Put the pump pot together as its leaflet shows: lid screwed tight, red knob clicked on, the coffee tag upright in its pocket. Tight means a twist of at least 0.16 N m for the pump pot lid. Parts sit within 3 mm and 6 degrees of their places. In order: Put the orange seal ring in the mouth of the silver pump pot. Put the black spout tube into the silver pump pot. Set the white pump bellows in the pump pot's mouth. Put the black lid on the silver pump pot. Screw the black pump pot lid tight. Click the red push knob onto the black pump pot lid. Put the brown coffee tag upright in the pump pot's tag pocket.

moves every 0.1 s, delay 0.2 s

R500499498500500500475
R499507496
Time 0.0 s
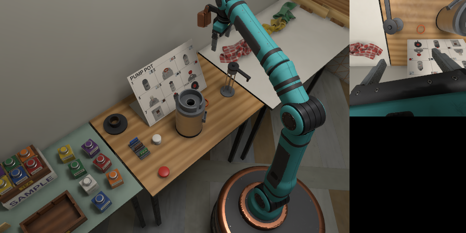C556 R552735514500600500440500420110

R496520492501501501500
R494536486502502503500
R492549480503504504500
R491559477504505505500
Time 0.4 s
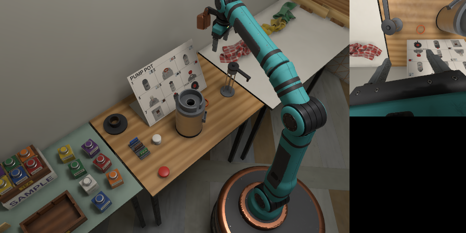C556 R552738513500600500439500420085

R491564477505506505500
R491566478505506505500
R490565478505506506500
R489564480505506506500
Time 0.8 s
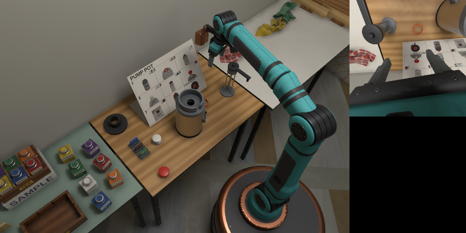C556 R548760506495600505435500424085

R489563481505506506500
R489563482506506506500
R489564481506505506500
R490563481505505505500
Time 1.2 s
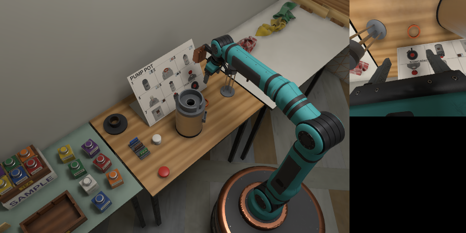C556 R545782500489599511429500429085

R491561482504504504500
R493552486503503503500
R495540492503502502500
R498525497
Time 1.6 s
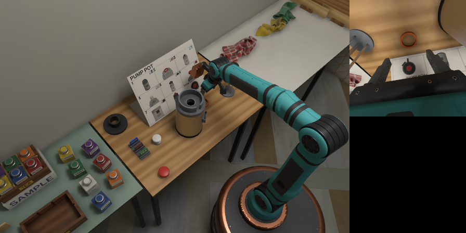C556 R541804494485597517425500434085

R499512499501501501500
R500504499
hold
hold
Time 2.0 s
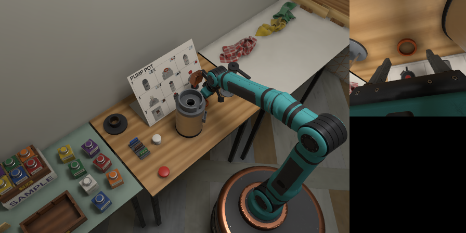C556 R540813493484597520424500435085

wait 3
R500498499
hold
hold
R501498499
hold
hold
R500500499
R499509502
R498518504
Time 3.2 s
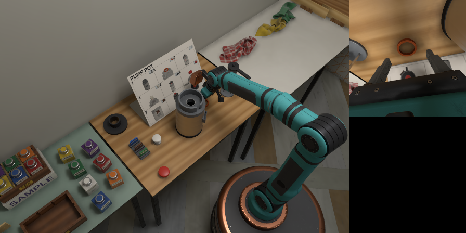C556 R540813492483597520424500435085

R497525505
R497525504
R498522502
R498518502
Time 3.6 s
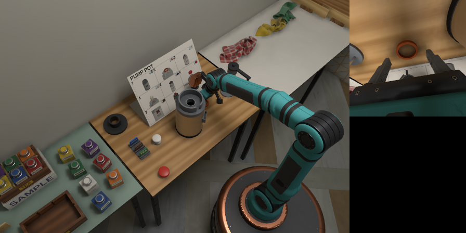C556 R539819494484597519424500435085

R499512502
hold
hold
hold
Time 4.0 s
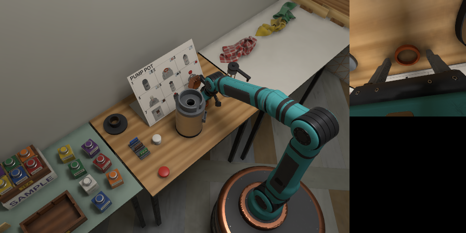C556 R538826495483597519424500435085

R500498499500500500460
R500499499500500500460
R500499499500500500460
R500499499500500501460
R500497499500500501490
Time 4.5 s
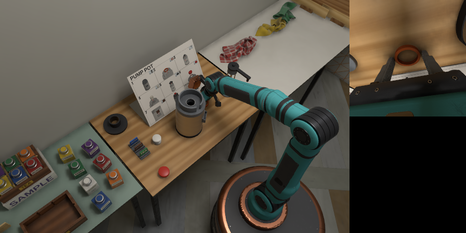C556 R538826495483597520424500435058

R501486500500500500490
R501472501500500500490
R500455501500501500500
R499444500
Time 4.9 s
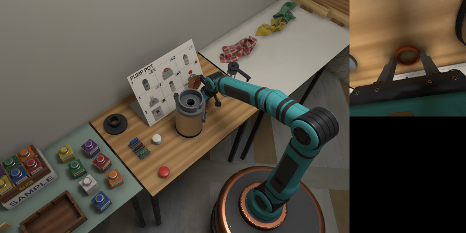C556 R538825495483597519424499435057

R498438497500502500500
R497436494500502500500
R496435490500502500500
R494435488500502500500
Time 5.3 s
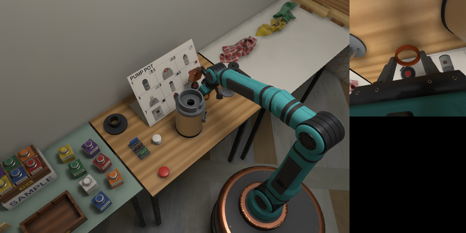C556 R538808495483597519423499436057

R492433485501502500500
R490433483500503500500
R488435479
R486440475500502501500
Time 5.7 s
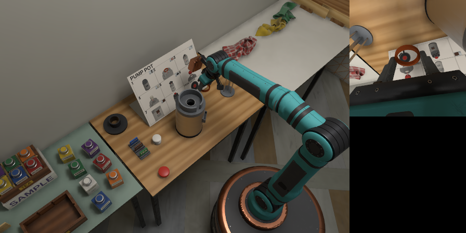C556 R536786492484597520422500438057

R482447467500502501500
R478454460500502500500
R475466452500502500500
R474479447
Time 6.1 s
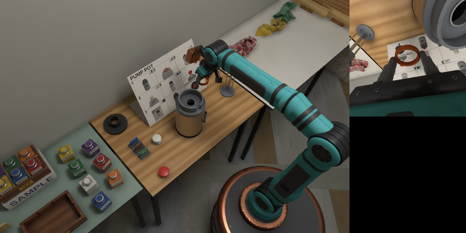C556 R531765484484596521420500440057

R475495448499501500500
R478507452
R482514463
R487515474499501501500
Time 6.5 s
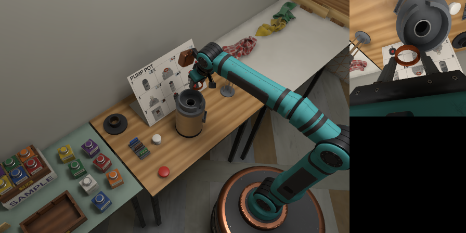C556 R522756467485596522419500442057

R493510486
hold
R500501497
hold
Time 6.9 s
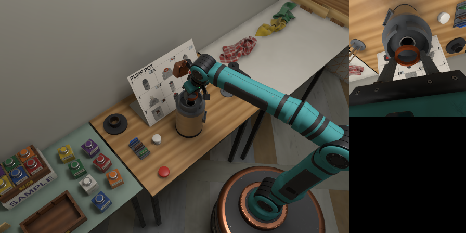C556 R517761457485597521418500443057

hold
hold
R501507500
R501516500
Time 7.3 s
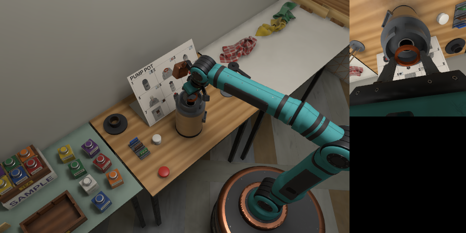C556 R517762456485597521418499443057

R501522500
R501522500
R501518501
R501513501
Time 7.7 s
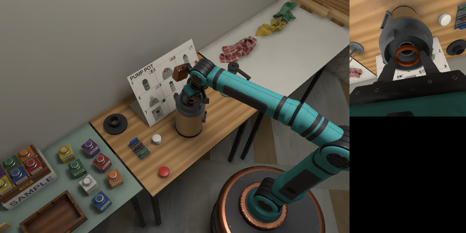C556 R517767457485597521418499443057

R501510500
R500507499
R500504499
hold
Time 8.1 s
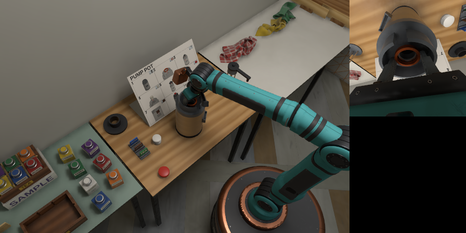C556 R517772457484597521418499443057

hold
R501502499
hold
hold
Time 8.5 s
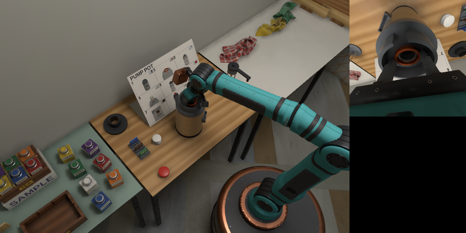C556 R517772457484597521418499443057

R501500499502500501500
R501500499504500503500
R501500498504500503500
R501500498
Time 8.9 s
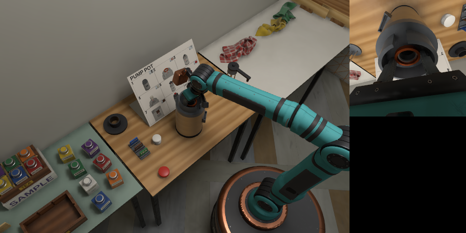C556 R517773457484596522418499443057

R501501498
R501502499
hold
hold
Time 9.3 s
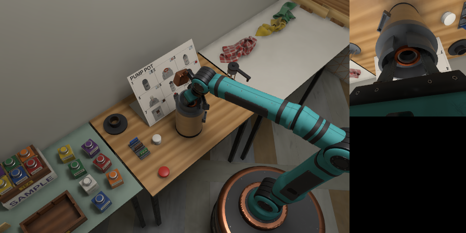C556 R517773457481595525418499443057

R501499499500500500500
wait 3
R501499500500500500514
R501499500500500500509
R501498500500500500497
R501490500
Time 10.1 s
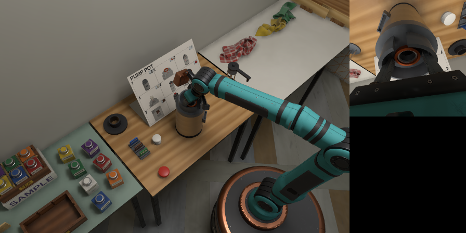C556 R517773456481595525418499443067

R500479501
R502470502
R506467504500499499500
R516471514498499499500
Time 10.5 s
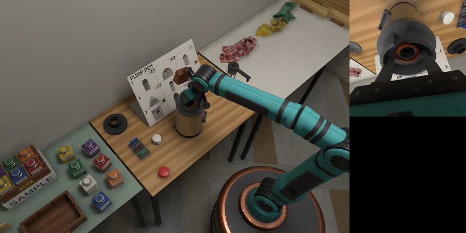C556 R517769457481595525418499443064

R528478526497499498521
R537485538496499497500
R542488543495498496500
R545489545494498495500
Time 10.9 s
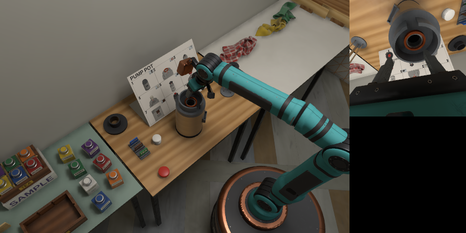C556 R523760463483596523419499442083

R546489545494498495500
R543491542495498495500
R538493537495498495500
R536495535496498495500
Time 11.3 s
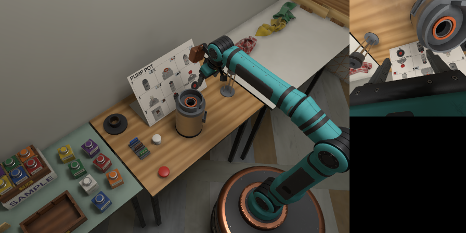C556 R536757476486598516420499440085

R536496537495498495500
R540498541495498495500
R545500544495498495500
R548503545495498495500
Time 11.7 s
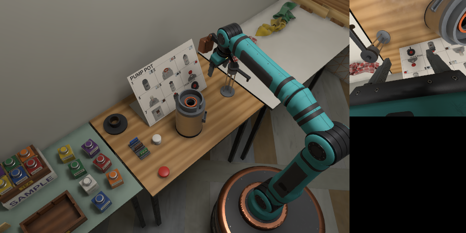C556 R549755489491599510422499438085

R548506544496498495500
R544511540496499495500
R539517535497499496500
R528520526498499497500
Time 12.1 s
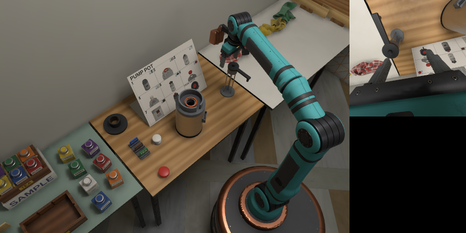C556 R566757506496600503423499436085

R517520517499499498500
R507515508
R503508502
R501502499500500499500
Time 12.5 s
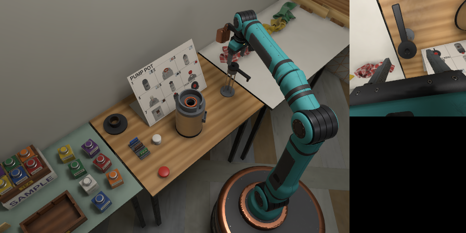C556 R575764515499600500424499435085

hold
hold
hold
hold
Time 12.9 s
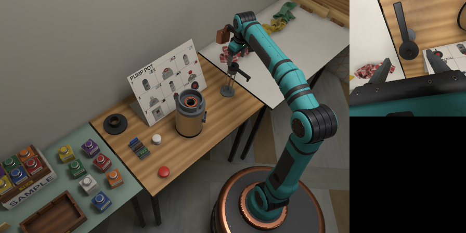C556 R576765515500600500424500435085

hold
R500498498
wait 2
R499508498
R499517498
R498523498
R498522498
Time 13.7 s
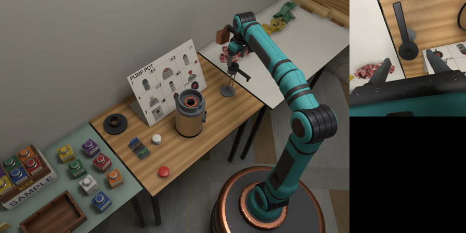C556 R575766515500600500424500435085

R498520498
R498517498
R499511498
hold
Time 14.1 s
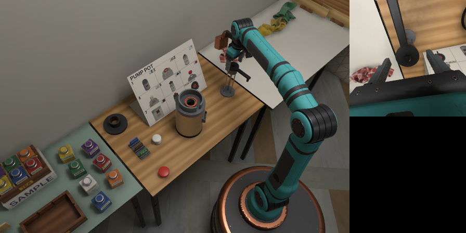C556 R575774515500600500424500435085

R500500499
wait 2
R500499499501500500460
R500499499501500500460
R500498498500500500460
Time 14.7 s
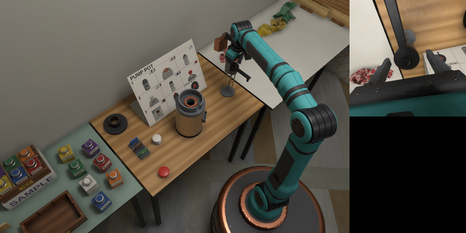C556 R574777515500600500424500435085

R500498498500500500460
R500498498500500500490
R500498498500500501490
R500491498500500501490
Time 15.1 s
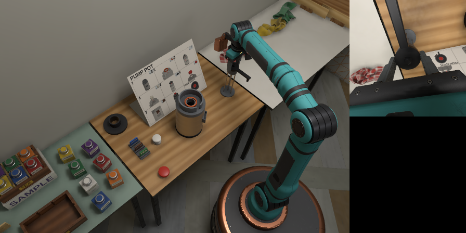C556 R574777515500600500424501435057

R499477498
R500459498
R501442497
R502432497
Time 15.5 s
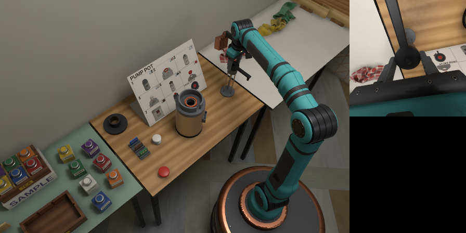C556 R574773515500600501424500435057

R501429498
R500429498
R500431498
R499433496
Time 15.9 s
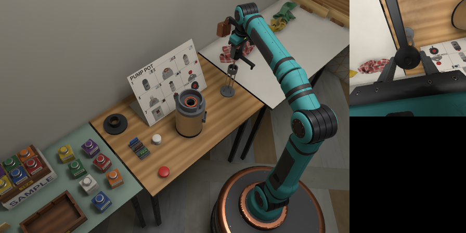C556 R575751515499600501424500435057

R494435492
R484441484499501499500
R471450473
R461460462500502500500
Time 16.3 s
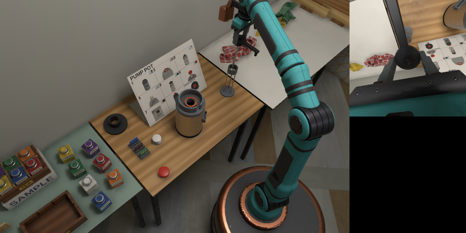C556 R573728514499600501424500435057

R455469455500502500500
R454477452500502501500
R454485452500502501500
R457491454500502501500
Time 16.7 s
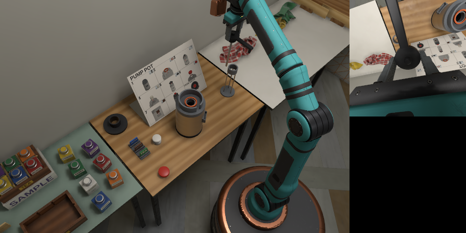C556 R560715501500600501423501437057

R463494457
R464498459499502500500
R461502456499502500500
R456505452
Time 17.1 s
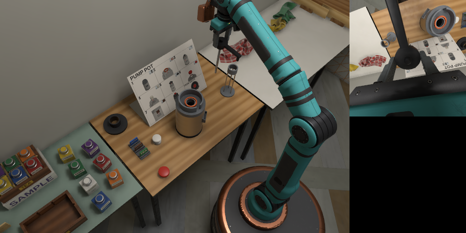C556 R546712487500600501421501438057

R454505449500502501500
R455504449
R456505451500502501500
R461506458
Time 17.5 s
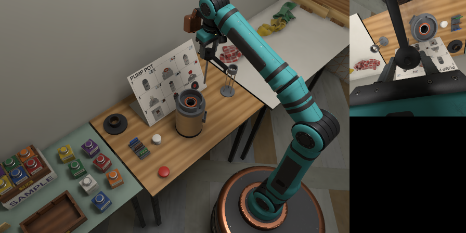C556 R531713471500600501420501440057

R469506467
R480504479
R490502489
hold
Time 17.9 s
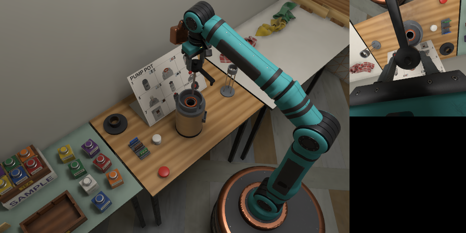C556 R518716457500600501419501441057

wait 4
R501499500
hold
hold
R502512500500501500500
R503525501
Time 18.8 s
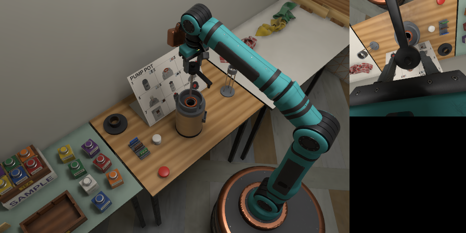C556 R516716456500600500419500441057

R503542500
R502552498
R501560497
R502562497
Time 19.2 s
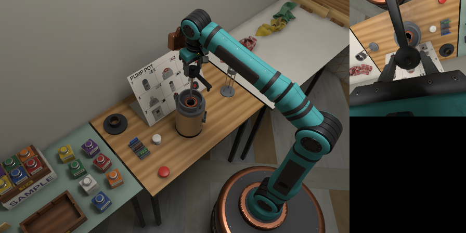C556 R517724457500600500419500442057

R502562499
R502559500
R501553502
R501545502
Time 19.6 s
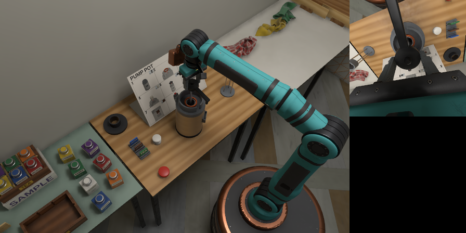C556 R517745456500600500419500442057

R501534501
R501525500
R501520499
R502518499
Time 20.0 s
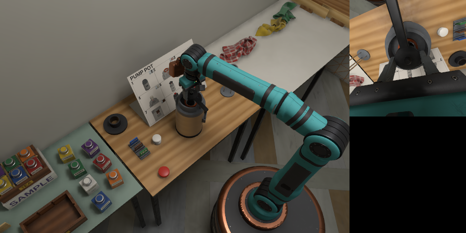C556 R517762457500600500419500442057

R502517499
R503515499
R502511500
hold
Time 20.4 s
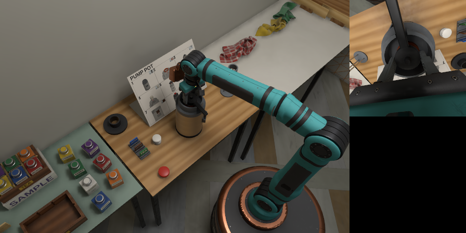C556 R517769456500600500419500442057

hold
hold
R501499500500500500500
hold
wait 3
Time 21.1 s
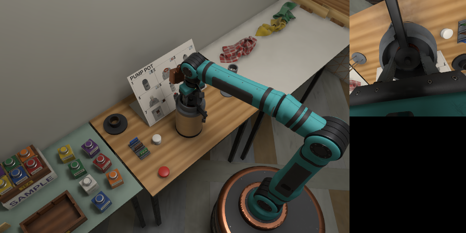C556 R517772456500600500418500442057

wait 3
R501499500500500500514
R501499500500500500510
hold
hold
R501496499
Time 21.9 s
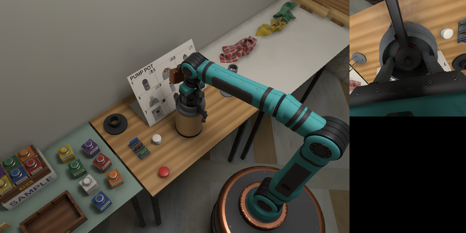C556 R517772457500600500418500442067

R500486499
R499476499
R493468496
R485466492500501500509
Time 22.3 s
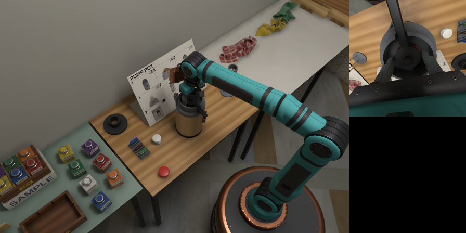C556 R517770457500600500418500442067

R471470484
R458476476
R448488470500501500500
R444500468500502500500
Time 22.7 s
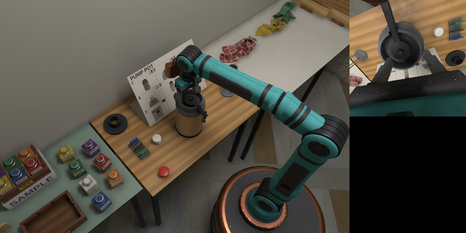C556 R511759453500600500418500443076

R447516470
R453529473500502500500
R460542477499502501500
R466551480499503501500
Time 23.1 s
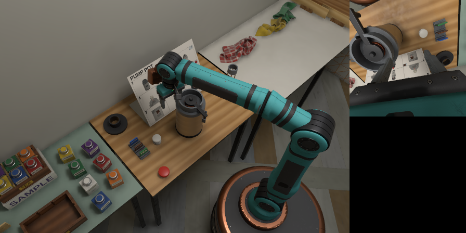C556 R492760443500600501417501444076

R471559483
R477562486500502500500
R484565489500502500500
R491565493
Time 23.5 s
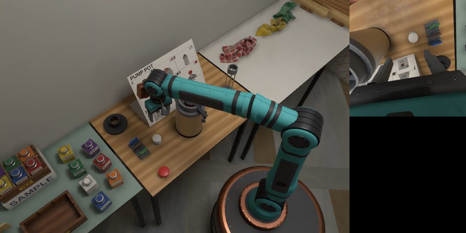C556 R480778437500600500416500447076

R496562496500502501500
R498555498
R500543498
R501530498500501500500
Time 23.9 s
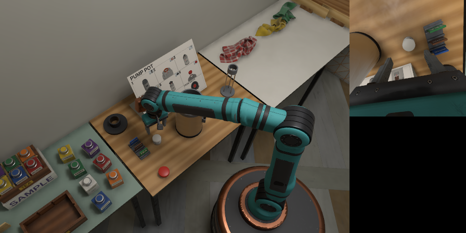C556 R476800434501600500414500448076

R501516499
R501507499
hold
hold
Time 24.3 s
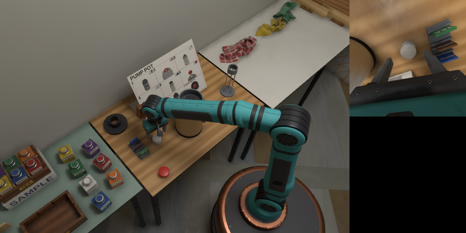C556 R476811434501600500414500449076

hold
hold
hold
R501498501
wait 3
R500508499499500501500
R500517498
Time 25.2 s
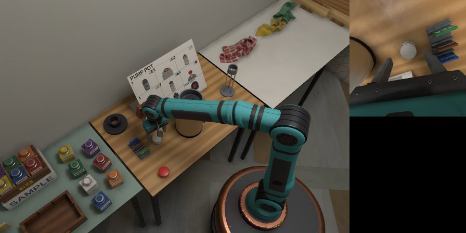C556 R476811434500600500414500449076

R500524498
R500524499
R500522500
R500519500
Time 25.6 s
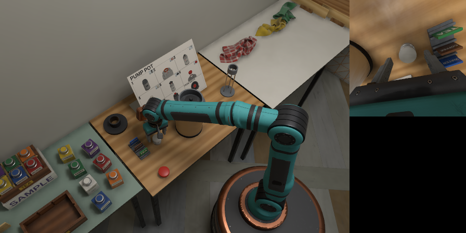C556 R476817434500600499414499449076

R501513500
hold
hold
hold
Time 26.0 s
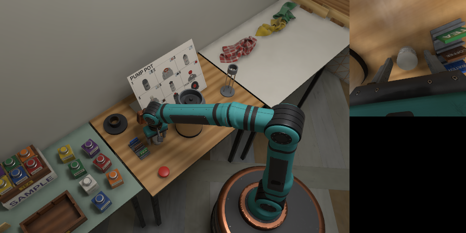C556 R475823434500600499414499449076

R501499500500500500460
R501499500500500500460
R501499500500500500460
R501498500500500500460
R501496500500500500490
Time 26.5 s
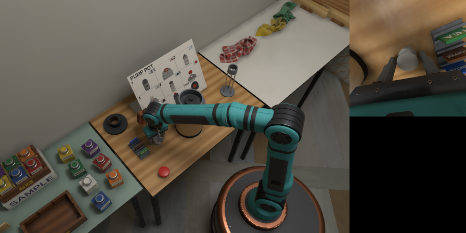C556 R475823434500600499414499449048

R501485499500499500490
R502472499500499500490
R502458500
R502450501
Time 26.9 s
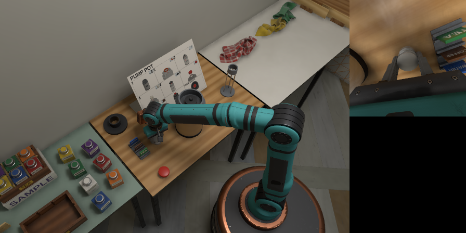C556 R475822434500600499414500449042

R504445503500499500500
R507442504
R511439506501498500500
R514436508
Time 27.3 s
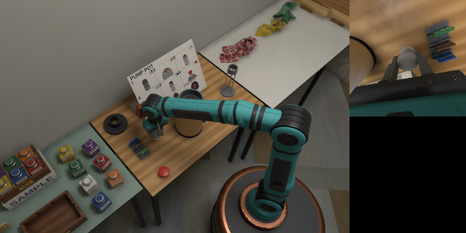C556 R476807434500600499414499448042

R517435509500498500500
R520437510500498500500
R524439513500498500500
R528441516500498500500
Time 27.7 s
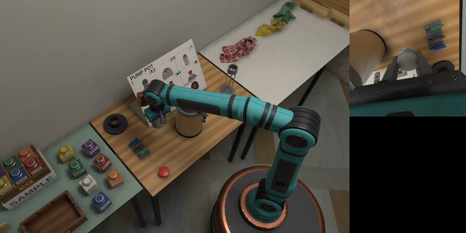C556 R480786436500600500415500447042

R534445520500498500500
R539450523500497500500
R546460526
R551470526501498499500
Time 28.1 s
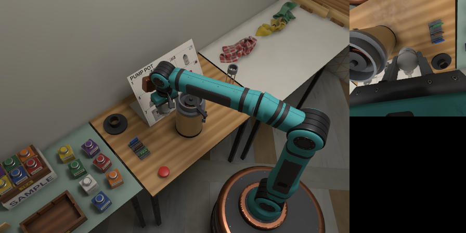C556 R489766442499600500417499445042

R554486526501498499500
R552499523
R541508519
R529511513500499499500
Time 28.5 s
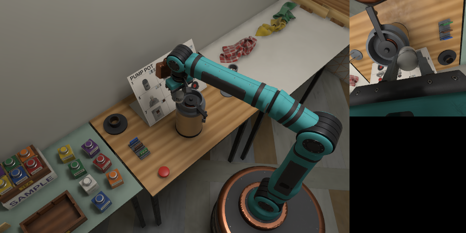C556 R503755449499600500418499443042

R516509507
hold
hold
hold
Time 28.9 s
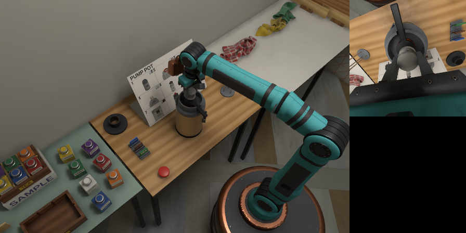C556 R517758456500600500419500441042

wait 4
R501499498
hold
hold
hold
R500499500
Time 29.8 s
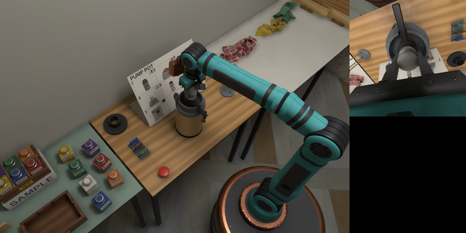C556 R517758456500600500419500441042

hold
R500503500
R501510501
R501515502
R501514502
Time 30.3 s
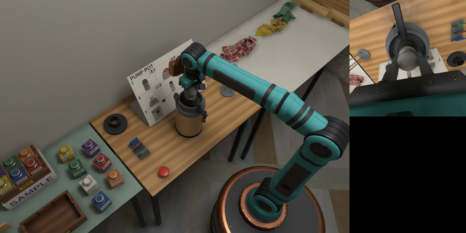C556 R517758456500600500419500441042

R500511501
R500510500
R500508500
hold
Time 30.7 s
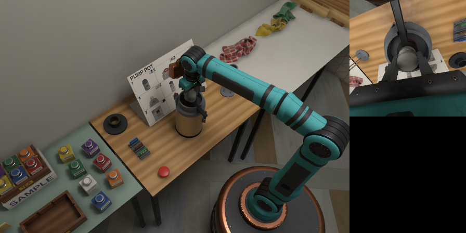C556 R517763457500600500419500441042

hold
hold
R501499499501500500514
hold
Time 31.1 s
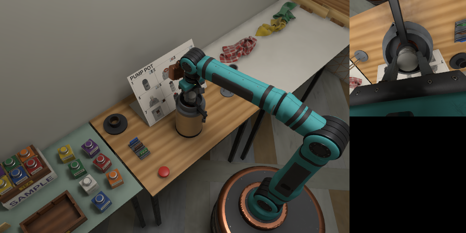C556 R517766457500600500419500441042

hold
hold
R501492499
R501480499
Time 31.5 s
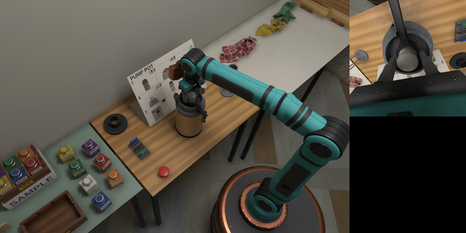C556 R517766457500600500419500441056

R497469499500500501500
R488463499501499502500
R473466498502499502532
R454473496504499503500
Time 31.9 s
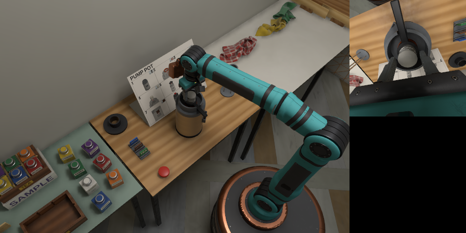C556 R517760456500600501419500441056

R442486494506499504500
R437502493507498505500
R438518493507498506500
R440531493507498507500
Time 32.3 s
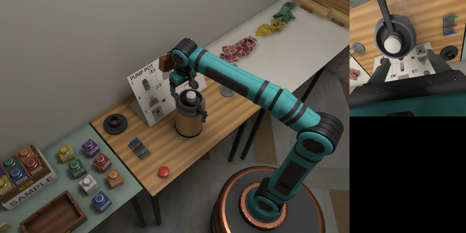C556 R503751456497600505420500440088

R441540492508498507500
R442545491508498508500
R443546491509498508500
R444544492509498508500
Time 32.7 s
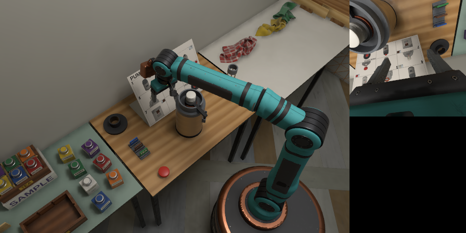C556 R482760454490599513421500438088

R445543493508498508500
R445543493508498508500
R444543494508498508500
R443541496508498507500
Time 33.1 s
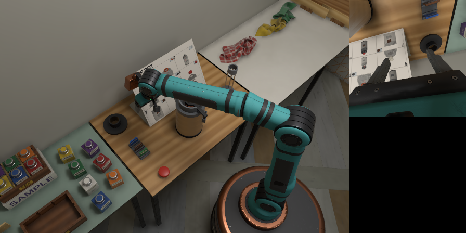C556 R465773452483596522423501437088

R443541501507498507500
R444542506506498507500
R449543511506499506500
R455544514505499506500
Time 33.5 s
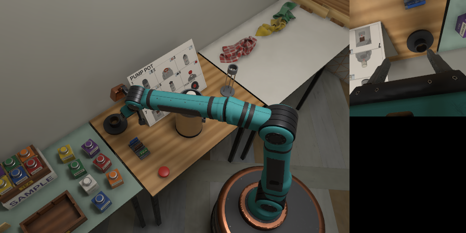C556 R445788450475592530424500435088

R465541514505499505500
R477534513
R488523509502499502500
R496512505
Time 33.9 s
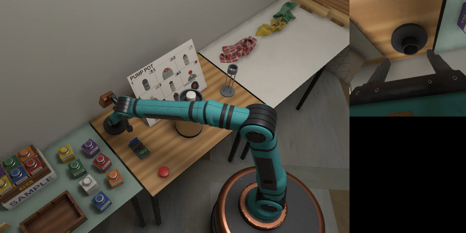C556 R426804454468588536425500434088

hold
hold
hold
hold
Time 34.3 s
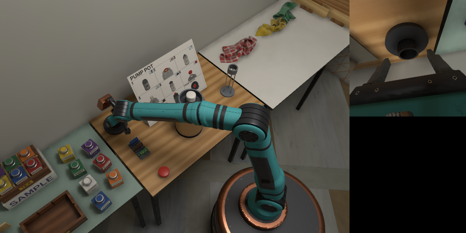C556 R423811456467587537425500433088

hold
R501498501
hold
R502498501
R502498501
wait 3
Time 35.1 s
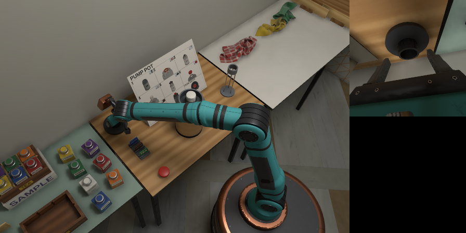C556 R423811457467587537425500433088

R498508503
R495516506
R492521508
R492519508
R493516508
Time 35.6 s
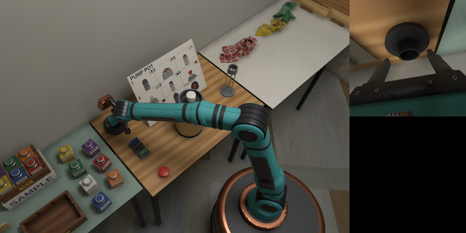C556 R422813458467587537425500433088

R494515508
R496510506
hold
hold
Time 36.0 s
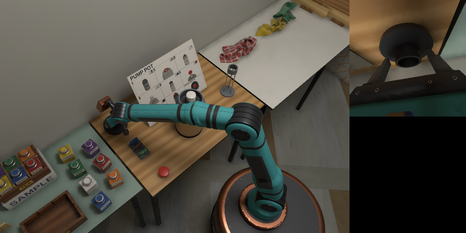C556 R420819460467587537425500433088

hold
R501499500500500500460
R501499500500500500460
R501498500500500501460
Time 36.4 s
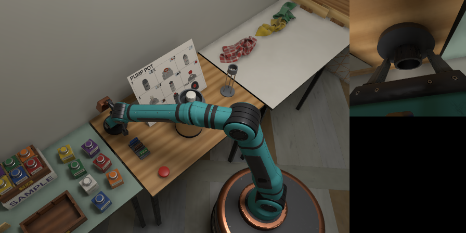C556 R419821461467587537425500433088

R501498500500500501460
R502498500500500500490
R501499500500500500490
R502497500500500500490
R504488499500499500500
R509477497500497500500
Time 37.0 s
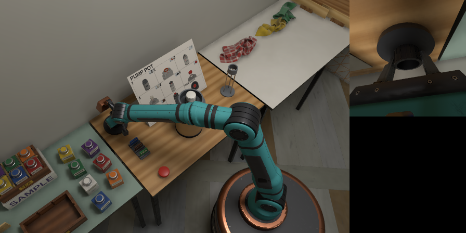C556 R419821461466587537425500433057

R519462493500492500500
R529451489500487501500
R536444487500482501500
R538443486500480500500
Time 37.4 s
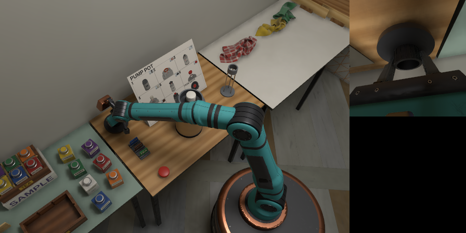C556 R421816460465587536428500431057

R536445486499478500500
R534447486499477500500
R532447487499476500500
R531447487500476500500
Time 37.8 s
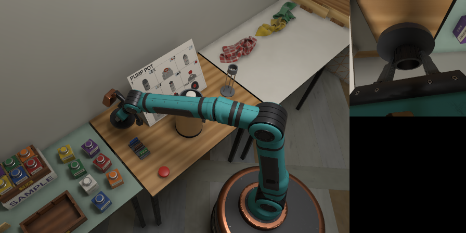C556 R432799456459586529443500418057

R529448488500477500500
R529450490500477500500
R529450493499476500500
R532450497499476500500
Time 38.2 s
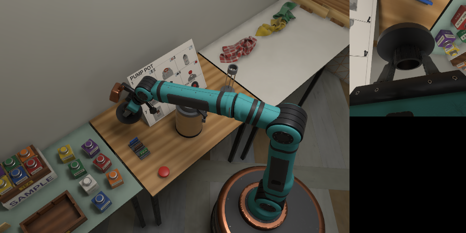C556 R442782451452586516468500405057

R536451498499476500500
R540454499500477500500
R544460500500477500500
R547464502500476499500
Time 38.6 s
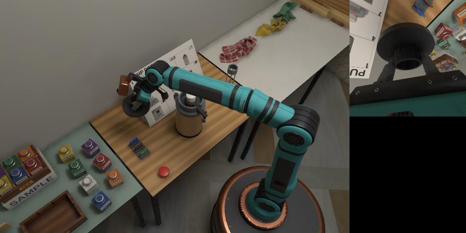C556 R454763449450586500499500400057

R551471505500476499500
R554476508500476499500
R558482509499477499500
R561488510499477499500
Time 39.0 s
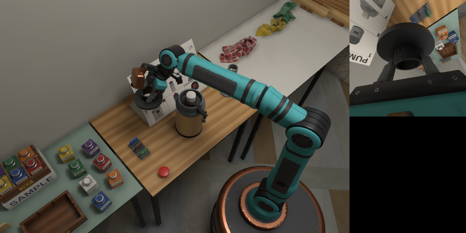C556 R467751449451586488523500403057

R565495509499477499500
R567500509500478499500
R566505508500480499500
R561507506500482499500
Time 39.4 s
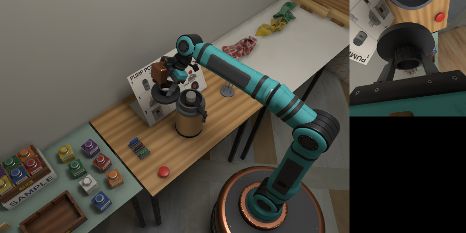C556 R486746452456586475549500413057

R549509505500487499500
R536508504500491499500
R522505503500495498500
hold
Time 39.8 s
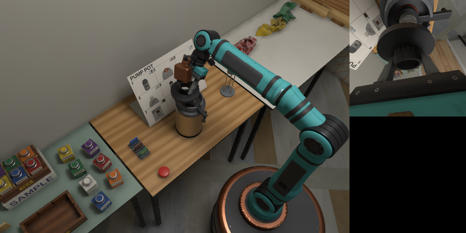C556 R508747454463586466568501427057

hold
hold
hold
hold
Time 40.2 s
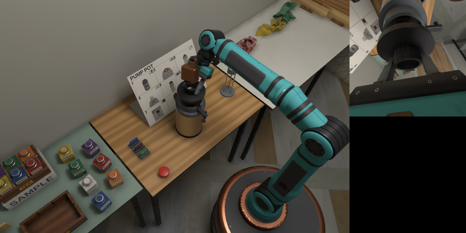C556 R515749455466587463573499431057

hold
R500499498
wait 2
R501499499
hold
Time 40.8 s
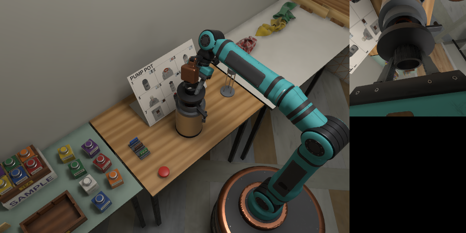C556 R515749455466587463573499431057

hold
R501506501
R501513502
R501519501
R501520499
R502518498
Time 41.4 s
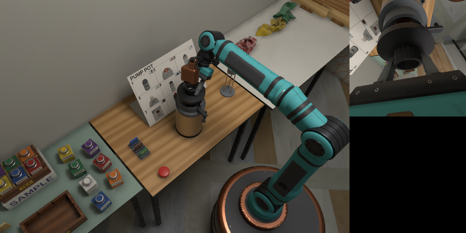C556 R515750455466587463573499431057

R502514498
R502511499
R501508500
R501505500
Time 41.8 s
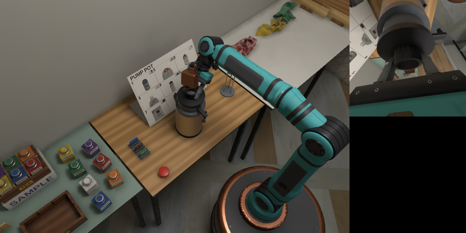C556 R515758455466587463573499431057

hold
hold
R501501500
hold
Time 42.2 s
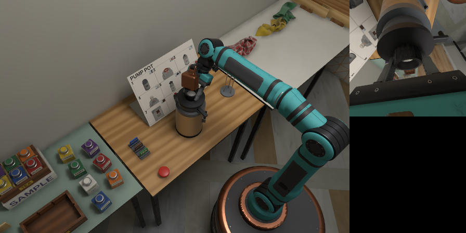C556 R515760455466587464573500431057

hold
R501499500500500500500
hold
hold
hold
R501499499
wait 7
R501499499500500500514
R501499499500500500513
hold
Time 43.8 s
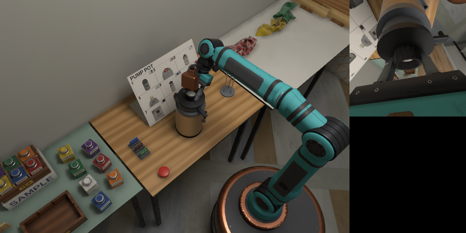C556 R515760455466587464573500431058

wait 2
R501500500504496498500
R502501500509492495500
R502501500513488492500
R502500500515486491500
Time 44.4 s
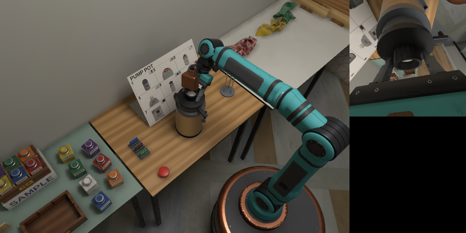C556 R516760455467587464573500432070

R502499501516485490500
R502498501517485490500
R502498501517485490500
R502498500516485491500
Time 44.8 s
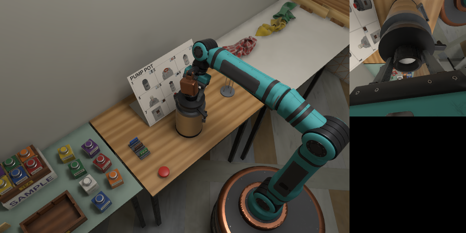C556 R516761455481595475583502445070

R502498500515486492500
R502498501513488493500
R501498501509492495500
R501498500505496497500
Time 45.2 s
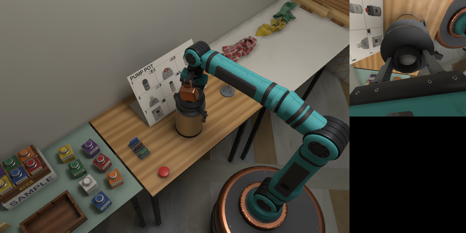C556 R516761456493599490591502459070

hold
hold
hold
R500499499500500500460
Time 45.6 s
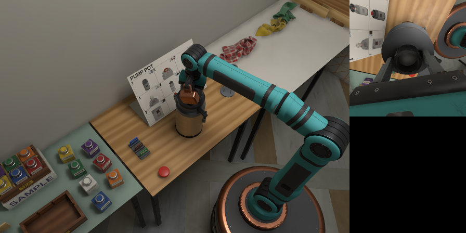C556 R517760456500600500595500467070

R501499499500500500460
R501499499500500500460
R501499499500500500490
R501499499500500500490
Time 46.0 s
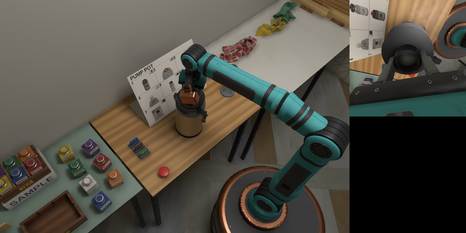C556 R517760456500600500595500467057

R501499499500500500490
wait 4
R501499499500514500500
R501499499500529500500
R501499499500545500500
R501500499500555500500
R502500499500562500500
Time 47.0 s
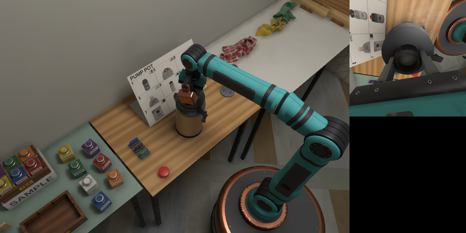C556 R517760456500600500592500460057

R502500499500565500500
R502500499500565500500
R502500499500565500500
R502500499500565500500
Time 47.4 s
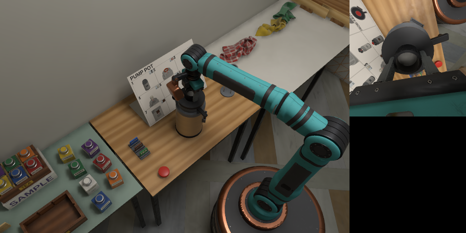C556 R517761456500600500539500408057

R501500499500565500500
R501499499500565500500
R501499500500565500500
R501499500500565500500
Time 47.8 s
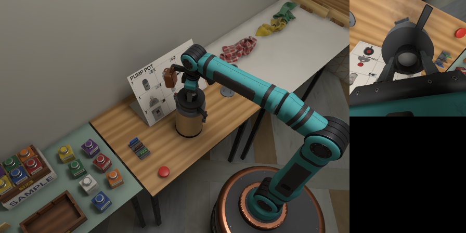C556 R517761456500600500463500407057

R501499500500565500500
R501499499500565500500
R501499499500565500500
R501499499500565500500
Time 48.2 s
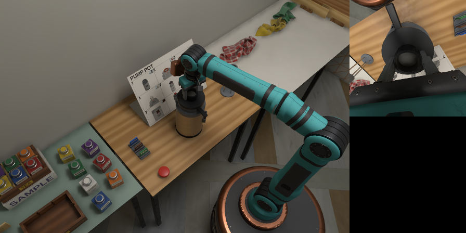C556 R517761456500600500409500460057

R501499500500565500500
R501499499500565500500
R501499499500565500500
R501498499500565500500
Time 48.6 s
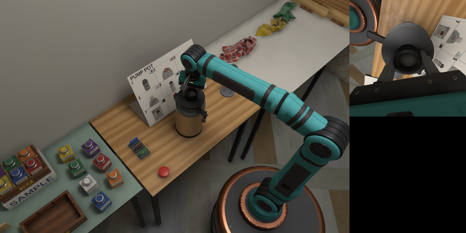C556 R517761456500600500407500536057

R501498499500565500500
R501498499500565500500
R501498499500564500500
R501498499500557500500
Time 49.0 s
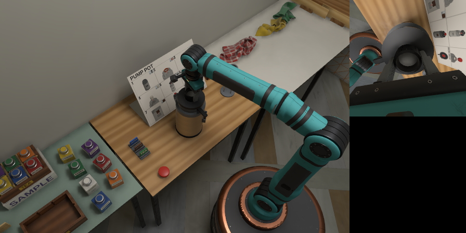C556 R517761456500600500459500591057

R501498499500547500500
R501498499500530500500
R501498499500514500514
R501498499500504500511
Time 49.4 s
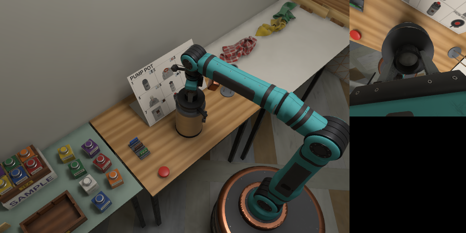C556 R517761456500600500527500596057

hold
hold
R500499500500498500500
R501499500500486500500
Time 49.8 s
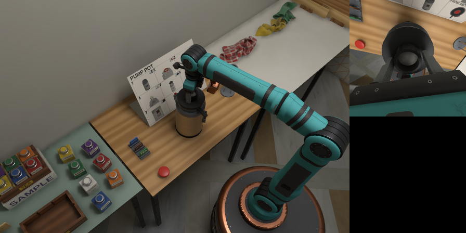C556 R517761456500600500539500592068

R501499500500471500500
R501499499500454500500
R501499499500442500500
R501499499500435500500
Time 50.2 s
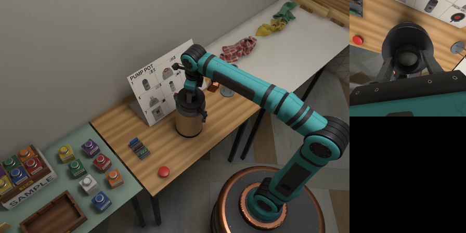C556 R517761456500600500525500597068

R501499499500432500500
R500499500500432500500
R500499500500432500500
R500499500500432500500
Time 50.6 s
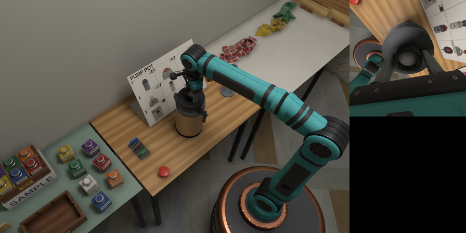C556 R517761456500600500454501589068

R501499499500431501500
R501499499500431501500
R501499499500432501500
R501499500500432501500
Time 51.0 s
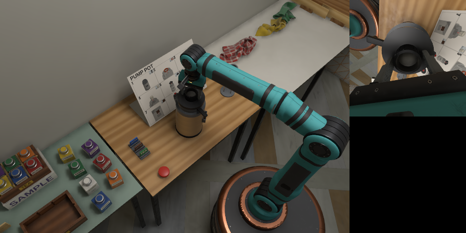C556 R517761456501600500407501538068

R501500500500432500500
R501500500500432500500
R501500499500432500500
R501499499500432501500
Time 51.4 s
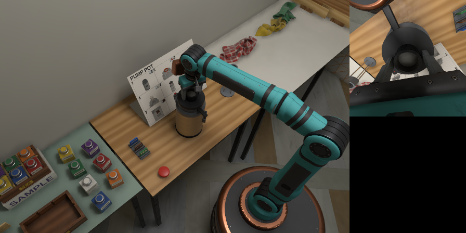C556 R517761456500600500414500449068

R501499499500432501500
R501498499500432501500
R501498500500431500500
R501498500500431500500
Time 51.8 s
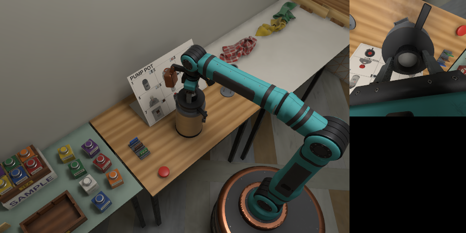C556 R517761456500600500478500402068

R501499500500432500500
R501499499500432500500
R501499499500433500500
R501499499500440500500
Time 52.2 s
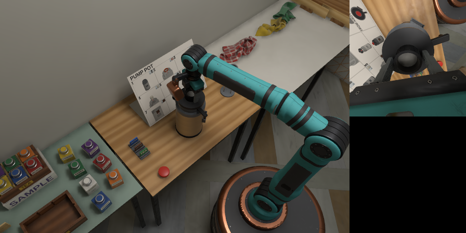C556 R517761456500600500548501412068

R501499500500451500500
R501499500500469499500
hold
hold
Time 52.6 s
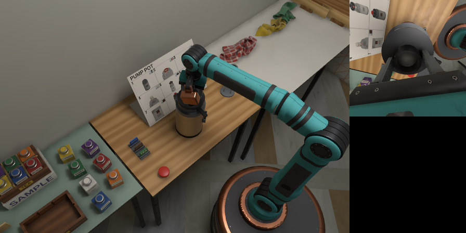C556 R517761456499600500597501476068

R501499499500499500460
R501499499500500500460
R501499499500500500460
R501499499500500500490
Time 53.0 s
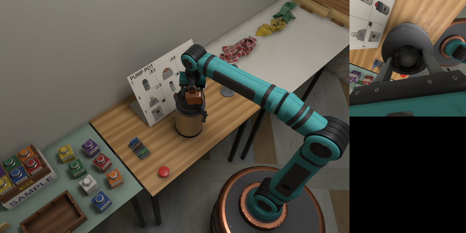C556 R517761456500600500599500489068

R501499499500500500490
R501499499500500500490
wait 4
R501499499500514500500
R501499500500529500500
R502499500500545500500
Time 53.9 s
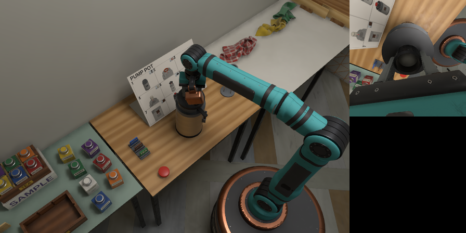C556 R517761456500600500599500489057

R502499500500555500500
R501499500500562500500
R501499500500565500500
R501499500500565500500
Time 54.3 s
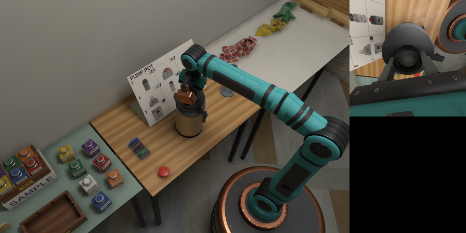C556 R517761456500600500585500447057

R501499500500565500500
R501499500501565500500
R500499500501565500500
R500499500501565500500
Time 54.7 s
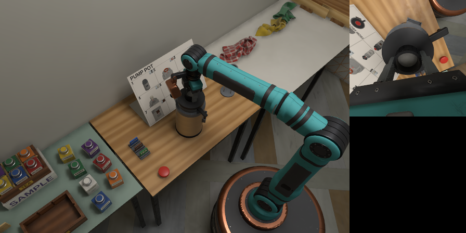C556 R517761456500600500524500403057

R500499500501565500500
R501500500501565500500
R501500500501565500500
R501500501501565500500
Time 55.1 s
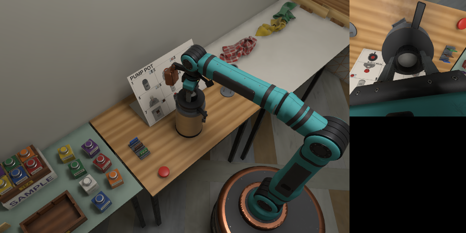C556 R517761456500600500449500414057

R500500501500565500500
R500500501500565500500
R500501500500565499500
R500501499500565499500
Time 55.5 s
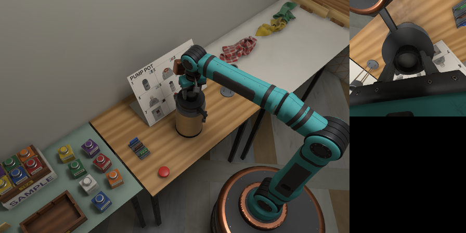C556 R517762456500600500406500465057

R501501499500565499500
R501501500500565500500
R501501500500564500500
R501502500500558500500
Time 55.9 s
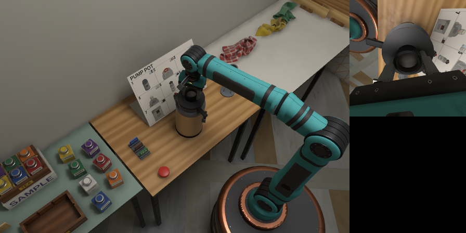C556 R517762456500600500409500541057

R501502500500551500500
R501502500500541500500
R502502500500533500500
R502502500500525500500
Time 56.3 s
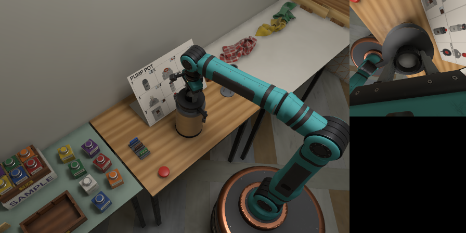C556 R517762456500600500466500594057

R502502500500519500500
R502502500500512500500
hold
hold
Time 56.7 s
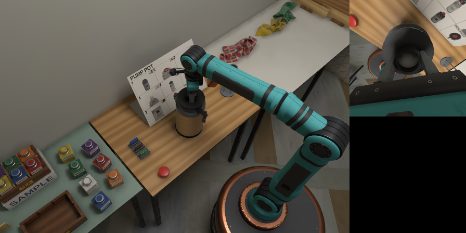C556 R517762456500600500497500600057

hold
R501499500500500500500
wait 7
R501499500500500500514
hold
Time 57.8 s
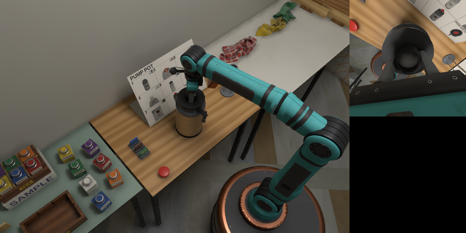C556 R517762456500600500504500600057

hold
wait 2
R501492498
R502482498500501500500
R500470494500499500500
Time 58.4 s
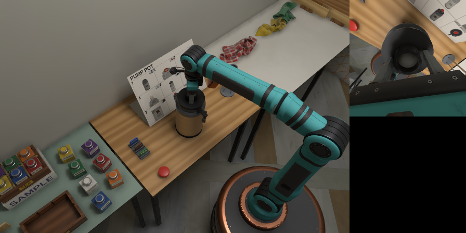C556 R517762456500600500504500600071

R495462489500496500512
R487464476500491500500
R480471462500486500500
R475486450500481500500
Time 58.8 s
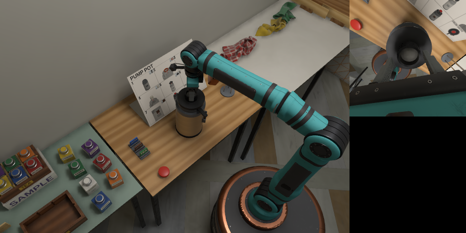C556 R516754454500600500503500600074

R474502444499478500500
R476517444499477500500
R479528447499477500500
R482534451499476501500
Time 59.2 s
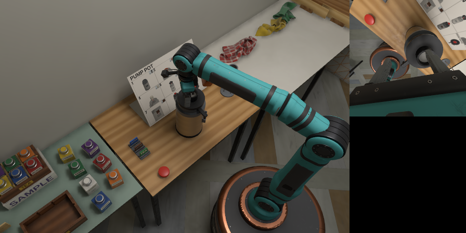C556 R510747442501600500486500599083

R484537456500476501500
R484540460500476501500
R482544463500476500500
R482547466499476500500
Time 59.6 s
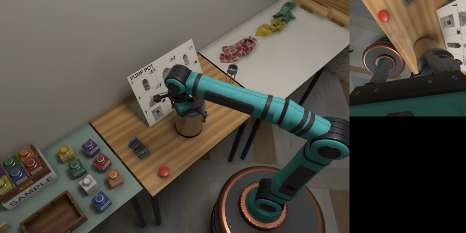C556 R501758423501600500456500590083

R483547467499477500500
R486548468499477501500
R486549468500477501500
R486552469500476501500
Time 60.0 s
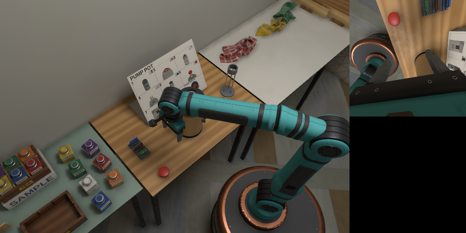C556 R495774411501600500433501574083

R486556469500477500500
R487558469499479500500
R488557469499481500500
R490548474499485501500
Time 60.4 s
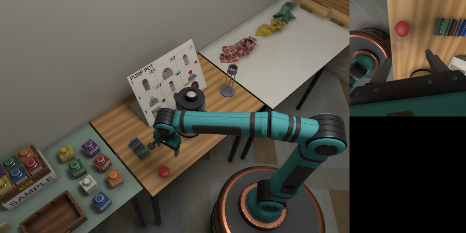C556 R489792400501600501415500553083

R492537480500489501500
R495522488500494501500
hold
R500503498
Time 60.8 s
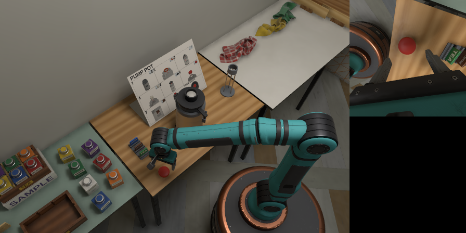C556 R485810391501600500406501535083

hold
hold
hold
hold
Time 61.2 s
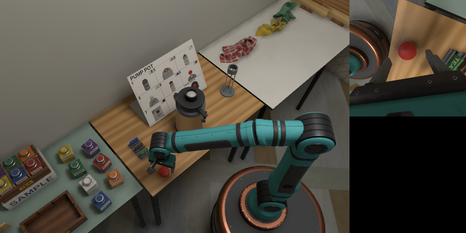C556 R485813389500600500406500533083

hold
R501498501
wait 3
R502507501
R502515501500499501500
R503521501
R503522502
R503520501
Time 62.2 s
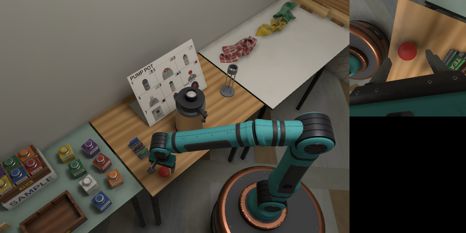C556 R485814390500600500406500533083

R503517501
R503511500
hold
hold
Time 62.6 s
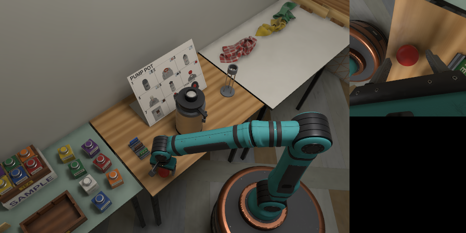C556 R485821390500600500405500532083

hold
R501498500500500500460
R501498500500500500460
R501499500500500500460
R501499500500500500460
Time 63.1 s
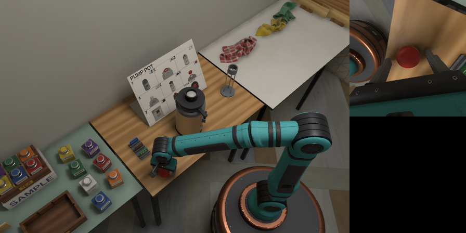C556 R486824390500600500405500532083

R501499500500500500490
R501499500500500500490
R501497500500500500490
R502489502
R504478505500498500500
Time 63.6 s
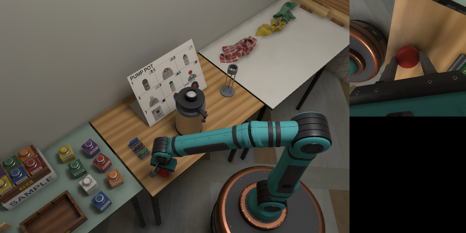C556 R486824390500600500405500532051

R508465513500495500500
R512455521500492500500
R514447527500489500500
R514442527500487500500
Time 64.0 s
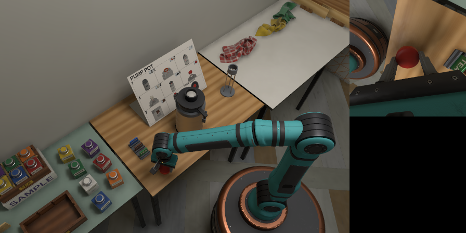C556 R487816393500600500404500529051

R513440525500486500500
R511439522500485500500
R510437521500484500500
R510436521500483500500
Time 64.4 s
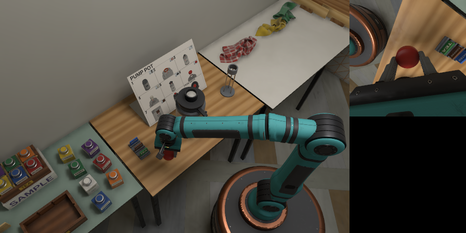C556 R491799401500600500401500516051

R510437522500482500500
R511438523500482500500
R514441526500482499500
R517443530501482499500
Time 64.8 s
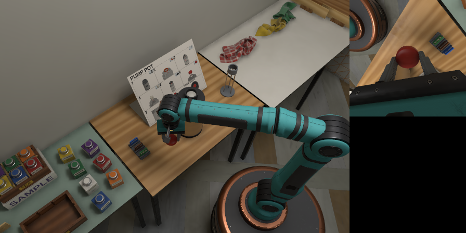C556 R495775409499600499400499493051

R520448536501482500500
R521453541500482500500
R523462547500483500500
R524471550500483499500
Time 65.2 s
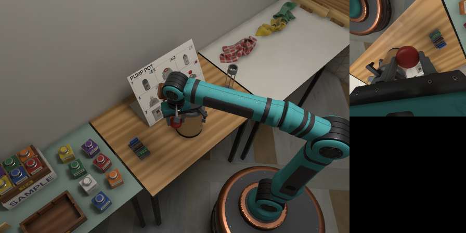C556 R499758418500600500403500474051

R526481553501484499500
R527490554501485500500
R526499553501487500500
R524505549501489500500
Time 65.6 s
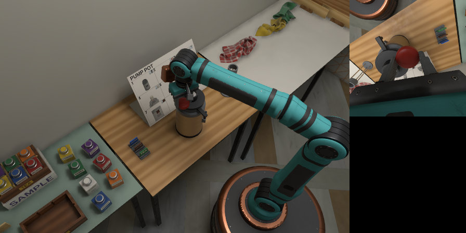C556 R507747435500600499411500455051

R519509540501492500500
R514509529501495500500
R508507516
R504503507
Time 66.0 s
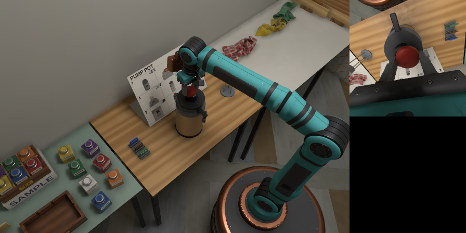C556 R516748453500600499418500443051

hold
hold
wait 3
R500500498
hold
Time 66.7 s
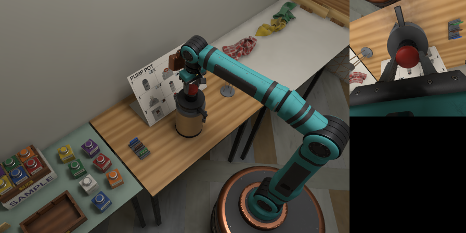C556 R517750456500600500419500442051

hold
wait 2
R501502501
R501505502
R502508502
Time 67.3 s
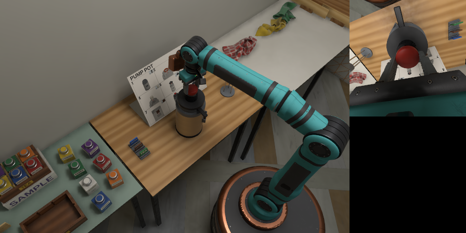C556 R517750456500600500419500442051

R502507501
R501505500
hold
hold
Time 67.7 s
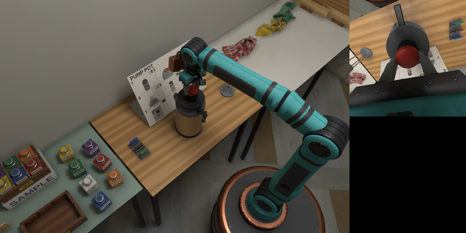C556 R517752457500600500419500442051

hold
hold
R501502499
R501506499
R501509499
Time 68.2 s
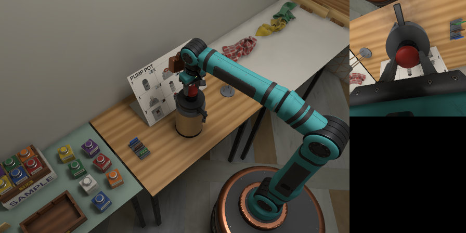C556 R517753457500600500419500442051

R500510500
R500509500
R501508500
R501505500
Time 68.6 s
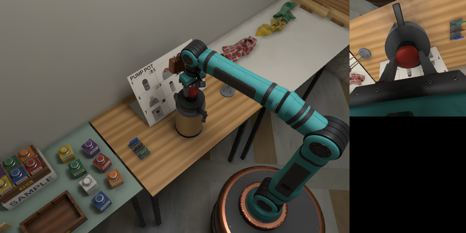C556 R517755456499600500419499442051

R501502500
R501499500
R501497500
R501496500
hold
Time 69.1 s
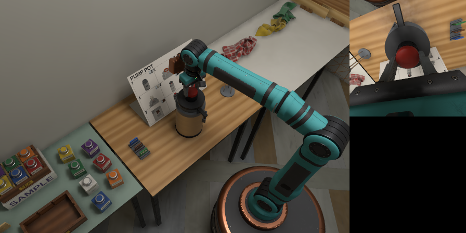C556 R517755456500600499419499442051

hold
R501499499500500500500
hold
hold
hold
R501499499500500500515
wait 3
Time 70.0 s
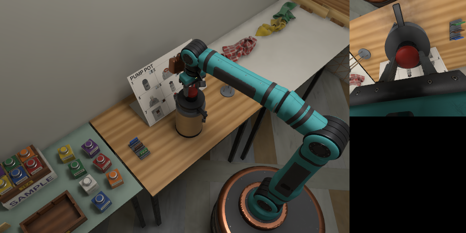C556 R517755456499600499419499442051

R501498500
R500488500501500500500
R498474499502499500512
R488466490504499502500
R476465478507499504500
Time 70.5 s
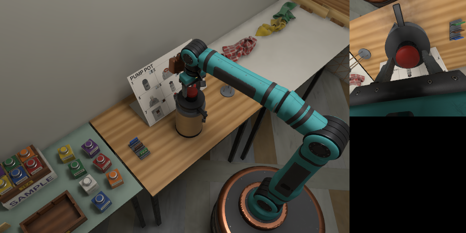C556 R517754457500600499419499442066

R463478467509499507500
R456494460511499508500
R455513460513498510500
R458527462514498511500
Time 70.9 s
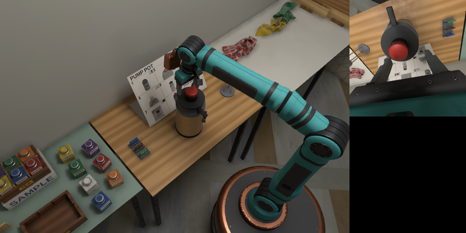C556 R510744451496600506419500441078

R462537466514498512500
R464543470515498513500
R466547474515498513500
R469549475515498514500
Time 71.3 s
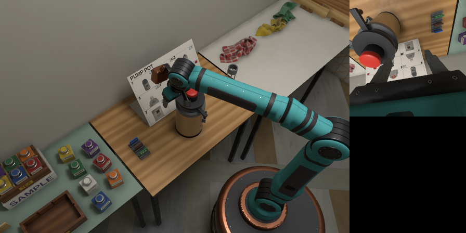C556 R496749440486597520420501439078

R470550477515498514500
R470551478515498514500
R469552480515498513500
R469553481515497513500
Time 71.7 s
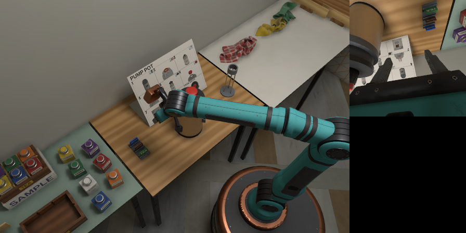C556 R483767430470587538422501438078

R469554481514497512500
R470554481513498512500
R471552481511498511500
R473549482509498509500
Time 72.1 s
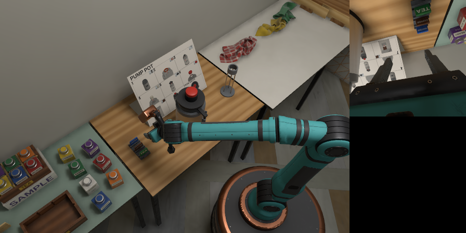C556 R472785424458574552423501436078

R477540485507498507500
R483530489505499505500
R490518493
hold
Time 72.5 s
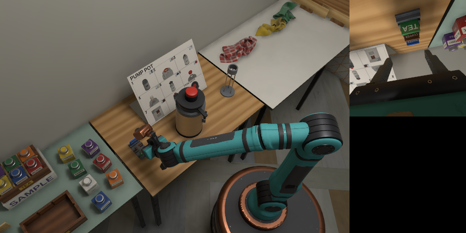C556 R463801418450563559424501435078

hold
hold
hold
hold
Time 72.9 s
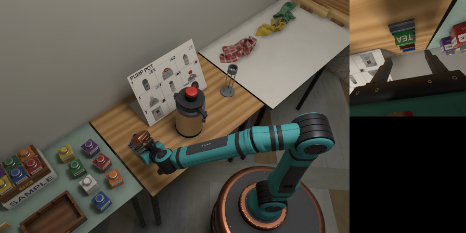C556 R459807416448559561424500435078

hold
R501498501
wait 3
R495505507
R488511513501500501500
R485517516
R486519515
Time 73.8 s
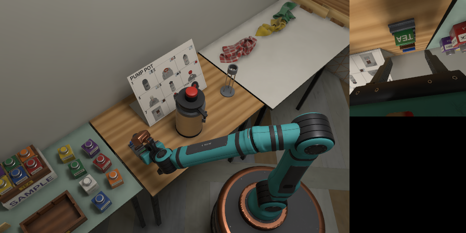C556 R459807416448559561424500435078

R492519511
R495518507
R499512504
hold
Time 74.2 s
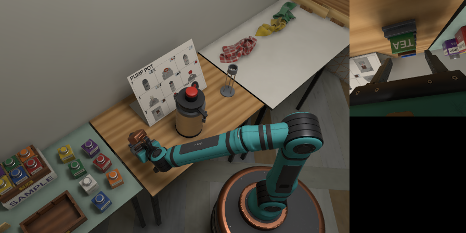C556 R454814422447559561424500435078

hold
R501499500500500500460
R501499500500500500460
R501499500500500500460
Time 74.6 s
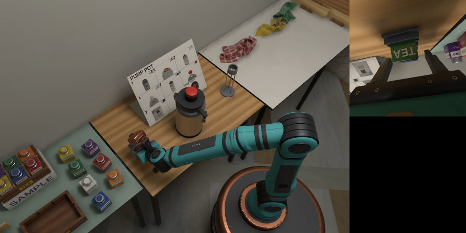C556 R453817423447559561424500435078

R501499500500500500460
R501499500500500500490
R501499500500500500490
R501499500500500501490
hold
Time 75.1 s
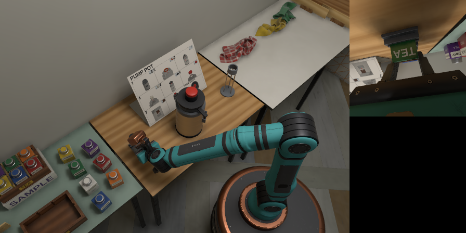C556 R453817423447559562424501435045

hold
R501499500499500500500
hold
hold
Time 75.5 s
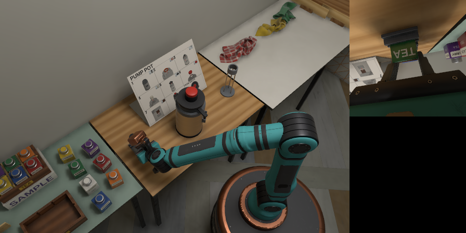C556 R453817423447558562424500435045

hold
R502488501
R504476502
R514464503500498500500
R527459503500496500500
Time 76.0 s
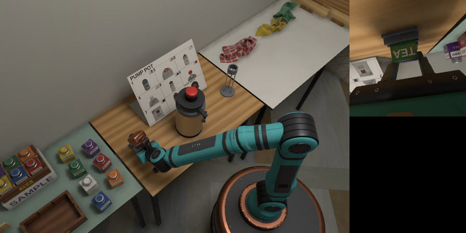C556 R453817423447559561424500435045

R542459502500493500500
R553461499500492500500
R559467496500490500500
R561473495500490500500
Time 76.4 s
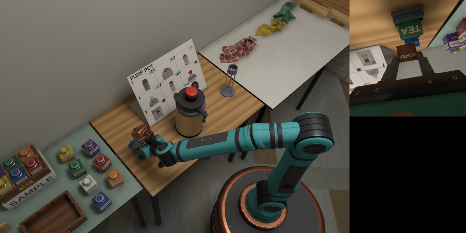C556 R461805423445559559427500432045

R563478494500489500500
R564480494499488500500
R566483494499487500500
R564485495500487500500
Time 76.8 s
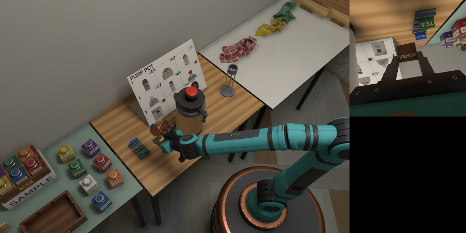C556 R478796422439559553435500424045

R558488498500489500500
R551490501500490500500
R546492503500491499500
R544493505500492500500
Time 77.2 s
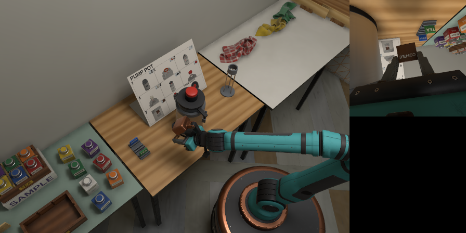C556 R500790420431559543447500415045

R543494506500492500500
R542495507500492500500
R539496509501492500500
R536498513501493500500
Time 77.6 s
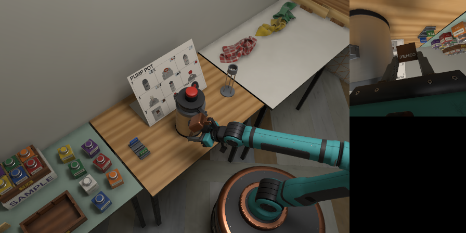C556 R518788422427559535457499410045

R533499516500493500500
R531500519500493500500
R526500525500493500500
R522500530501493500500
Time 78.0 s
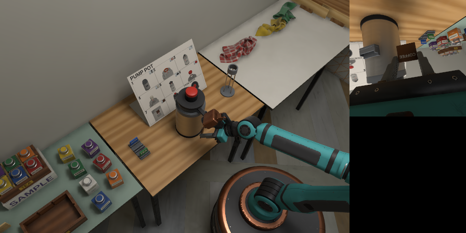C556 R531787426424559528465499406045

R518499536501493500500
R511497543500493499500
R503496550500493499500
R495497547500494499500
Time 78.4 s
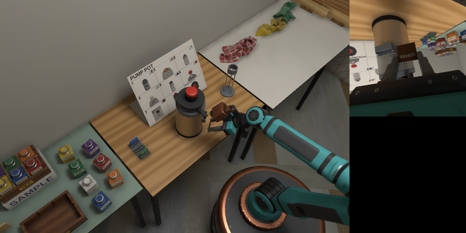C556 R540787435422558522473500404045

R491498537500496500500
R493499521
hold
hold
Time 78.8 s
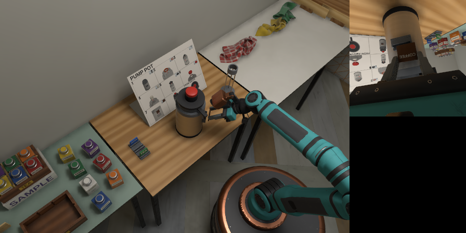C556 R539786450421559516480500402045

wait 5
R500499499
hold
hold
hold
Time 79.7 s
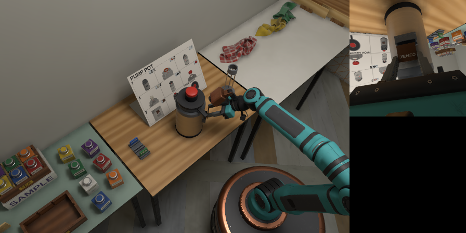C556 R538786452420559516481500402045

hold
R498499500
R496499500
R493499500500501500500
R493500500
R495502500
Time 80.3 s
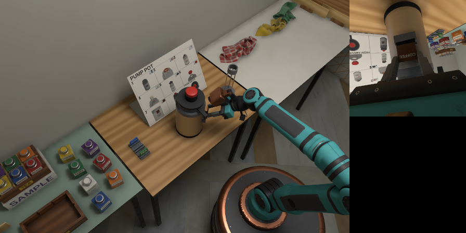C556 R537786452421559516481500402045

R497504500
R499505500
R499506500
R499506499
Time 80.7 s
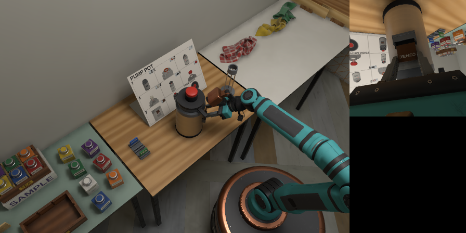C556 R535786452421559516480500402045

R499507499
R499507499
R500508499
R500507500
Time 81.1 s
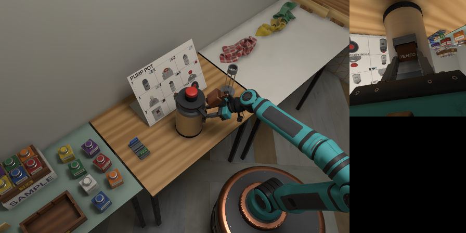C556 R535789452421559517479500402045

R500505500
hold
hold
hold
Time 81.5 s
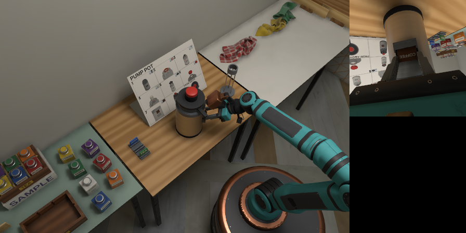C556 R535791452421559517480500402045

R500500500500500500515
R500500500500500500513
hold
hold
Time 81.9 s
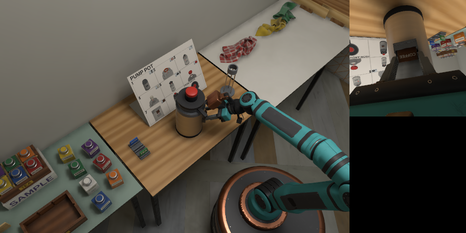C556 R535791452421559517479500402058

R504496498500500500506
R513489497
R524480495500500500516
R536471493
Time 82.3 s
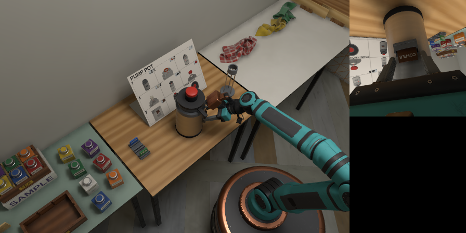C556 R535791452421559517480500402064

R543465491500500500510
R545464491
R540468492500500500505
R531475495
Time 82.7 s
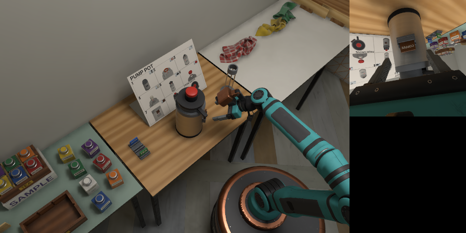C556 R547781450421558517480500402086

R521482496
R511490498
R505495499
hold
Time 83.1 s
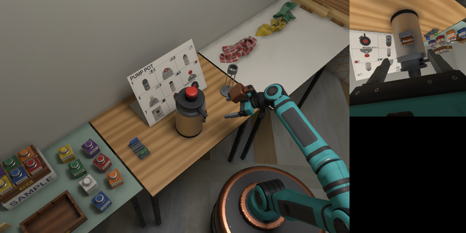C556 R558773448420558517479500402091

hold
hold
hold
hold
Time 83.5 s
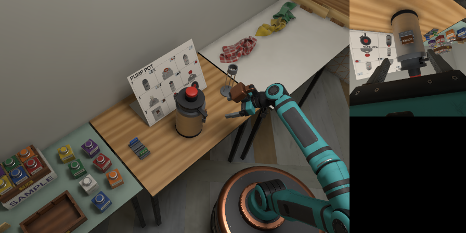C556 R558773448421559517480500402091

hold
hold
hold
hold
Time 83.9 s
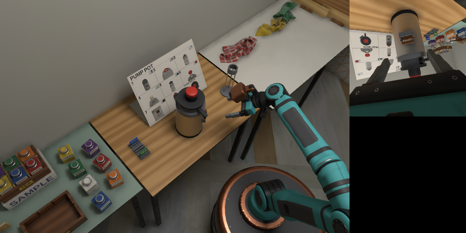C556 R558773448421559516480500402091

hold
hold
hold
hold
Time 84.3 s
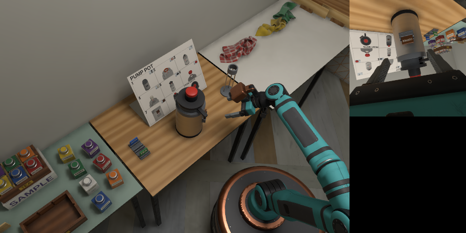C556 R558773448421559516480500402091

done
